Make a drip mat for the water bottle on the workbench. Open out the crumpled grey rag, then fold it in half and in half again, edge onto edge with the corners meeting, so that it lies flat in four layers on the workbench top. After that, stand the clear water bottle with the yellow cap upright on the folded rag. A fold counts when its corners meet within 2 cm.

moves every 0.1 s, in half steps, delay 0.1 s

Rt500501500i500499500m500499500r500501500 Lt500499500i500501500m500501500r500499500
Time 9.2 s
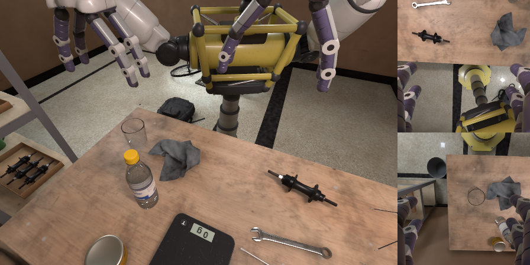C544 R434560389500600500592500461202t529383735i529616735m471616735r471384735e377499490 L548549364500600500408500539202t529617735i529383735m471383735r471617735e646489426

R516504501t500512500i500488500m500488500r500512500 L488506497501498502500t500488500i500512500m500512500r500488500
R542510504501498497500 L469516491503496505500
R567518505501496497500t500510499i500490499m500490499r500510499 L452526483505492506500t500490500i500511500m500511500r500489500
R583522507502494495500t500506499i500490499m500490499r500510499e522482481 L439532480507490510500t500494500i500511500m500511500r500489500
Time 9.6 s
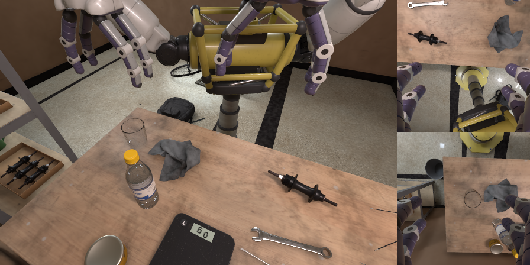C544 R438561389501600500592500462186t529394735i529606735m471606735r471394735e379497489 L545550363498600501407498537187t529606735i529394735m471394735r471606735e644490424

R596524511503494492500t500505500i500489500m500489500r500511500e522482476 L428538479508490512500t500495500i500511500m500511500r500489500
R605526511502492490500t500506500i500488500m500488500r500512500e525480474 L422540477506488513500t500495500i500511500m500511500r500489500
R607526510501492488500t500508500i500488500m500488500r500512500e527480474 L420540477506488513500t500493500i500511500m500511500r500489500
R607526510501494488500t500508500i500488500m500488500r500512500e510498457 L421540478507488514500t500492500i500511500m500511500r500489500
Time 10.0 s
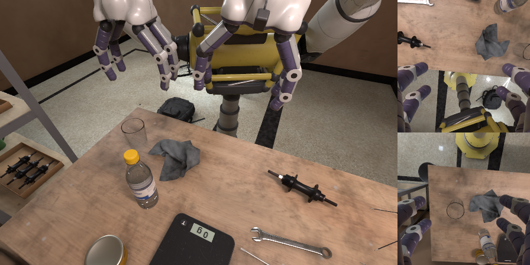C544 R459567391503600502594498466165t529402734i529592735m471592735r471407735e387491484 L530558359491599507405489529166t529598735i529407735m471407735r471593735e633497417

R605526510501494488500t500508500i500488500m500488500r500512500e503508445 L422542476507488514500t500492500i500511500m500511500r500489500
R606528509500492487500t500508500i500488500m500488500r500512500e512500452 L419544475509488514500t500491500i500511500m500511500r500489500
R606528509502492486500t500509500i500488500m500488500r500512500e524492462 L421544478509488514500t500491500i500511500m500511500r500489500
R605532510502492486500t500510500i500488500m500488500r500512500e522496454 L421546478508486516500t500491500i500511500m500511500r500489500
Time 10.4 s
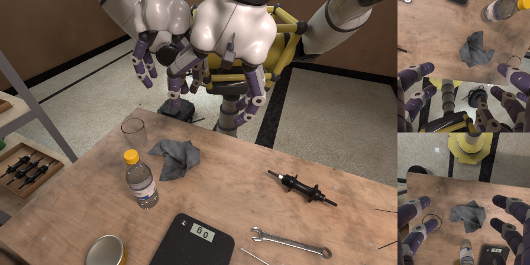C544 R486573394506600504596495472134t529415734i529575734m471575734r471425734e394487473 L510568353482597514404479518137t529586735i529423735m471423735r471577735e620507410

R585546501503490483500t500510500i500488500m500488500r500512500e490524434 L419560479508486516500t500491500i500512500m500512500r500488500
R551562486501488479500t500510500i500488500m500488500r500512500e463546431 L424574481510486515500t500490500i500512500m500512500r500488500e484564459
R517578476502488477500t500510500i500488500m500488500r500512500e445560442 L428586488510486515500t500490500i500512500m500512500r500488500
R494584470504486476500t500511500i500488500m500488500r500512500e434570450 L442592495510486515500t500491500i500512500m500512500r500488500
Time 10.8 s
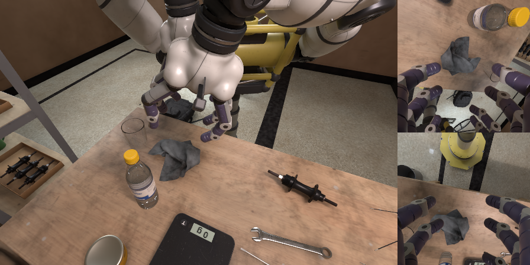C544 R502585393514599506597488479106t529428734i529560734m471560734r471440734e398488460 L492582350471594520405470505110t529573735i529438735m471438735r471562735e610520403

R481584469503486479500t500512500i500488500m500488500r500512500e433572457 L450590498511488514500t500489500i500512500m500512500r500488500
R479576470500488482500t500512500i500488500m500488500r500512500e440568467 L456582497511490513500t500489500i500512500m500512500r500488500
R483564475499490485500t500512500i500488500m500488500r500512500 L465568497508490512500t500488500i500513500m500513500r500488500
R486552480499494489500t500512500i500488500m500488500r500512500 L471556500507492510500t500488500i500513500m500513500r500487500
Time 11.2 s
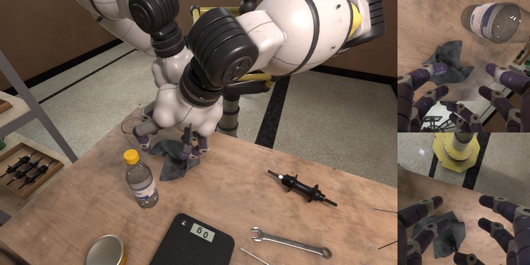C544 R500603387526596511596475489075t529444734i529545735m471545735r471455734e386502450 L481601349462589525408462494081t529559735i529453735m471453735r471547735e609533396

R487544482498496492500t500512500i500488500m500488500r500512500 L478546500506492508500t500487500i500513500m500513500r500487500
R489534486499496494500t500512500i500488500m500488500r500512500 L481538498t500487500i500513500m500513500r500487500
R494518492498498496500t500512500i500488500m500488500r500512500 L490520498502498504500t500487500i500513500m500513500r500487500
R498506496t500512500i500488500m500488500r500512500 L496506500t500487500i500513500m500513500r500487500
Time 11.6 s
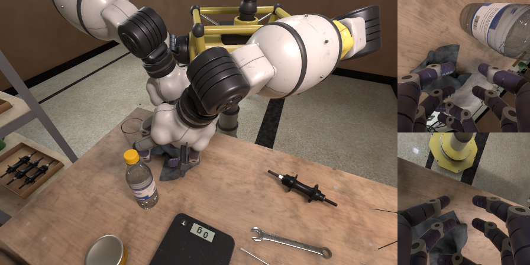C544 R497611383532594513595469493044t529460734i529530735m471530735r471470735e381510445 L476610349458586527409459489047t529542735i529470735m471470735r471531735e609540393

R500502500498500501500t500512500i500489500m500489500r500511500 Lt500487500i500512500m500512500r500488500
Rt500512500i500495500m500495500r500505500 L500500500498498501500t500487499i500506499m500506499r500494499
Rt500512500i500496500m500496500r500504500 Lt500487499i500504499m500504499r500496499
Rt500501500i500496499m500496499r500504499 Lt500498499i500506498m500506498r500494498
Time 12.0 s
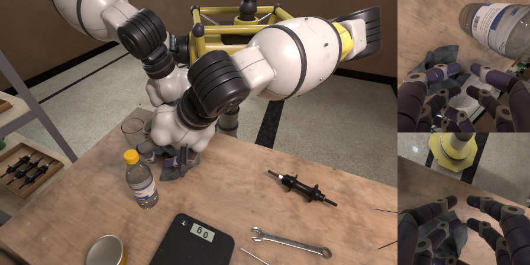C544 R497612383532594512595469493017t529476734i529519735m471519735r471481735e380510446 L475610349456586527410458488017t529524734i529482735m471482735r471518735e610540392

Rt500501500i500498500m500498500r500501500 Lt500499500i500501500m500501500r500499500
R500502500t500503499i500496498m500496498r500504498 L500502500t500497499i500503499m500503499r500497499
R498518501t500511496i500489495m500489495r500511495e495508494 L501518502t500490497i500510496m500510496r500490496
R498536501t500501500i500499500m500499500r500501500e494514487 L502536504t500498501i500498501m500498501r500501501
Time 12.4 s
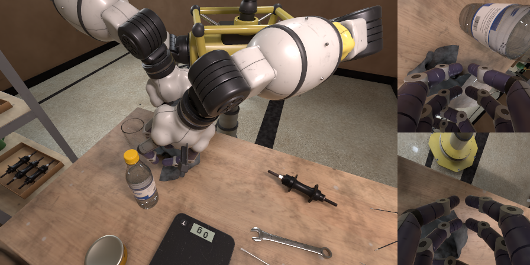C544 R497612383531594512595469493008t529481734i529514733m471514733r471486733e380510446 L475611349456586527410458488008t529519733i529486733m471486733r471515733e610540392

R498542501t500502499i500496499m500496499r500504499 L501542502t500500501i500501500m500501500r500499500
R498530501t500498502i500507503m500505502r500495502 L503532501t500496499i500506498m500508497r500492497
R500514500t500501500i500501500m500499500r500501500 L501514502t500499500i500496501m500497501r500503501
Rt500500502i500505502m500505502r500496502 Lt500501501
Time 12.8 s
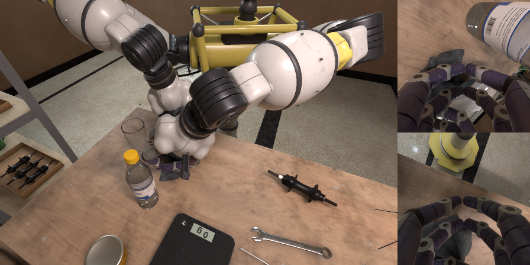C544 R497620384532594512595469493004t529483733i529513733m471513733r471487733e380512443 L476619350456586527410458488000t529514733i529491732m471489733r471511732e612543391

Rt500500501i500503501 Lr500505502
Rr500497501
Rm500501500
R500502500 L500504500
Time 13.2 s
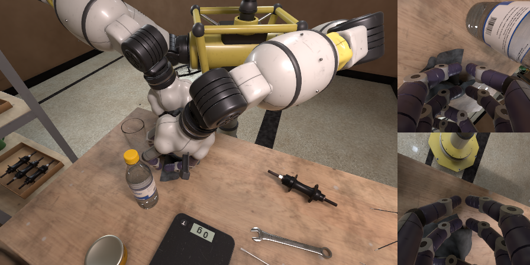C544 R497620383532594512595469493007t529483735i529516734m471517735r471484735e380512443 L476618349456586527410458488007t529516734i529484734m471484734r471516735e612543390

R500508500 L500508500
R500512500 L500510500
R500512500 L500512500
R500510500 L500512500
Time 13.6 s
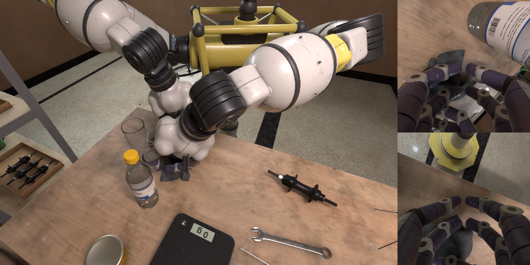C544 R497622383531594512595469493007t529483735i529516734m471516734r471484735e380512443 L476620349456586527410458488007t529516734i529483734m471484734r471516735e612544390

R500510500 L500512500
R500512500 L500510500
R500512500 L500512500
R498510501 L500512500
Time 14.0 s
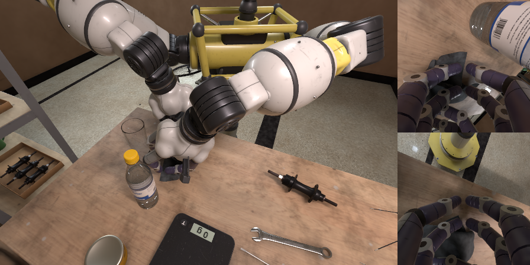C544 R497624383532594512595469493007t529483735i529516734m471516734r471485734e380513442 L476623349456586527410458488007t529516734i529484734m471484734r471516735e612545390

R500512500r500497501 L500514500
R500500500r500495502 L500500500i500497502
Rr500493504 Li500494503
Rr500493503 Li500494503
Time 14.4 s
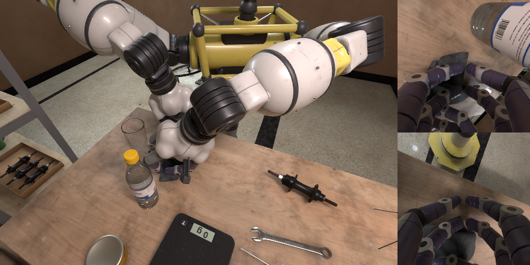C544 R497624383531594511595469493007t529483735i529516734m471516734r471486733e380513442 L476623349456586526410458488005t529516734i529486733m471484734r471516735e612545390

Rr500494503
Rr500494503 Li500495502
Rr500493503 Li500494502
hold
Rr500492503 Li500494503
R502504504 L501504502502502499500i500494503
R513504500 L514506498i500493503
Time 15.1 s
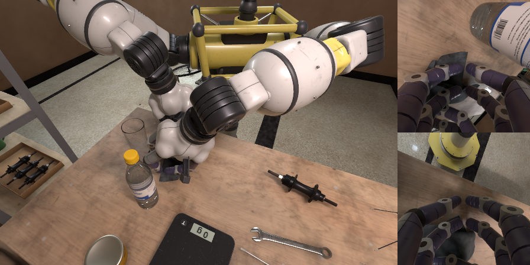C544 R497624383532594511595469494007t529483735i529516734m471516734r471485734e380513442 L476623349456586526410458488006t529516734i529485734m471484734r471516735e612545390

R530504492r500492503 L529506491
R549506485r500492503 L548504484
R559506480r500493503e551482453 L559504480i500491503
R566506479e553486450 L567504477i500490503
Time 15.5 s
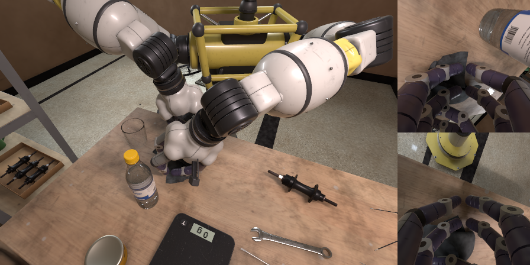C544 R504624381531594511595470493007t529483735i529516734m471516734r471483734e386509438 L483623347457586527410458489005t529516734i529486734m471484734r471516735e617545388

R569508478e548500443 L568504476
R569508478e537518438 L571506477i500490503
R567508479e537516444 L568506476
R569508478e535522443 L568506476
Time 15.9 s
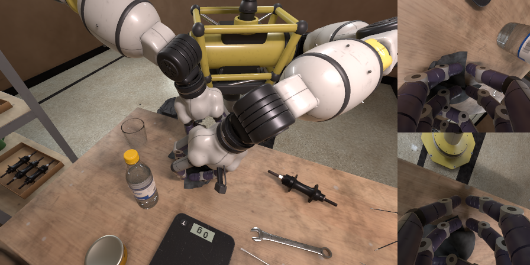C544 R519624376530595511595471493007t529483735i529516734m471516734r471483734e397507427 L498623342456586526410458489006t529516734i529485734m471484734r471516735e630543387

R570508480e532528442 L569506478i500490504
R569508478r500494503e534530441 L568506476
R570508480e523554433 L570506475i500490504
R560508495e504564440 L553506468
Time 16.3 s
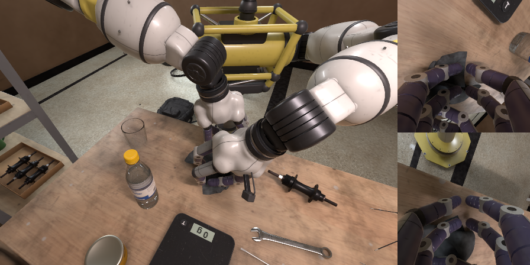C544 R534624372530595511595471493007t529483735i529516734m471517734r471482735e407510415 L512622338456586526410457489007t529516734i529484734m471484734r471516735e642543386

R544508519r500495503e494556456 L533508458i500490503
R516508543e483522493 L499508461
R485508556 L468508471
R456506552 L454508487
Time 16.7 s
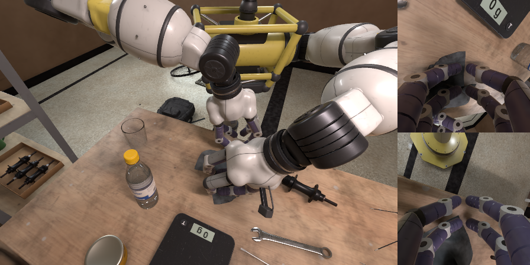C544 R541624377530595511595471494007t529483735i529516734m471517734r471485734e409517408 L517622330456585528410457489009t529516734i529482735m471484734r471516735e643546385

R439506540e433520537 L454510498i500492503
R435504531r500491503e430528534 L461510503i500493503
R433504526e436528533 L464510508
R432506524r500490503e440526536 L464510513
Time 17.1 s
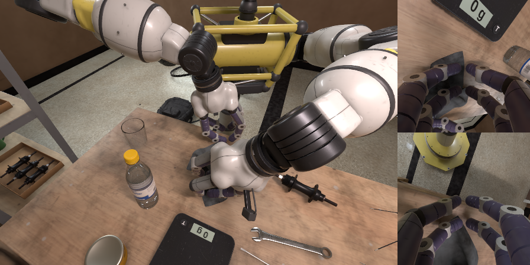C544 R530624385532594510595469494007t529483735i529516734m471517734r471485734e395519417 L509622329457586527410458489009t529517734i529482734m471484734r471516735e633548385

R430506525e441526539 L465510515i500493503
R429504523e444528540 L462508514
R429504523r500490504e447528541 L460508515i500494503
R432506524e451528541 L463510516
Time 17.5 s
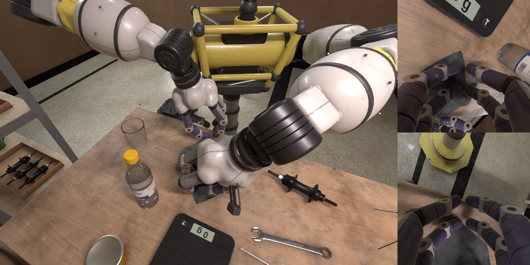C544 R515624390533594510594468494007t529483735i529516734m471517734r471484734e380525427 L502622331457586527410458489009t529517734i529482735m471484734r471516735e628548385

R432506524e452530543 L465508515
R435506522r500490504e456530541 L464508513
R439506521e462532536 L466508512i500494504
R451506517 L472508511
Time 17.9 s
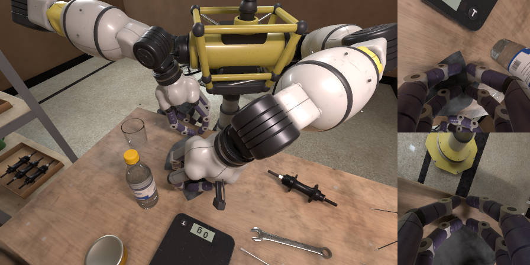C544 R499624395533594510594467494007t529483735i529516734m471517734r471484734e368533438 L494622334457586526410459489008t529517734i529483735m471484734r471516735e622548386

R462506514 L478508510
R478506509r500489503 L487508506
Li500492503
hold
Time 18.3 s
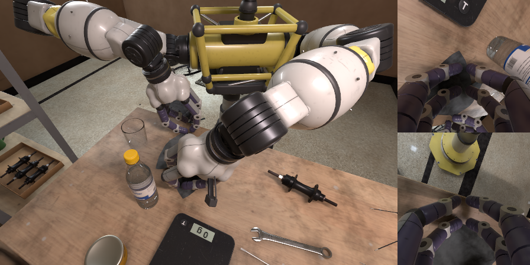C544 R493624398533594510594468494007t529483735i529516734m471517734r471484734e361538445 L490622335457586526410459489007t529517734i529484735m471484734r471516735e619548387

Rr500489504
hold
Li500491502
L498508501
R508504498 L506508499
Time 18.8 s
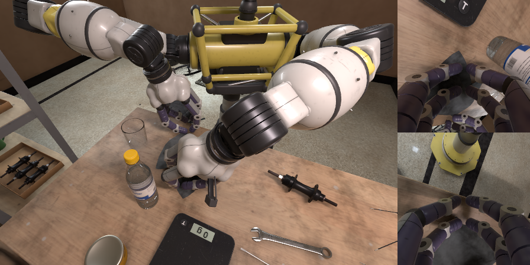C544 R493624398532594511595469494007t529483735i529516734m471517734r471484734e362538444 L490622335457586526410458489007t529517734i529484735m471484734r471516735e619548387

R521504497 L521506497
R533506495r500490504 L537506493
R542508495e531478463 L547506491e540494496
R547508495r500493503e533480462 L547504491e540494496
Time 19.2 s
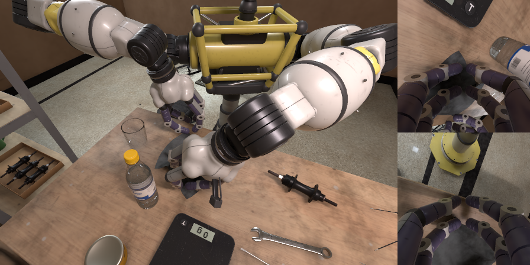C544 R496624397531594511595469493007t529483735i529516734m471517734r471481735e366534441 L494623335457586527410458489007t529517734i529484734m471484734r471516735e623548386

R545508496e532482465 L545504492i500490504e538498495
R537508498r500494503 L537506493e530500497
R526508499 L528506493e519500498
R515508499r500495503 L516506497
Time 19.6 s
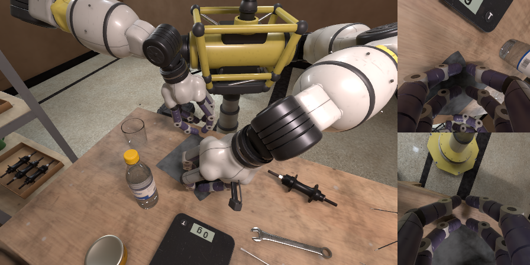C544 R505624396530595511595471493007t529483735i529516734m471517734r471481735e373528434 L504622333456586527410458489008t529517734i529483734m471484734r471516735e632546385

hold
Rr500495503
Rr500495503
Rt500496500i500504500m500504500r500491503 Lt500504500i500487503m500496500r500504500
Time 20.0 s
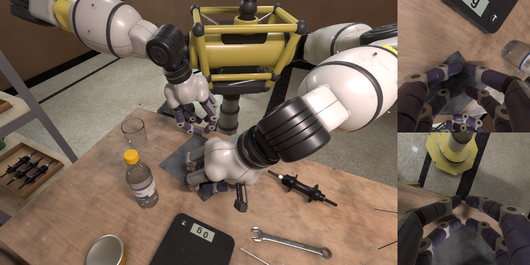C544 R507624396530595511595470493007t529483735i529516734m471517734r471482735e374527433 L506622333456586527410458489008t529517734i529483734m471484734r471516735e633546385

R502496499t500486500i500514500m500514500r500478502 L502496499t500514500i500474502m500485500r500514500
R502482499r500476502 L502482499i500472502
R497458493502498499500r500478501 L502460504501498497500i500475502
R490440483498492501500r500490500e503490507 L501440511502494495500i500485501r500504500
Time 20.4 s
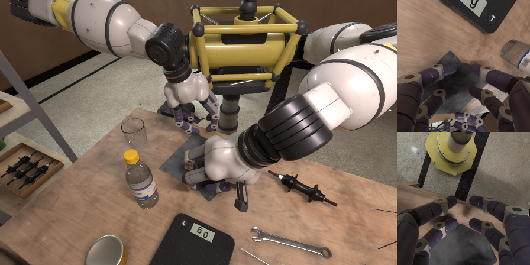C544 R507622396531594511595469493030t529471735i529527734m471527734r471467736e374527434 L506620333457586527410458489036t529528734i529467735m471472734r471527734e633545386

R478450468489468510500r500506498e517486490 L501446521499474476500i500504499
R465472450480442519500i500501500r500511498e534480470 L504470531498452454500i500513498
R455492444478430524500e537484462 L515492531494442447500i500514498
R445506442481430525500e532492465 L535506521489440450500
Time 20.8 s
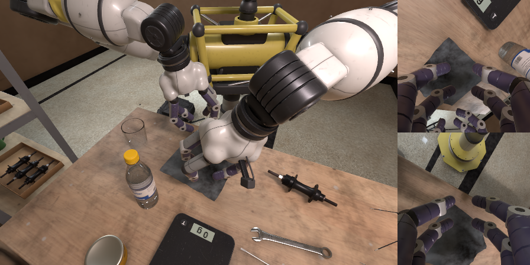C544 R503612391526596510596473512035t529469735i529530734m471530734r471462736e377524432 L507611336464591522408469475047t529531734i529458736m471469734r471531735e627531393

R445514451484440523500r500502500e522498476 L550514511486448458500i500504500
R449514458488448521500e515500481 L554516505486458467500
R458510469491460518500e513500485 L547514500488468475500e484472526
R469510477494472514500 L535512499490478480500e490488511
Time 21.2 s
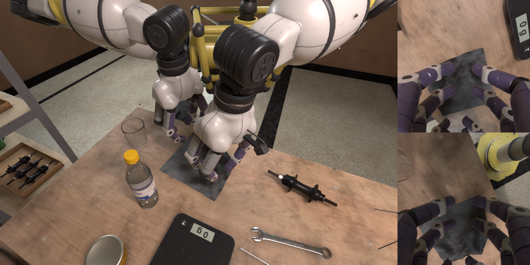C544 R491614379507600506580491559036t529469735i529531734m471531734r471469735e380525427 L516613339491599505422496438036t529531734i529469734m471469734r471531735e618514406

R481506485496484511500 L520508499494488487500
L507504501497496495500
hold
hold
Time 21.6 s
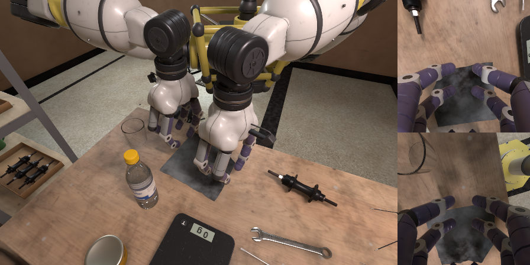C544 R485615374498600504568498574036t529469735i529531734m471531734r471469735e381525425 L523615339502600498432500426036t529531734i529469735m471469734r471531735e616512408

hold
hold
R500504478499496494500t500507500i500493500m500493500r500508500 L504498503498498501500t500493500i500507500m500507500r500493500
R502508453498492487500t500512500i500488500m500488500r500512500 L508498507496498500500t500488500i500512500m500511500r500488500
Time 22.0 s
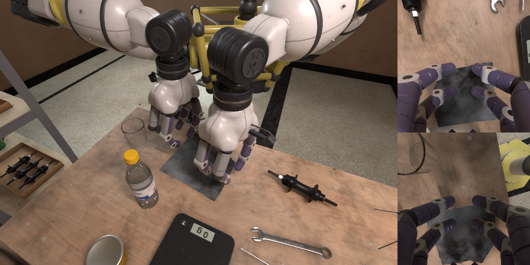C544 R485615374497600503568500573036t529469735i529531734m471531734r471469735e382525425 L523615339502600498432500427036t529531734i529469735m471469734r471531735e616512407

R503512437497490484500t500512500i500488500m500488500r500512500e484536490 L509496509496498500500t500488500i500512500m500512500r500488500
R505514429495490480500t500503499i500497499m500496499r500504499e481544489 L511496510494496501500t500498499i500504499m500503499r500496499
R503514428494490478500t500508497i500488496m500488496r500513495e479544493 L514496511494496501500t500492497i500513495m500513495r500487495
R502514430494490478500t500503499i500496499m500496499r500504499e479542493 L516494515492494502500t500498500i500504499m500503499r500497499
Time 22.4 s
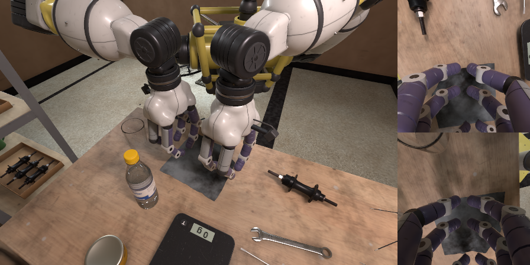C544 R486617362508600502562493578012t529482734i529519734m471519734r471481735e379532423 L525615340502600494434497425012t529519734i529481734m471480734r471519734e619508410

R503516445495492485500t500507498i500490497m500490497r500510497 L524494522490492503500t500493498i500510497m500510497r500490497
R503518465494496492500t500509497i500487495m500487495r500513495e496508500 L534496528489492501500t500490496i500515494m500514495r500485494
R502516481494498496500t500498501i500501501m500501501r500499501e499492507 L534494530490494503500t500501500i500498501m500498501r500502501
R499514494t500495503i500507504m500506503r500494503e500488509 L525494524492496502500t500502502i500497502m500497502r500503502
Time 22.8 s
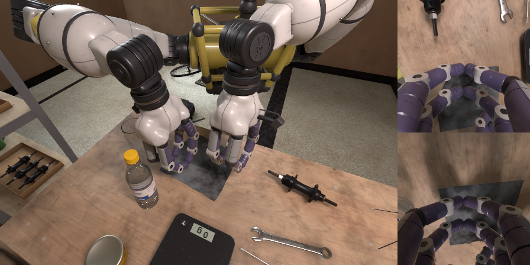C544 R488621350520598502556487582000t529488732i529510731m471511732r471489732e378537420 L530614344502599486438490422000t529512732i529491731m471489731r471510731e625499417

R499514498497502499500i500506503e497494508 L513498514t500504502i500493503m500495503r500506503
R498516501t500498501 L504500505502498499500
R499514498 Lt500502501
R498512501 L497500499
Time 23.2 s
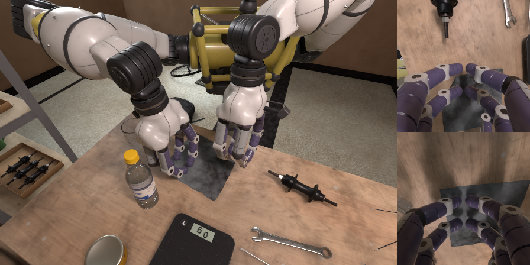C544 R487624349521598500556488582006t529484734i529516734m471516734r471484735e378536421 L534613348501598481440486421006t529516734i529485734m471484734r471516734e628494422

R487510506t500498501 L491502500
R473510509 L485502501
R460510513t501496502 L477502502
R450508515 L472500502
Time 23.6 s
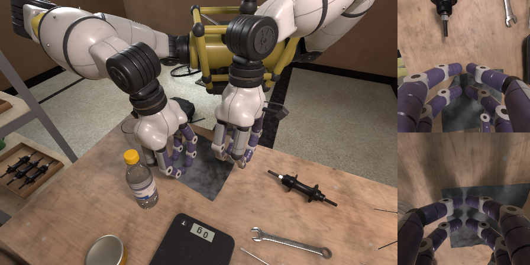C544 R485624349520598500556489582004t529487733i529516734m471516735r471484735e376536423 L532613348501598482440487421008t529517735i529484734m471484734r471516734e627495421

R446508517t501493503e459530535 L470500501
R448508516e462532532 L470502503
R447508514t501492503 L470502503
R452510512t501492503 L474500501
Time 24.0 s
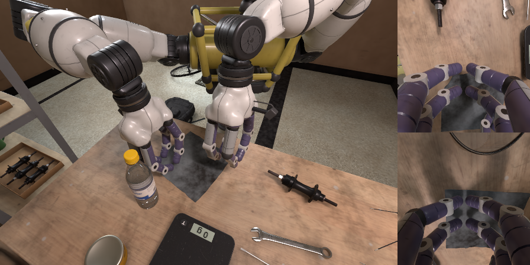C544 R474624353520598499556489582004t529487733i529516734m471516735r471484735e368541431 L526613348502598483440487421008t529517735i529484734m471484734r471516734e622497420

R461510512t501491503 L479502501
R469510510t501491504 L484502499
R481510507
hold
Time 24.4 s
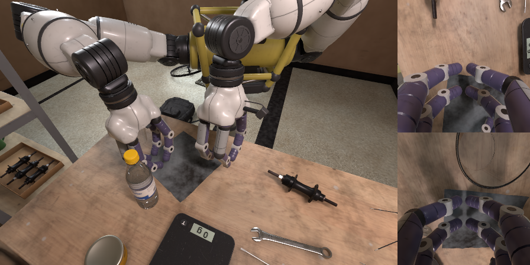C544 R466624355521598499556489582006t529485734i529516734m471516735r471484735e363544436 L521614348502598483440487421008t529517735i529484734m471484734r471516734e617498420

Rt501492503
Rt501492503
R496510500t501486503i500506500m500506500r500494500 Lt500506500i500493500m500493500r500506500
R496498500t501475503i500515500m500514500r500485500 Lt500514500i500485500m500485500r500514500
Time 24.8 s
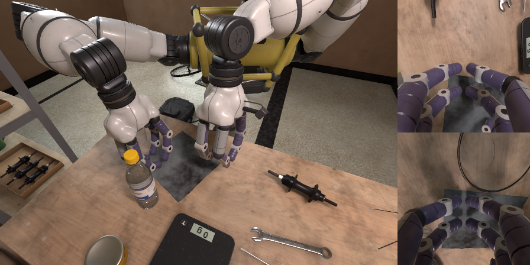C544 R465624355520598500556489582007t529484734i529516734m471516735r471484735e363544437 L521614349502598482440487421008t529517735i529484734m471484734r471516734e617498420

R497486499t500473502i500513500m500513500r500487500 Lr500513500
R500488500t500480501 L498500501e510508489
Rt500499499 Le522520472
Rt500510499 L500502500e530530461
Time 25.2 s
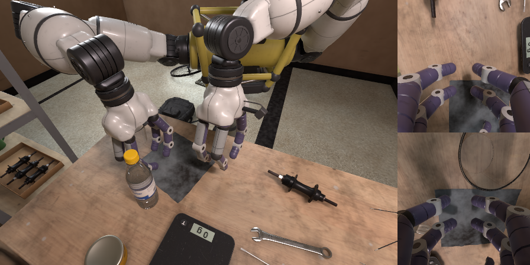C544 R465622355520598500556488582047t530457736i529530734m471530735r471470735e363543437 L521613349502598482440487421035t529531735i529470734m471470734r471530734e618498419

Rt499512498 Le531534458
Rt499508499e497508499 Le527536460
Le527540460
Le525544459
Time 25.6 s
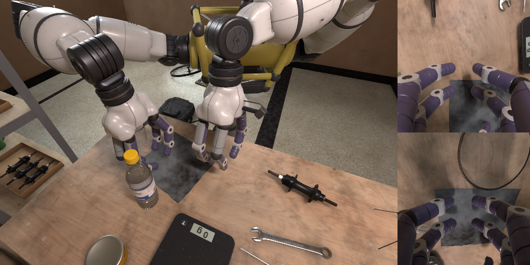C544 R465622355520598500556488582037t529468735i529530735m471531735r471470735e363544437 L521613349501598482440486421036t529531735i529469734m471469734r471531734e625505411

Le523544460
Le521546461
Le518548463
Le515550466
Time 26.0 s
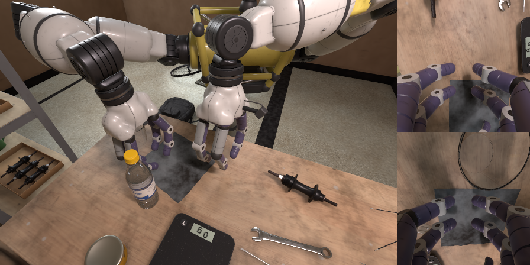C544 R465622355520598500556488582036t529469735i529530735m471531735r471470735e363544437 L521613349501598482440486421036t529531735i529469734m471469734r471531734e630515402

Le515552466
Le510552466
R504484503 L496500495e501542475
R508456507 L489500492502502499500e488524488
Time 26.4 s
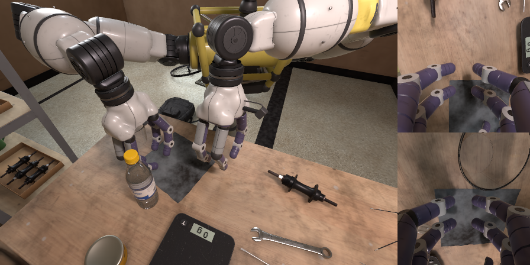C544 R465622355520598500556488582036t529469735i529530735m471531735r471470735e363544437 L521613349501598482440486421036t529531735i529469734m471469734r471531734e634526395

R521446516498506505500 L475500481505506497500e463522493
R539464530498514514500 L454498464512510497500
R548494535500516518500 L448504456516512497500
R543514530499514516500 L453516463514510498500
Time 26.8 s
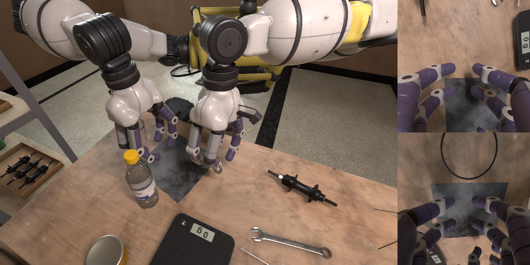C544 R470613359516599498561492579036t529469735i529530734m471531735r471469735e366537437 L515613344502599487437491423036t529531735i529469734m471469734r471531734e626532392

R533520526499512512500 L462522472508508498500
R522518518499508507500 L472522483504508500500
R511512510499504503500e506498490 L481516489500504500500
R507506505 L492508493498502501500
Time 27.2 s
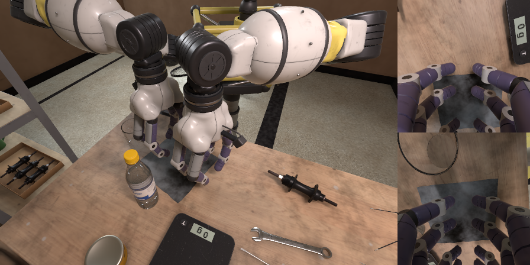C544 R476616364505600495568500573036t529469735i529530734m471531735r471470735e374528433 L508616339503600498432501427036t529531735i529469734m471469734r471531734e610542391

R501502502501500497500
R500500500
hold
hold
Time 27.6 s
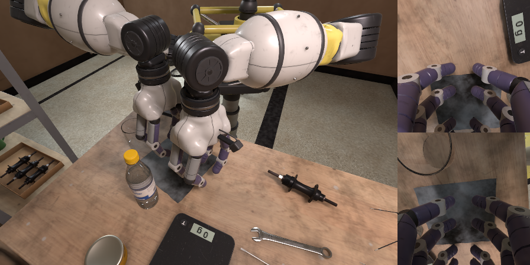C544 R477617365505600495569500572036t529469735i529530734m471531735r471470735e374529432 L506617337503600499430501428036t529531735i529469734m471469734r471531734e609543391

R492508497500496500500 L482504513507496510500
R484518494500492500500 L466512525517492521500
R481524493500492500500 L458518529521490525500
R484522494500492500500 L458518529523490524500
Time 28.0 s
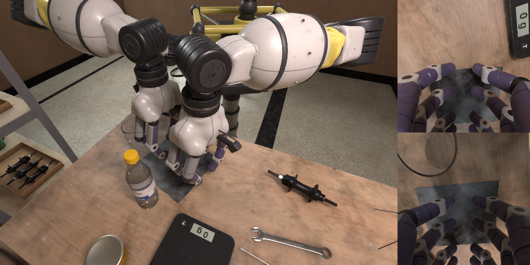C544 R476619365505600495567500574036t529469735i529530734m471531735r471470735e373531433 L502619341495600504433500426036t529531735i529469734m471469734r471531734e611545390

R485516496500492500500 L464514526522492523500
R487516495500494500500 L470512521518494518500
R492516497 L483514510510496511500
R498516501 L495518504
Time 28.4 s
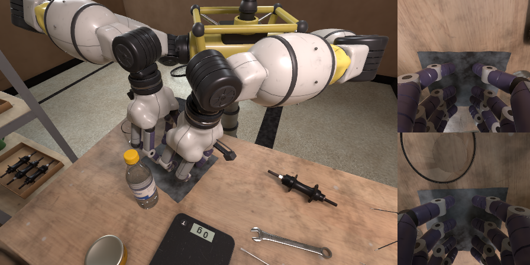C544 R472623363506600496562499578036t529469735i529530734m471531735r471470735e370534433 L493622347480596517437501422036t529531735i529469734m471469734r471531734e615553386

R501514502 L500514500
R500510500 L500510500
L500510500
Rt501500500 Li500500501
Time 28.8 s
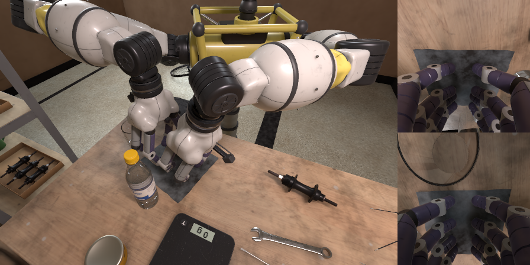C544 R472625363505600496562500578035t529469734i529530734m471531735r471470735e370534433 L492623347477596518438500422036t529530734i529469734m471469734r471531734e616555385

hold
Ri500501501
Rt500504501i500496501m500495500r500505500 Lt500496500i500504500m500504500r500495500
hold
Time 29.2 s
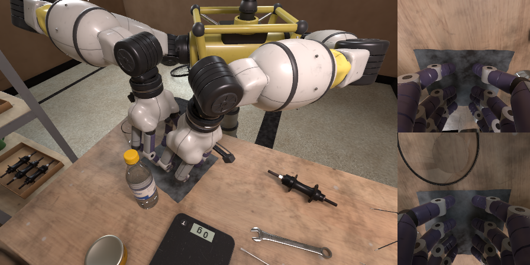C544 R472625363505600496562500578035t530470734i529530734m471531735r471470735e371534433 L492623347478596518438500422036t529531734i529469734m471469734r471530734e616555385

Rt500505500i500495500m500495500r500505500 Lt500495500m500504500r500495500
Rt500506500i500495500m500495500r500505500 Lt500495500i500504500m500504500r500495500
Rt500506500i500495500m500495500r500505500 Li500504500m500504500r500495500
Rt500505500i500495500m500495500r500505500 Lt500495500m500504500r500495500
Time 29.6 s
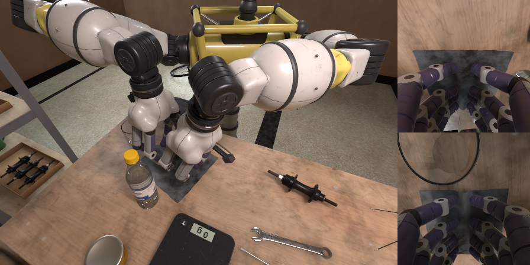C544 R472625363505600496562500578022t530477735i529524734m471524735r471476735e371534433 L492623347477596517438500422028t529527735i529474734m471475734r471524734e616555385

Rt500505500i500495500m500495500r500505500 Lt500495500i500504500m500504500r500495500
Rt500505500i500496500m500495500r500505500 Lt501495500i500504500m500504500r500495500
Ri500496501m500495500r500505500 Lt501494499i500504500m500504500r500495500
Rt500504501i500496501m500495500r500505500 Li500504500m500504500r500495500
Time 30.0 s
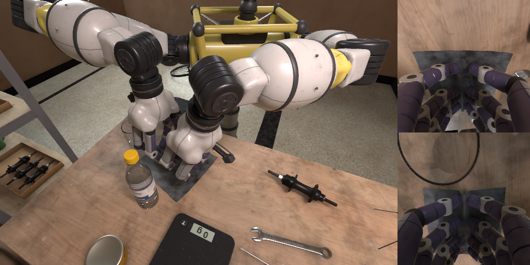C544 R472625363505600496562500578009t530484734i529518734m471518735r471483735e371534433 L492623347477596517438499422020t529523735i529478734m471479734r471518734e616555385

Rt500504501i500496501m500495500r500505500 Lt500495500i500504501m500504500r500495500
Rt500505500i500495500m500494500r500506500 Lt500496500m500504500r500495500
Rt500505500i500495500m500494500r500506500 Lt500496500i500504500m500504500r500495500
Rt500501500i500499500m500494500r500506500 L499512498t500495500i500505500m500504500r500495500
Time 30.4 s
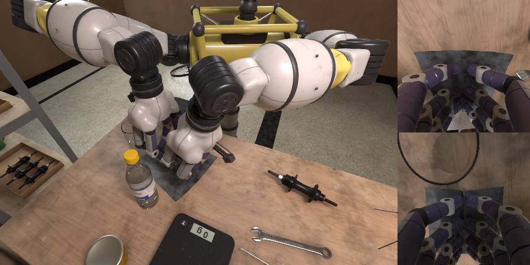C544 R472625363505600496562500578001t530488735i529514735m471513736r471488735e371534433 L492623347478596518438500422011t529518734i529481735m471484734r471512735e616555385

Rt500502499i500498499m500496498r500504498 Li500505500m500505500r500495500
Rt500510496i500487495m500485493r500515493 Lt500496500i500504500m500505500r500495500
Rt500517492i500476489m500475487r500525487 Lt500495500i500505500m500506499
Rt500522490i500468485m500467483r500533483 Li500505500m500507499
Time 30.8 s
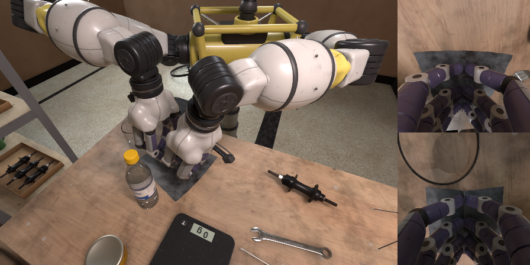C544 R472625363505600496562500578000t530489735i529514735m471512736r471488736e371534433 L492623347478596518438500422002t529514734i529486734m471487736r471509736e616555385

Lt501495500i500504500m500508499
Lt501495500i500505500
Lt501494500i500505500
Li500506500m500507498
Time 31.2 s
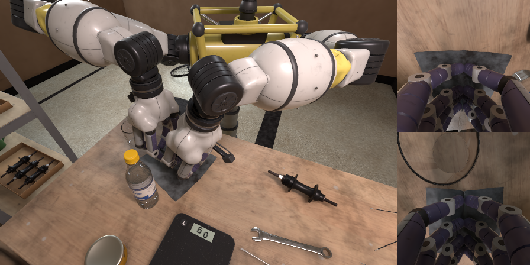C544 R472625363505600496562500578000t530489735i529514735m471512735r471489735e371534433 L492623347478596517438500422000t529511736i529489735m471488737r471510737e616555385

Lt500491496i500512495m500516493r500485493
Lt500482491i500524488m500527487r500474487
Lt500476488i500532483m500536481r500465481
hold
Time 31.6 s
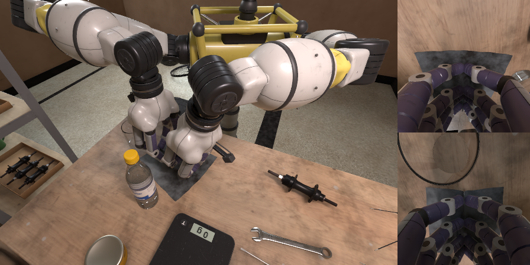C544 R472625363505600496562500578000t530489735i529514735m471512735r471489735e371534433 L492623347478596518438500422000t529509735i529490735m471490736r471509736e616555385

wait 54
L500498500m500534482
L502486499t501485492i500523488m500525487r500475487
L511480490499500498500t501504496i500502495m500502494r500498494
L522482481495500494500t500511498i500483499m500483498r500518498
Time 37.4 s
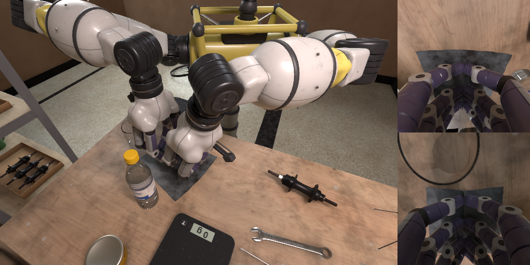C544 R472625363505600496562500578000t530489735i529514735m471512735r471489735e371534433 L493621347478596518438500422000t529509735i529490735m471490736r471510736e615554385

L532496474489502486500t500518501i500479501m500479500r500521500
L537508471482500477500t500517502m500482502r500518502
L536510469481500474500
L533508473482500476500
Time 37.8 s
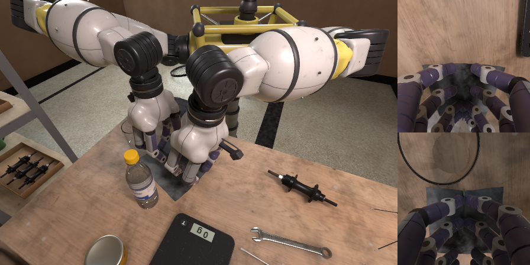C544 R472625363505600496562500578000t530489735i529514735m471512735r471489735e371534433 L501621341490599509438500422033t529529734i529470735m471470735r471530735e614550387

L527508478484500481500
L521506483489500486500
L511504490493500490500
hold
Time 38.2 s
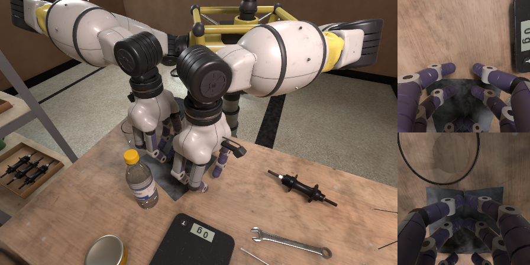C544 R472625363505600496562500578000t530489735i529514735m471512735r471489735e371534433 L507622336501600500438501422036t530531734i529469735m471469735r471531735e610545390

hold
hold
hold
hold
hold
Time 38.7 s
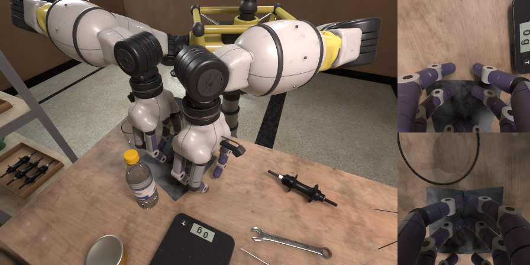C544 R472625363505600496562500578000t530489735i529514735m471512735r471489735e371534433 L507622336503600498438501422036t530531734i529469735m471469735r471531735e609545390

L498502501
L496508502
L493516503
L495518503
L498514501
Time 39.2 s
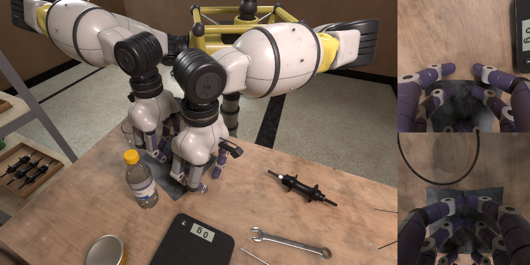C544 R472625363505600496562500578000t530489735i529514735m471512735r471489735e371534433 L506625336503600499438501422036t530531734i529469735m471469735r471531735e609546390

L500508500
L500510500
hold
hold
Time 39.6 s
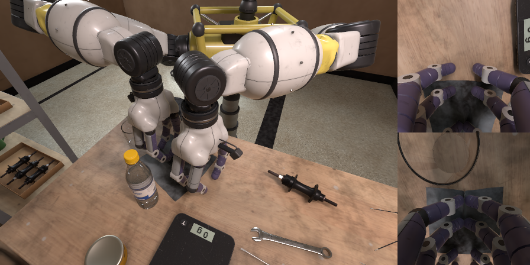C544 R472625363505600496562500578000t530489735i529514735m471512735r471489735e371534433 L506625336503600498438500422036t530531734i529469735m471469734r471531734e609546390

Lt500498500i500503500m500502500r500498500
Lt500496500i500506500m500505500r500496500
Lt500496500r500496500
Lt500496500i500506499m500504500r500496500
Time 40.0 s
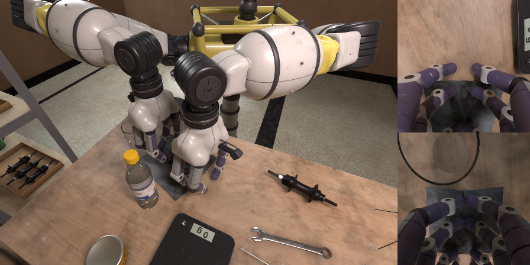C544 R472625363505600496562500578000t530489735i529514735m471512735r471489735e371534433 L506626336502600499438500422029t529528734i529473735m471472734r471528734e609546390

Lt500496501i500506500m500504501r500496501
Lt500496500i500505500
Lt500495500i500505500m500504501r500496501
Lt500494500i500505500m500505500r500495500
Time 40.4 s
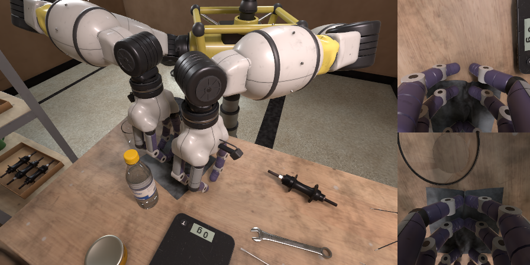C544 R472625363505600496562500578000t530489735i529514735m471512735r471489735e371534433 L506625336502600499438500422018t529523735i529480735m471476734r471524734e609546390

Lt500495500i500505500m500505500r500495500
Lt500495500i500505500m500505500r500495500
Lt500495500i500505500m500504501r500496501
Lt500495500i500505500m500504501r500496501
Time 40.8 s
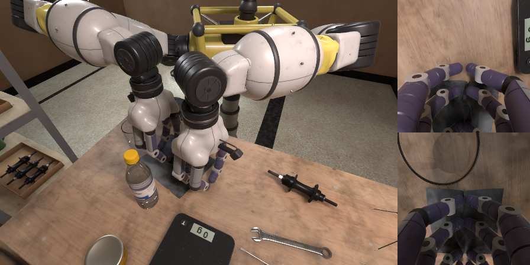C544 R472625363505600496562500578000t530489735i529514735m471512735r471489735e371534433 L506626336502600499438501422006t529516735i529485735m471482734r471518734e609546390

Lt500495500i500505500m500504501r500496501
Lt500495500i500505500m500505500r500495500
Lt500494500i500506500m500505500r500495500
Lt500493499i500506499m500501500r500495500
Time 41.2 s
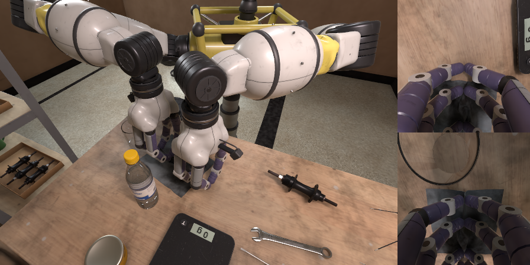C544 R472625363505600496562500578000t530489735i529514735m471512735r471489735e371534433 L506625337502600499438501422000t529511736i529489736m471487735r471513735e609546390

Lt500494497i500509496m500507498r500493498
Lt500487494i500520491m500518493r500483493
Lt500480490i500530485m500528487r500473487
Lt500476488i500534482m500533484r500468484
Lm500532484
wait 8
R499488498498500501500e496504502 L500488496496500502500
R500466496495500503500 L501466493495500503500
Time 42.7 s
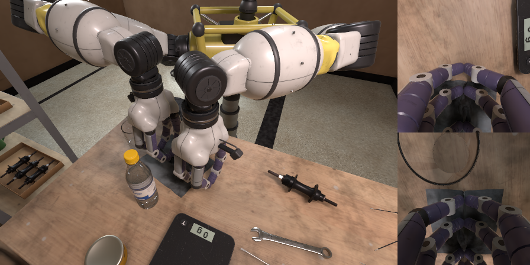C544 R472625363505600496562500578000t530489735i529514735m471512735r471489735e371534433 L506625336502600499438500422000t529509735i529490736m471488735r471512735e609546390

R503440492493500503500 L502440490493500503500
R501424488492500506500 L499424489492500506500
R498418483491500509500e520462508 L501418484488500508500
R504424485487500511500e524462504 L503424483487500511500
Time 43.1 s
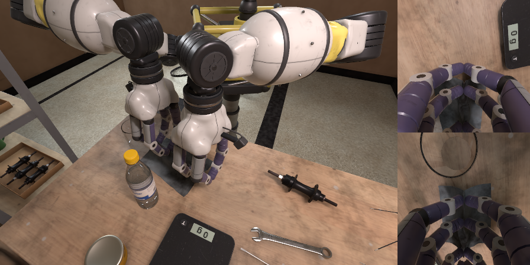C544 R472613361502600491562506578000t530489735i529514735m471512735r471489735e372529435 L505614334499600494438494422000t529509735i529490736m471488735r471512735e612540392

R514454498485500514500 L513454498484500512500
R524490513481500516500 L524488513481500516500
R534532533481500516500t500522489 L533530531484500517500e612478493
R537556544483500515500 L539556543485502516500e615488494
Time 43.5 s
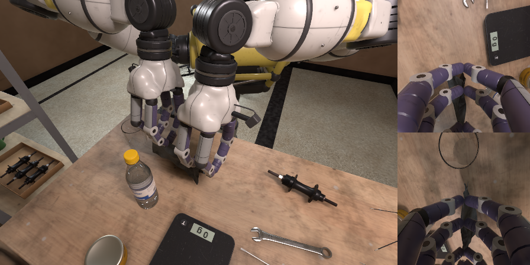C544 R474603360493598480561520577000t530489735i529514735m471512735r471489735e377521436 L508603333491598481439479423000t529509735i529490736m471488735r471512735e625532393

R542562551483500515500 L544564554485502516500e613496494
R545554556485498514500 L547558557487500515500
R547546561486498513500e565454473 L549546561489500514500
R544540559489500510500e568460471 L548540559490502511500
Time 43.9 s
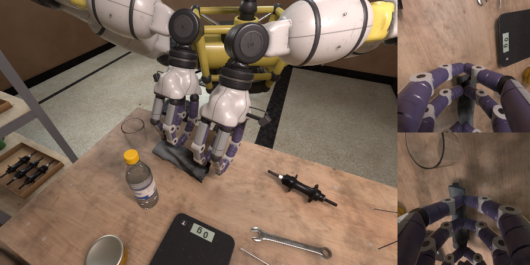C544 R482615370482592466557538572000t530489735i529514735m471511735r471489735e388512432 L516615343480592467443461428000t529509735i529490736m471488735r471512735e648528393

R540530552492500506500e558480463 L543532552495502507500
R534520543495500504500e543502455 L535524545498502505500
R526516532499500503500e528520451 L525516534500500504500
R519510522501498502500e515528457 L520512524501500502500
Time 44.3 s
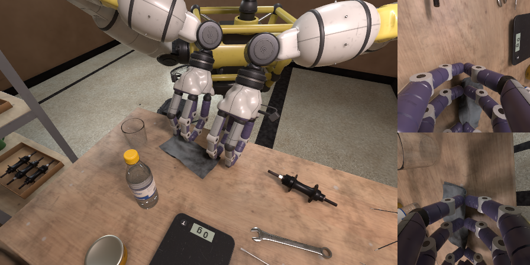C544 R491621382475587457554550568000t530489735i529514735m471511735r471489735e402505424 L525621354472587459446451432000t529509735i529490736m471488735r471512735e664526396

R510506511e504520476 L511506513
Re496512491
hold
hold
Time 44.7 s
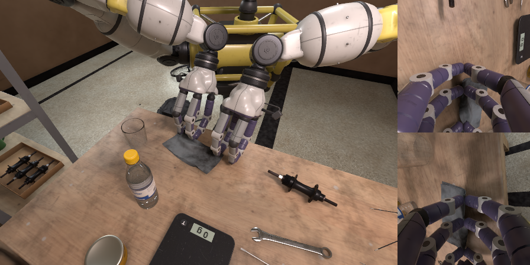C544 R494623385474586455553551568000t530489735i529514735m471511735r471489735e405508419 L527623358471586458446449433000t529509735i529490736m471488735r471512735e667526396

R501500502
hold
R500500500
hold
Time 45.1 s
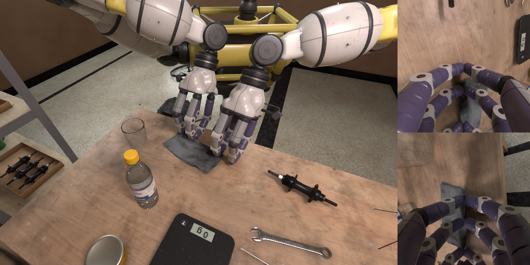C544 R494623385475586457553550568000t530489735i529514735m471511735r471489735e405509419 L527623357472587459446450432000t529509735i529490736m471488735r471512735e667526396

hold
hold
hold
hold
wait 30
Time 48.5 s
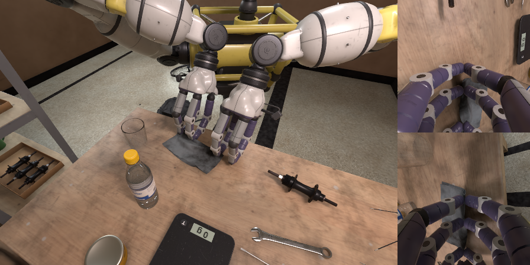C544 R494623385475586457553550568000t530489735i529514735m471511735r471489736e405509419 L527623357472587459446450432000t529509735i529490736m471488735r471512735e667526396

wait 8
Rt500513492i500477488m500477488r500524487 L501500502t500483491i500527486m500526487r500475487
R501500502t500485499i500507498m500509498r500492497 Lt500503497i500504494m500504495r500496495
R504498505t500463501i500539500m500537500r500464499 L504500503t500516499i500481498m500481499r500519499
R504498505t500455502i500539502m500548501r500453500 L504498505t500523500i500474500m500474501r500525500
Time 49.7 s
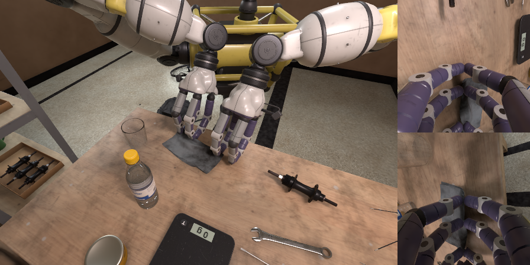C544 R494623385475587457553550568009t530481733i529516732m471514733r471485733e405509419 L528623358472587459446450432000t529512734i529490733m471487733r471513733e667526396

R505498506t500468501i500539501m500541501r500459501 L505496506t500523501i500475502m500475502r500525502
R507498510502502499500t500483499i500533501m500525500 L506494508m500489501r500512501
R510492515510500493500i500532501m500522501 L510488517m500494500r500503500
R509480518517498490500i500530501m500520501 L513478523502498499500i500498500m500496501
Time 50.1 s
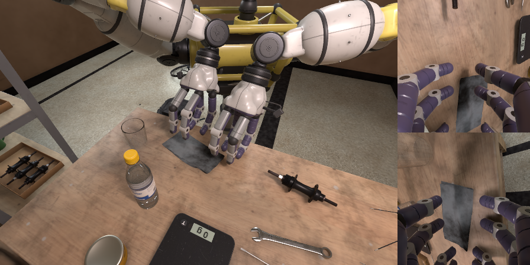C544 R495621387475587458554549569086t530438735i529551733m471554734r471438735e406507419 L529622359471587459446450432048t529537734i529464734m471463734r471538734e668526397

R493464512521488492500i500524500m500515500e440532522 L502466523510486502500m500499500
R478450504521474501500i500504500m500501500e433536526 L491464518518470505500m500501500
R454438491519460513500i500490501m500494500e435534531 L472462511529452508500
R435430480517450521500i500487501m500492500e439532534 L458462509537436509500
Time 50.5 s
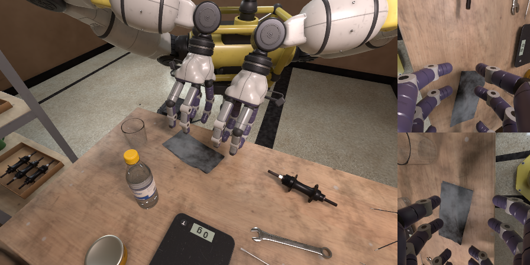C544 R493612389482593469543536583112t530437734i529575734m471570734r471437734e394513424 L529615364474589463460455420050t529538734i529462734m471461734r471538734e668522399

R423428475517446521500i500490500e438534537 L445470506541426507500
R415432470517448521500e441536535 L436482504538424504500
R408442467517454516500i500498500e443544534 L432498502534424501500
R405448464519456513500e448536543 L431510500530424499500
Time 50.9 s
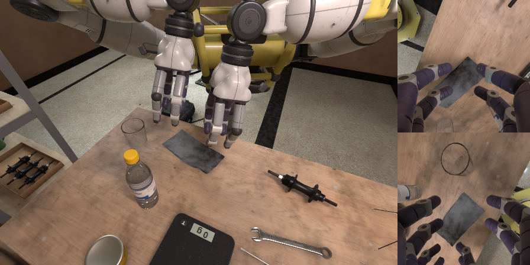C544 R476596384482595474500526596101t530437734i529563734m471563734r471437734e378522433 L517609367486597480515482403050t529538734i529462734m471462734r471538734e649519399

R404454462520460510500e461508557 L436516500525432497500
R407454463518462509500e470498557 L445518500520438495500
R415456466514466506500e477494549 L453514500513448496500
R423464470512470506500e487486542 L460512499509460496500
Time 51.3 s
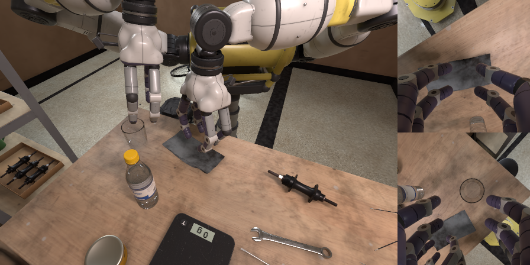C544 R456586377485598485468509594100t530437734i529563734m471563734r471437734e368528444 L505613367496600496562499421050t529538734i529462734m471462734r471538734e624521399

R437468475508472507500e495476540 L469510500506468495500
R447474481505478506500e502470537 L478508500505478496500e465518501
R457478485504484505500e505470533 L488504499502488499500e487514495
R470484488502488504500e506474526 Le501504497
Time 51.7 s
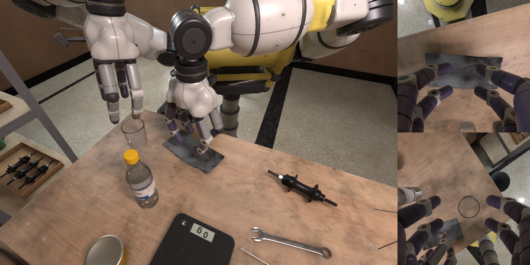C544 R442580372487599491449501586100t530437734i529563734m471563734r471437734e366525452 L499615368500600502578501438050t529538734i529462734m471462734r471538734e612524400

R486492494e507484514
R496496497497500504500
hold
R499500498
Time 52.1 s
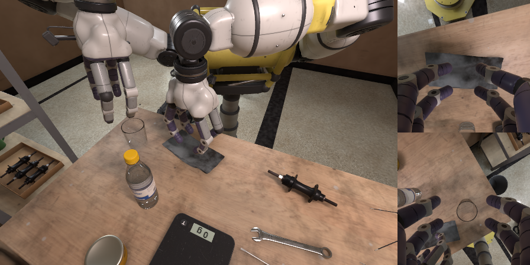C544 R439578371486599492446500584100t530437734i529563734m471563734r471437734e366522455 L499615367500600501578501438050t529538734i529462734m471462734r471538734e612525400

L500502500
L497520499500504500500
L496538500500508500500
L496542500500508500500
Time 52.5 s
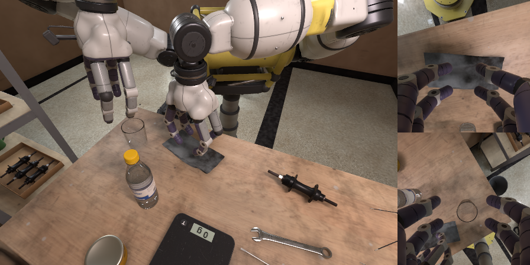C544 R439578370486599491446500584100t530437734i529563734m471563734r471437734e366521455 L498617367500600501577501436050t529538734i529462734m471462734r471538734e612526399

L496534500498506501500
L497526499
L500520500
L500514500500500500500
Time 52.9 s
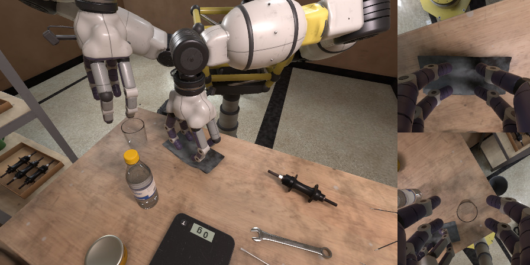C544 R439578370486599491446500584100t530437734i529563734m471563734r471437734e366522455 L497625367500600500574500433050t529538734i529462734m471462734r471538734e611529397

L500510500
L500508500
R500500500
Li500501500
Lt500497499i500505499m500505499r500496499
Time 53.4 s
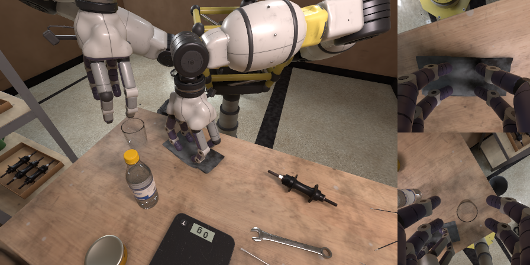C544 R439578371486599491446500584100t530437734i529563734m471563734r471437734e366521455 L498626367500600500574500433050t530538734i529462734m471462734r471538734e611530397

Lt500494499i500509498m500509498r500491498
Lt500488497i500518495m500518495r500483495
Lt500482495i500526492m500526492r500474492
Lt500483495i500523492m500523492r500477493
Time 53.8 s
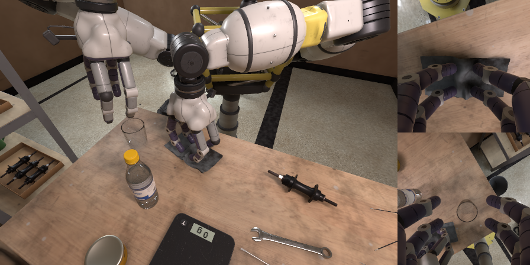C544 R439578371486599491446500584100t530437734i529563734m471563734r471437734e366522455 L498626367500600500574500433026t529528732i529476731m471476731r471525730e611530397

Lt500487496i500517495m500517495r500483495
Lt500491498i500510498m500513497r500487497
Lt500491498i500510498m500514496r500487496
Lt500489497i500511496m500515494r500485495
Lt500488497i500513496m500516494r500484494
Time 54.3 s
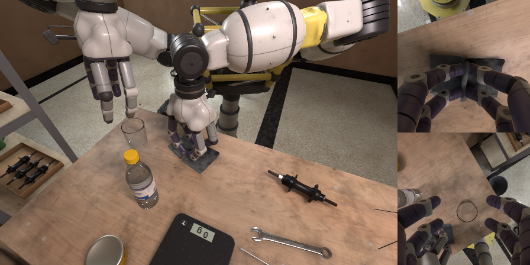C544 R439578371486599491446500584100t530437734i529563734m471563734r471437734e366521455 L497626367500600500574500433000t529517730i529491728m471487729r471513729e611530397

Lt500488496i500513495m500517494r500483494
Lt500487495i500515494m500518493r500482493
Lt500486494i500516493m500519492r500481492
Lm500520492
hold
Li500517493m500520491
Lt500486494r500480491
L500488500501500502500
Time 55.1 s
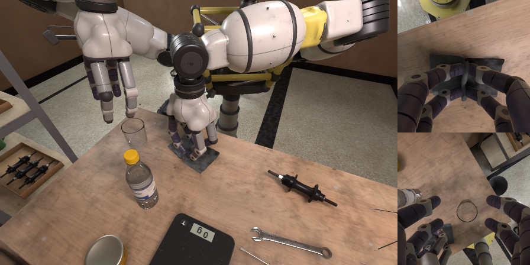C544 R439578371486599491446500584100t530437734i529563734m471563734r471437734e366521455 L498626367500600500574500433000t529516731i529490729m471488731r471513731e611530397

L500466500504500505500t500485494
L502444499506500508500m500520491r500479491
L505430496508500507500
L505420496511500510500t500485494i500518493m500521491
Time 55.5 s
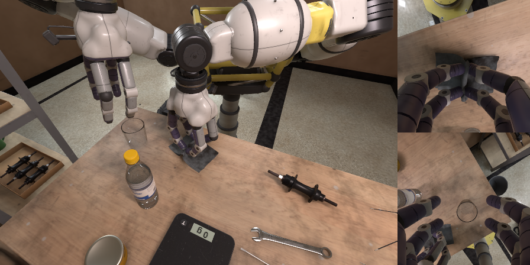C544 R439578371486599491446500584100t530437734i529563734m471563734r471437734e366522456 L497621367498600502574503433000t529516732i529490729m471488731r471513731e613529397

L503418496513500514500r500479491
L515444486518500518500t500484493i500519492
L529482473521500521500m500522490r500478490
L541524460522500523500t500483493
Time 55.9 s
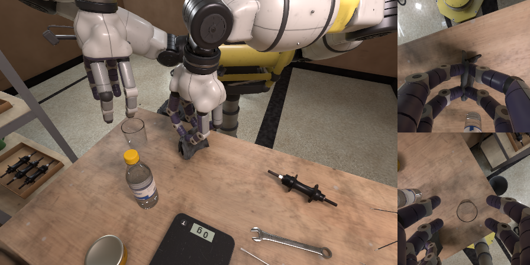C544 R439578371486599491446500584100t530437734i529563734m471563734r471437734e366521455 L499603366487598512573517434000t529516733i529490730m471488732r471513731e621528396

L545552456521500521500
L550562456518500518500i500520491
L551560453514500515500m500523489r500477490
L553552454512500512500
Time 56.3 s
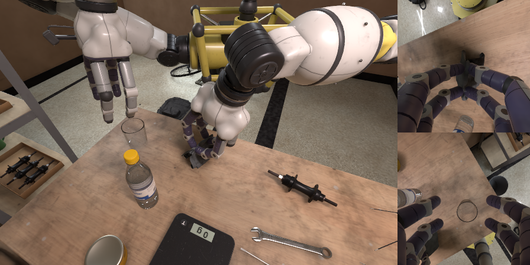C544 R439578370486599491446500584100t530437734i529563734m471563734r471437734e366522456 L508612358472593525569538438000t530515733i529490731m471488732r471513731e637542386

L554544452511498510500
L547532455508498507500
L540522463504500505500
L531514472
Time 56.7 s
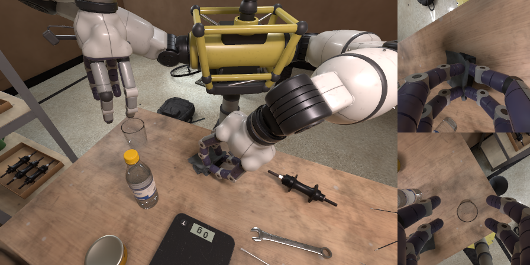C544 R440578370486599491446500584100t530437734i529563734m471563734r471437734e366522456 L519621348464587533565549442000t530515733i529490731m471487732r471512731e649555382

L525510479500500500500
L515506486
hold
hold
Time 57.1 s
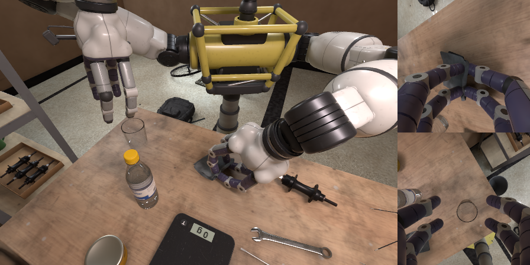C544 R439578370486599491446500584100t530437734i529563734m471563734r471437734e366522456 L524623343463586534564551442000t530515733i529490731m471487732r471512731e653559381

hold
hold
R496504491497482493500 L502500499
R491508482490462485500 Lt500490495i500512495m500514493r500486494
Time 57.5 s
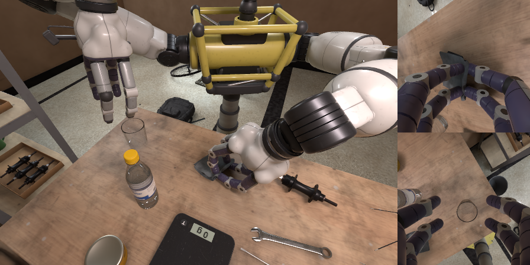C544 R439578370486599491446500584100t530437734i529563734m471563734r471437734e366521455 L524623343463587534564550442000t530515733i529490731m471487732r471512731e652558381

R486512476485448478500 L501498497t500506500i500492501m500495500r500506500
R488514470482440476500 L503498496t500518501i500477503m500480502r500520502
R489516468473434475500 L506496495t500520502i500474504m500477503r500524503
R490520465466430476500 L509494491i500482503r500517503
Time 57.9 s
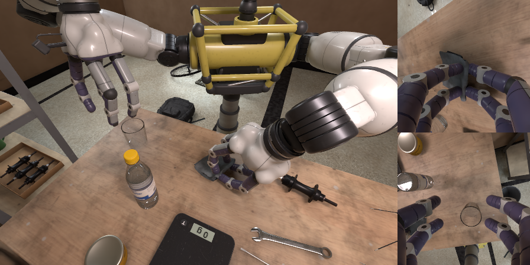C544 R438580365505598480420516558100t530437734i529563734m471563734r471437734e356536461 L525623342463587533564550442016t529523733i529482732m471481732r471519732e653558381

R490522465461432479500 L514486487i500493501m500494501
R493520463453434481500 L520478481t500505501i500499500r500501500
R496522464447436483500 L522458481t500501500
R498524463447442486500 L518442482t500499500
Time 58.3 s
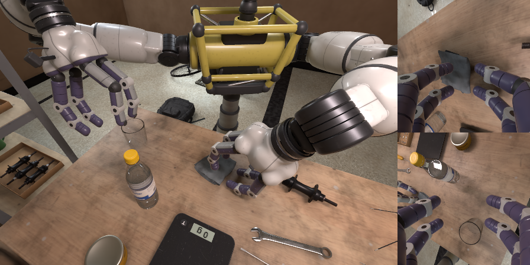C544 R438584356534587464407537501100t530437734i529563734m471563734r471437734e345562470 L528620339463587533564550442047t529536735i529464734m471465735r471535735e654557382

R503526456444450489500 L520428486502500499500
R510530451444456489500 L521420492
R515530453445462491500 L538418500
R516530455446468493500 L562424504
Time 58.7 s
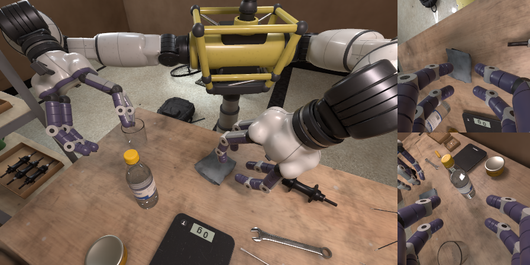C544 R441589346558566453421532448100t530437734i529563734m471563734r471437734e340582479 L533604337462586534564551443045t529536735i529465734m471465735r471535734e653551384

R518528460448474494500 L582428505
R517524467455482495500 L588436507
R513518476465488497500 L579444506
R511514481474492497500 L571452505
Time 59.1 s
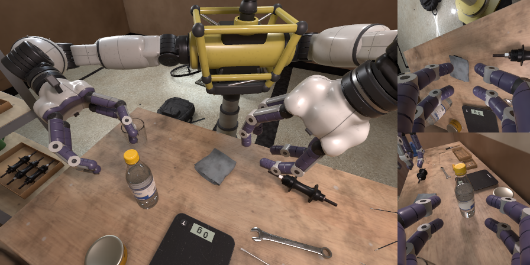C544 R445593337570548447435513425100t530437734i529563734m471563734r471437734e339592484 L546590337462587533565550442045t529535735i529465734m471465735r471535734e665543388

R506510488484496499500 L563458505
R502504495 L551466504
L539472503
L530480503
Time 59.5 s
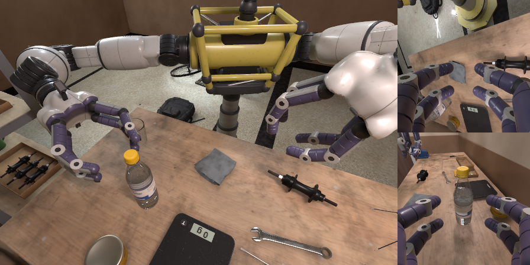C544 R447595333574538444440500420100t530437734i529563734m471563734r471437734e339594485 L562579339462586533564550442045t529535735i529465734m471465735r471535734e674540391

L518488500
hold
hold
hold
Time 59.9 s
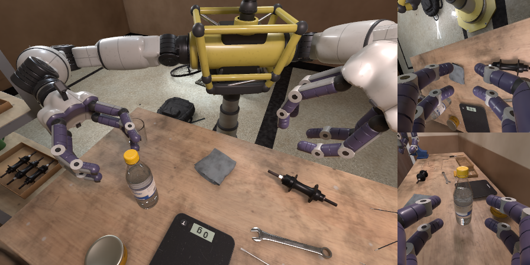C544 R447595333574538444439500420100t530437734i529563734m471563734r471437734e339594485 L567576339462586534564550443045t529535735i529465734m471465735r471535734e676539392

hold
L478518506496500495500t500492500i500508500m500508500r500493500
L455536508491500491500t500488500i500511500m500512500r500489500e475486499
L435552512487502486500t500488500i500511500m500512500r500489500
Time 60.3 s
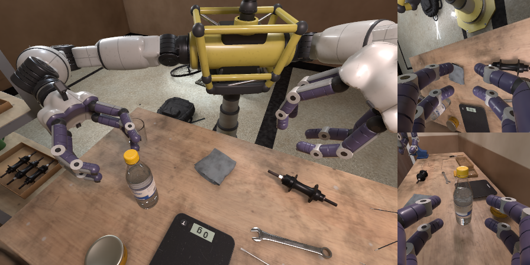C544 R447595333574538444439500420100t530437734i529563734m471563734r471437734e339594485 L565577339464587533565549442041t529533735i529467734m471467735r471534734e675539392

L426560513485502483500t500489500i500512500m500512500r500489500
L417568516482500482500t500495500i500505500m500505500r500496500
L414570515481500483500t500496500i500505500m500505500r500496500
L411572518481500483500t500498499i500502499m500503499
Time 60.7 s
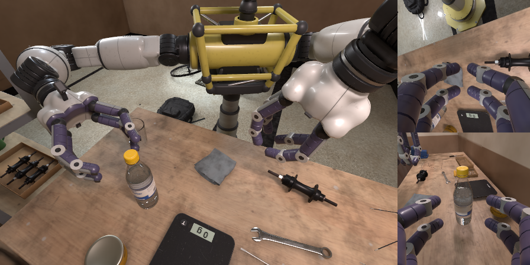C544 R447595333574538444439500420100t530437734i529563734m471563734r471437734e339594485 L552588342474593526569537438014t529519735i529480735m471480735r471521734e663536391

L417570516481500483500t500495498i500506498m500507497r500494498
L426566511483500488500t500499500i500501500m500502500r500499500
L438564510488498493500t500497500i500504499m500504499r500496499
L453558505492498497500t500495498i500507497m500507497r500493497
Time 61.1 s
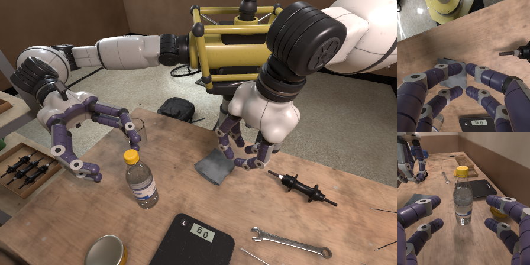C544 R447595333574538444439500420100t530437734i529563734m471563734r471437734e339594485 L532606344488598513573518434005t529515733i529484733m471486733r471517733e645534390

L465550501t500502501i500499501m500497501r500500501
L475540499
L484530499499500503500
L493522499t500501500
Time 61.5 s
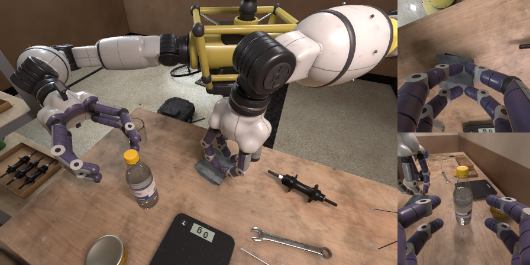C544 R447595333574538444439500420100t530437734i529563734m471563734r471437734e339594485 L524617345490599510573514434005t529516734i529485734m471485734r471516734e638537389

L499520498
L506516495
L507512492
L507510492
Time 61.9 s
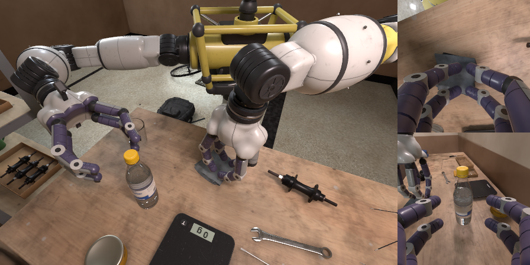C544 R447595333574538444439500420100t530437734i529563734m471563734r471437734e339594485 L524622344490599510573514433007t529516734i529484734m471483735r471516734e638540388

L508512494
L508512494
L508508494
L505506496
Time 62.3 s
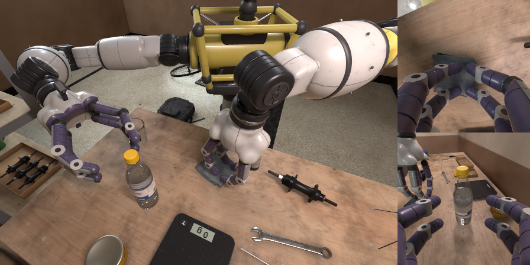C544 R447595333574538444439500420100t530437734i529563734m471563734r471437734e339594485 L525624343490599510573514433007t529516734i529484734m471483735r471516734e640541387

L501506497
L500506500
L500504500t500502501
L500494500
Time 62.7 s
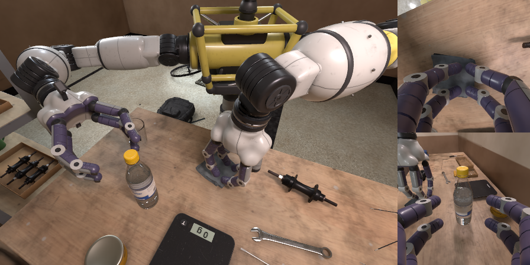C544 R447595333574538444439500420100t530437734i529563734m471563734r471437734e339594485 L526625342490599510573514433006t530515734i529484734m471483734r471516734e640541387

L502480499
L507458501
L517442503
L533432509495500504500
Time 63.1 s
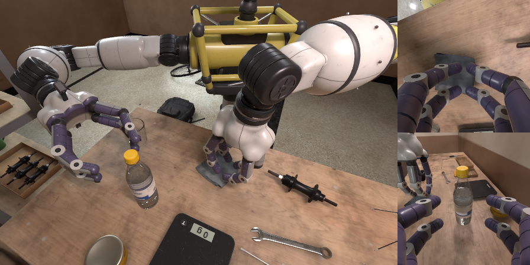C544 R447595333574538444439500420100t530437734i529563734m471563734r471437734e339594485 L527619342489599510573514433008t530517735i529484734m471483735r471516734e640539388

L547430515491498509500
L562430523486496513500e611448533
L568436527484496517500e626454539
R501500502500500500500e500492500 L566444526485498516500e620472537
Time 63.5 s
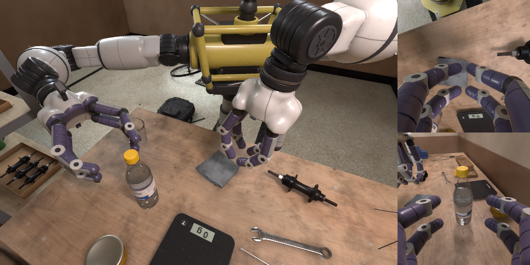C544 R447595333574538444439500420100t530437734i529563734m471563734r471437734e339594485 L538604346482598500574513434008t530517735i529484734m471483735r471516734e657529393

L560452524489498514500
L550460520492498511500
L541466516495500507500
L532474511496500506500
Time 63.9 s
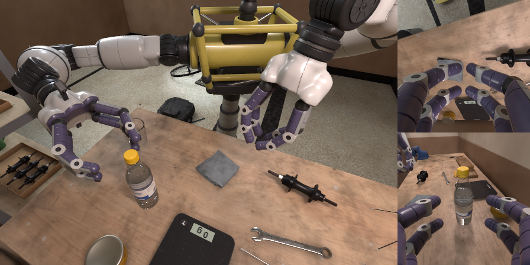C544 R447595334574537444439500420100t530437734i529563734m471563734r471437734e339594485 L549593350472595488574513434008t530517735i529484734m471483735r471516734e681524402

L521482507498500505500
L511490504
hold
hold
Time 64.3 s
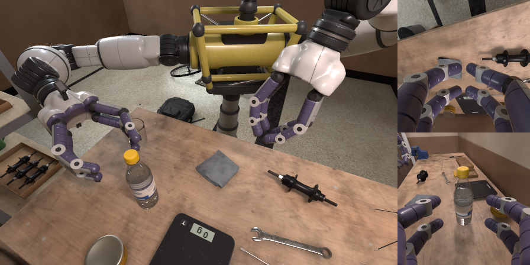C544 R447595334574538444439500420100t530437734i529563734m471563734r471437734e339593485 L553590352469594486573514433008t530517735i529484734m471483735r471516734e689523405

hold
R521510488t500506500i500494500m500494500r500506500 L521490501500502496500
R541520474t500512500i500488500m500488500r500512500 L542480504500506491500
R552524466t500512500i500488500m500488500r500512500 L561472502501508488500
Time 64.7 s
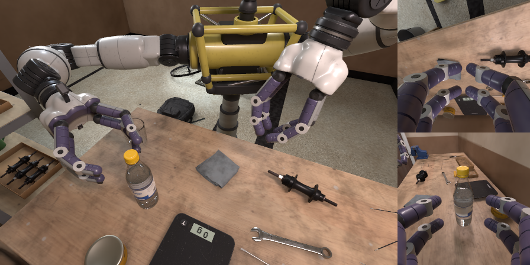C544 R450597332574538444440501420093t530441734i529560734m471560734r471440734e339592484 L556588352471595487572512432008t530517735i529484734m471483735r471516734e689523406

R551524467t500502500i500497500m500497500r500503500 L567470501501510488500
R545522469t500509498i500487498m500487498r500513498 L569466505500512487500
R540520472500500500500t500503500i500496500m500496500r500504500 L573466505501510484500
R530514479t500509499i500488498m500488498r500512498 L568466503502510486500
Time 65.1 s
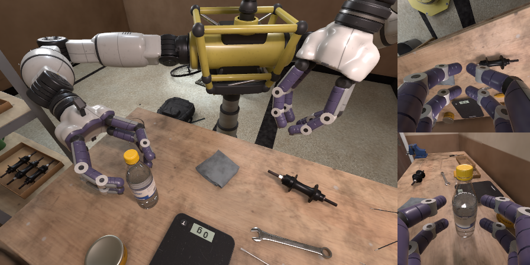C544 R461602325574538445440501420068t530452733i529546734m471547733r471454734e341582475 L572581353478597489568507427008t530517735i529484734m471483735r471516734e695522410

R519510484t500498501i500504501m500503501r500497501 L558472501502510486500
R512506492r500496501 L552476502502508486500
R504502498m500506501 L541480502503506488500e502484513
L534484501502504490500
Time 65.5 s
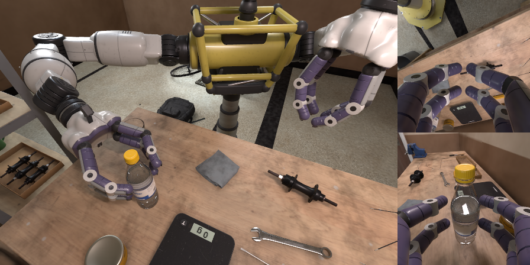C544 R465604322574538445440501420069t530452734i529547734m471547734r471454734e342577470 L583576353485598491563503423008t530517735i529484734m471483735r471516734e699520413

L525488501501502493500
Rr500499500 L513496500
hold
L500500500
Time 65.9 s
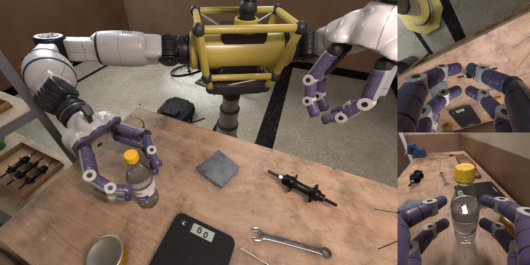C544 R464604322574538444440500420072t530451734i529549735m471549734r471452735e342577470 L589573354488599492561501421008t530517735i529484734m471483735r471516734e700518415

hold
Rt500505500i500495500m500496500r500505500
hold
Rt500505500i500495500m500496500r500505500
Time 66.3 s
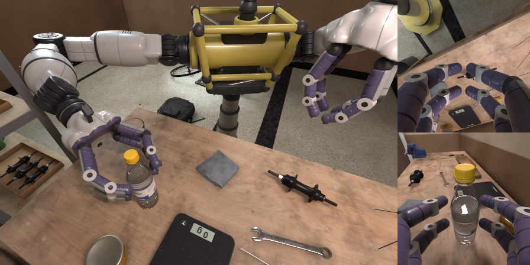C544 R464604322574538444440500420066t530454734i529546734m471547734r471454735e342577470 L589573354489599492562500421008t530517735i529484734m471483735r471516734e699518415

Rt500505500i500495500m500496500r500505500 L500500500500502500500
Rt500505500i500495500m500496500r500505500
Rt500505500i500501500m500496500r500505500
Rt500505500i500502500m500501500r500505500
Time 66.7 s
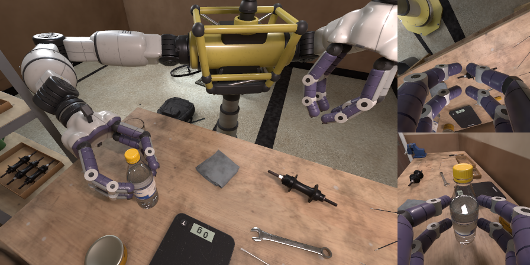C544 R464604322574538444440500420055t530461734i529542735m471543734r471460734e342577470 L589573354489599492561500421008t530517735i529484734m471483735r471516734e699518415

Rt500499500r500505500
Rt500502499i500493499m500494499r500504499
Rt500510497i500483496m500483496r500514496
Rt500517495i500473493m500473493r500524492
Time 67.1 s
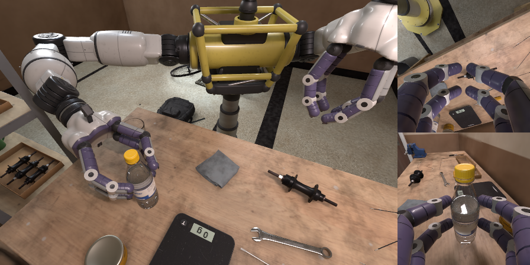C544 R464604322574538444440500420054t530463734i529542735m471543734r471463735e342577470 L589573354489599492561500421008t530517735i529484734m471483735r471516734e699518415

Rt500518494i500473492m500472492r500527491
hold
Rm500475492r500526491
hold
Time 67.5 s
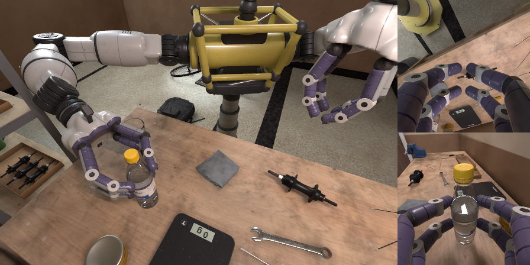C544 R464604322574538444440500420048t530465734i529539734m471540734r471464734e342577470 L589573354489599492561500421008t530517735i529484734m471483735r471516734e699518415

hold
R505480502
R511462504
R522444509
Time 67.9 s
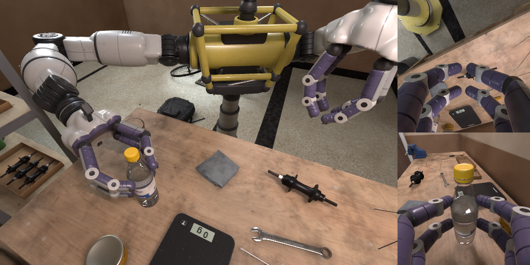C544 R465601322574538444440500420048t530465733i529539734m471540734r471464734e342577470 L589573354489599492561500421008t530517735i529484734m471483735r471516734e699518415

R536438518
R556446529
R576456537501500502500
R587470542e511462481
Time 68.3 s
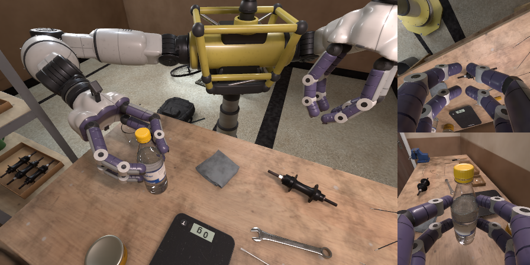C544 R475590327574539445440501420048t530465733i529539734m471540734r471464734e343571468 L589573354489599492561500421008t530517735i529484734m471483735r471516734e699518414

R591478545
R591492545500498500500
R591498545501498502500
R591508545e526436472
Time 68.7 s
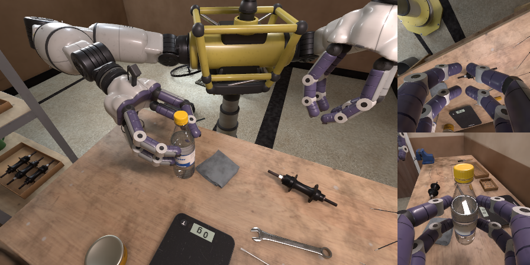C544 R495587336573540444439500421048t530465733i529539734m471540734r471464734e346560464 L589573354489599492561500421008t530517735i529484734m471483735r471516734e699518414

R586516545501498502500
R577526540
R568528534501498502500
R547538524
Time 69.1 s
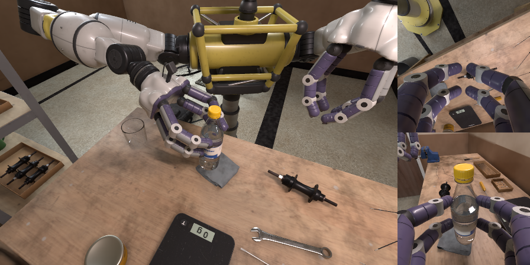C544 R513591345572542444439500421048t530465733i529539734m471540734r471464734e354543458 L589573354489599492561500421008t530517735i529484734m471483735r471516734e699518414

R530546517 L498500501
R512540507
R504534503
R500522500
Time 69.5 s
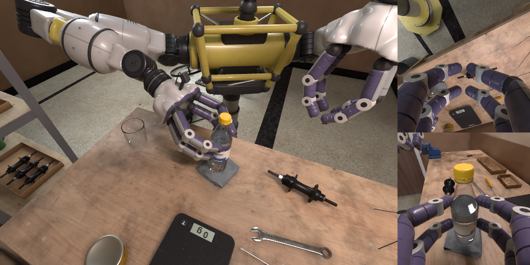C544 R518598348572542445439500421048t530465733i529539734m471540734r471464734e356543451 L589573354489599492561500421008t530517735i529484734m471483735r471516734e699518415

R500514500
R500508500
R500504500
hold
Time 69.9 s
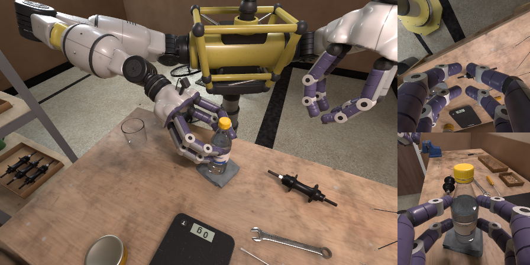C544 R519602348572542445440500420048t530465733i529539734m471540734r471464734e356545450 L589573354489599492561500421008t530517735i529484734m471483735r471516734e699518415

hold
hold
R500500500
R498502501
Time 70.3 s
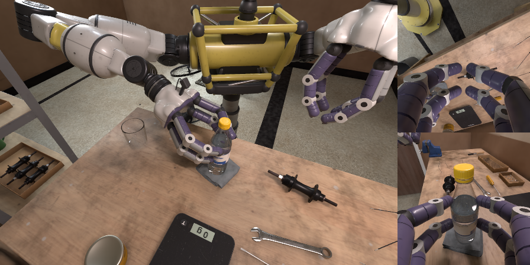C544 R519602348572542445440500420048t530465733i529539734m471540734r471464734e356545450 L589573354489599492561500421008t530517735i529484734m471483735r471516734e699518415

R498502501
R501502502
R501502502
R500504500
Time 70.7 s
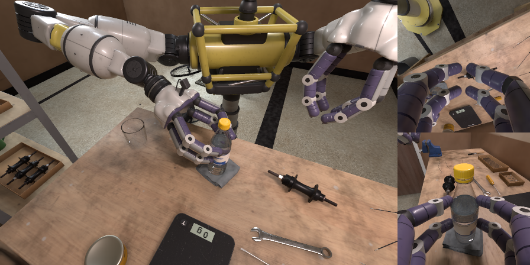C544 R519603348572542445440500420048t530465733i529539734m471540734r471464734e356546450 L589573354489599492561500421008t530517735i529484734m471483735r471516734e699518415

R500498500
hold
hold
hold
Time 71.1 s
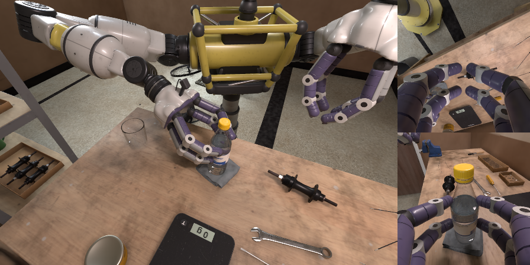C544 R519603348572542445440500420048t530465733i529539734m471540734r471464734e356546450 L589573354489599492561500421008t530517735i529484734m471483735r471516734e699518415

hold
hold
R500500500t500512497i500482495m500481495r500519494
R500502500t500504499i500494499m500493499r500507498
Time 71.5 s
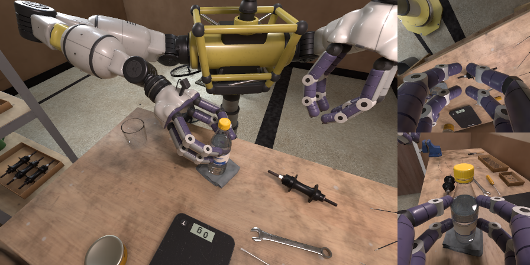C544 R518603348572542445440500420048t530465734i529539734m471540734r471464734e356546450 L589573354489599492561500421008t530517735i529484734m471483735r471516734e699518415

Rt500499500i500501500m500501500r500499500
Rt500497500i500503500m500503500r500497500
Rt500496500i500504500m500504500r500496500
Rt500482500i500516500m500516500r500481500
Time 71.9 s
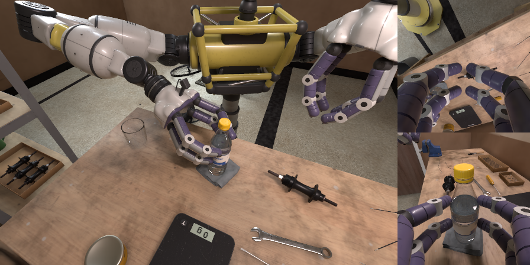C544 R518603348572542445440500420055t530462734i529542734m471544734r471461734e356546450 L589573354489599492561500421008t530517735i529484734m471483735r471516734e699518415

Rt500470500i500529500m500531500r500469500
Rt500474500i500524500m500524500r500473500
Ri500513500m500511500r500486500
Ri500503500
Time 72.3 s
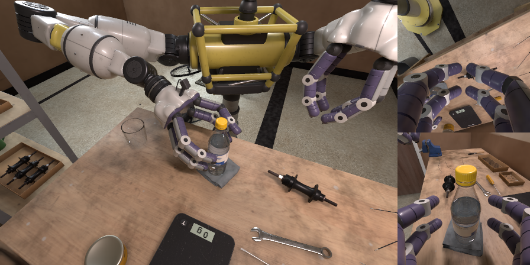C544 R519603348572542445440500420112t530431734i529569735m471571735r471432735e356546450 L589573354489599492561500421008t530517735i529484734m471483735r471516734e699518415

hold
hold
R498500501
hold
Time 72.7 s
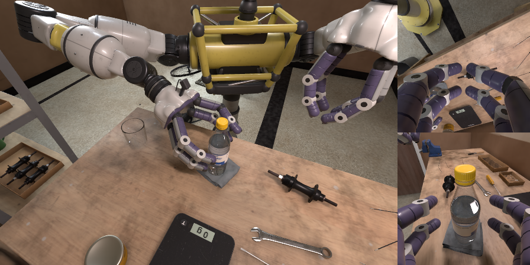C544 R518603348572542445440500420115t530430734i529570735m471571735r471430735e356546450 L589573354489599492561500421008t530517735i529484734m471483735r471516734e699518415

hold
hold
R499500503
R497500504
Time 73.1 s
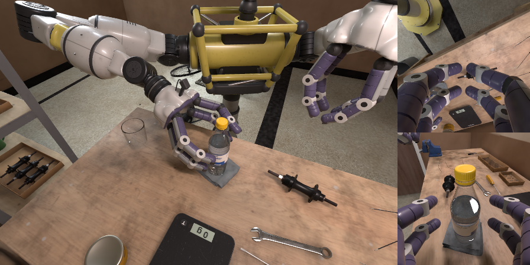C544 R518603348572542445440500420115t530430734i529570735m471571735r471430735e356546450 L589573354489599492561500421008t530517735i529484734m471483735r471516734e699518415

R494498505
R487494511
R477486518
R467476523
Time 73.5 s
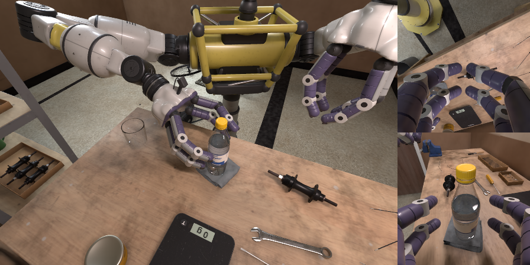C544 R516602350572542445440500420115t530430734i529570735m471571735r471430735e354546453 L589573354489599492561500421008t530517735i529484734m471483735r471516734e699518415

R458466529
R452456534
R449448538
R452444539
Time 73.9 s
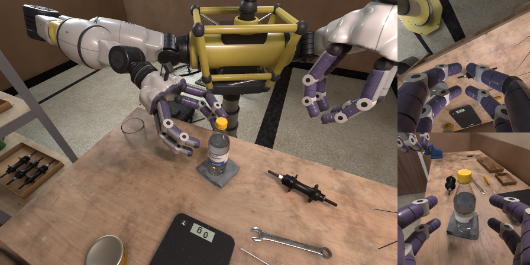C544 R508595356572542445439500420115t530430734i529570735m471571735r471430735e348552467 L589573354488599492561501421008t530517735i529484734m471483735r471516734e700518415

R457446534
R467454527
R472462520
R478470515
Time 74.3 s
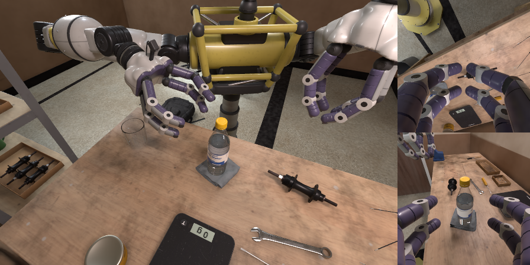C544 R497583365572542445439500420115t530430734i529570735m471571735r471430735e342568477 L589573354489599492561500421008t530517735i529484734m471483735r471516734e700518415

R484478512
R492488506
hold
hold
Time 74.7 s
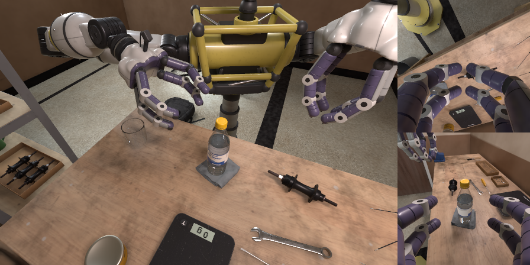C544 R494579367572542445440500420115t530430734i529570735m471571735r471430735e341574480 L589573354489599492561500421008t530517735i529484734m471483735r471516734e699518415

hold
hold
hold
hold
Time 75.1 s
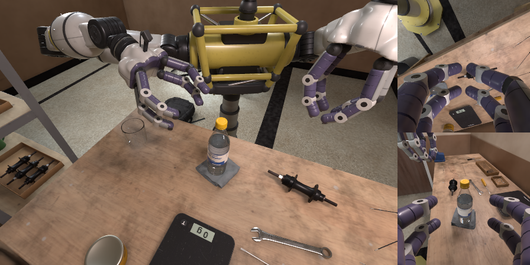C544 R494579367572542445440500420115t530430734i529570735m471571735r471430735e341574479 L589573354489599492561500421008t530517735i529484734m471483735r471516734e699518415

hold
hold
hold
hold
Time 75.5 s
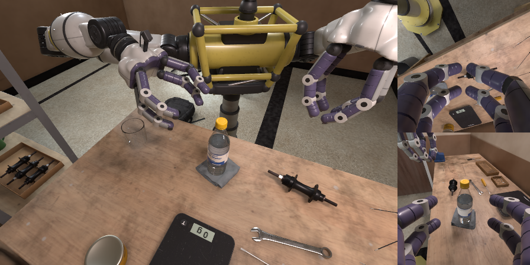C544 R494579367572542445440500420115t530430734i529570735m471571735r471430735e341574479 L589573354489599492561500421008t530517735i529484734m471483735r471516734e699518415

done
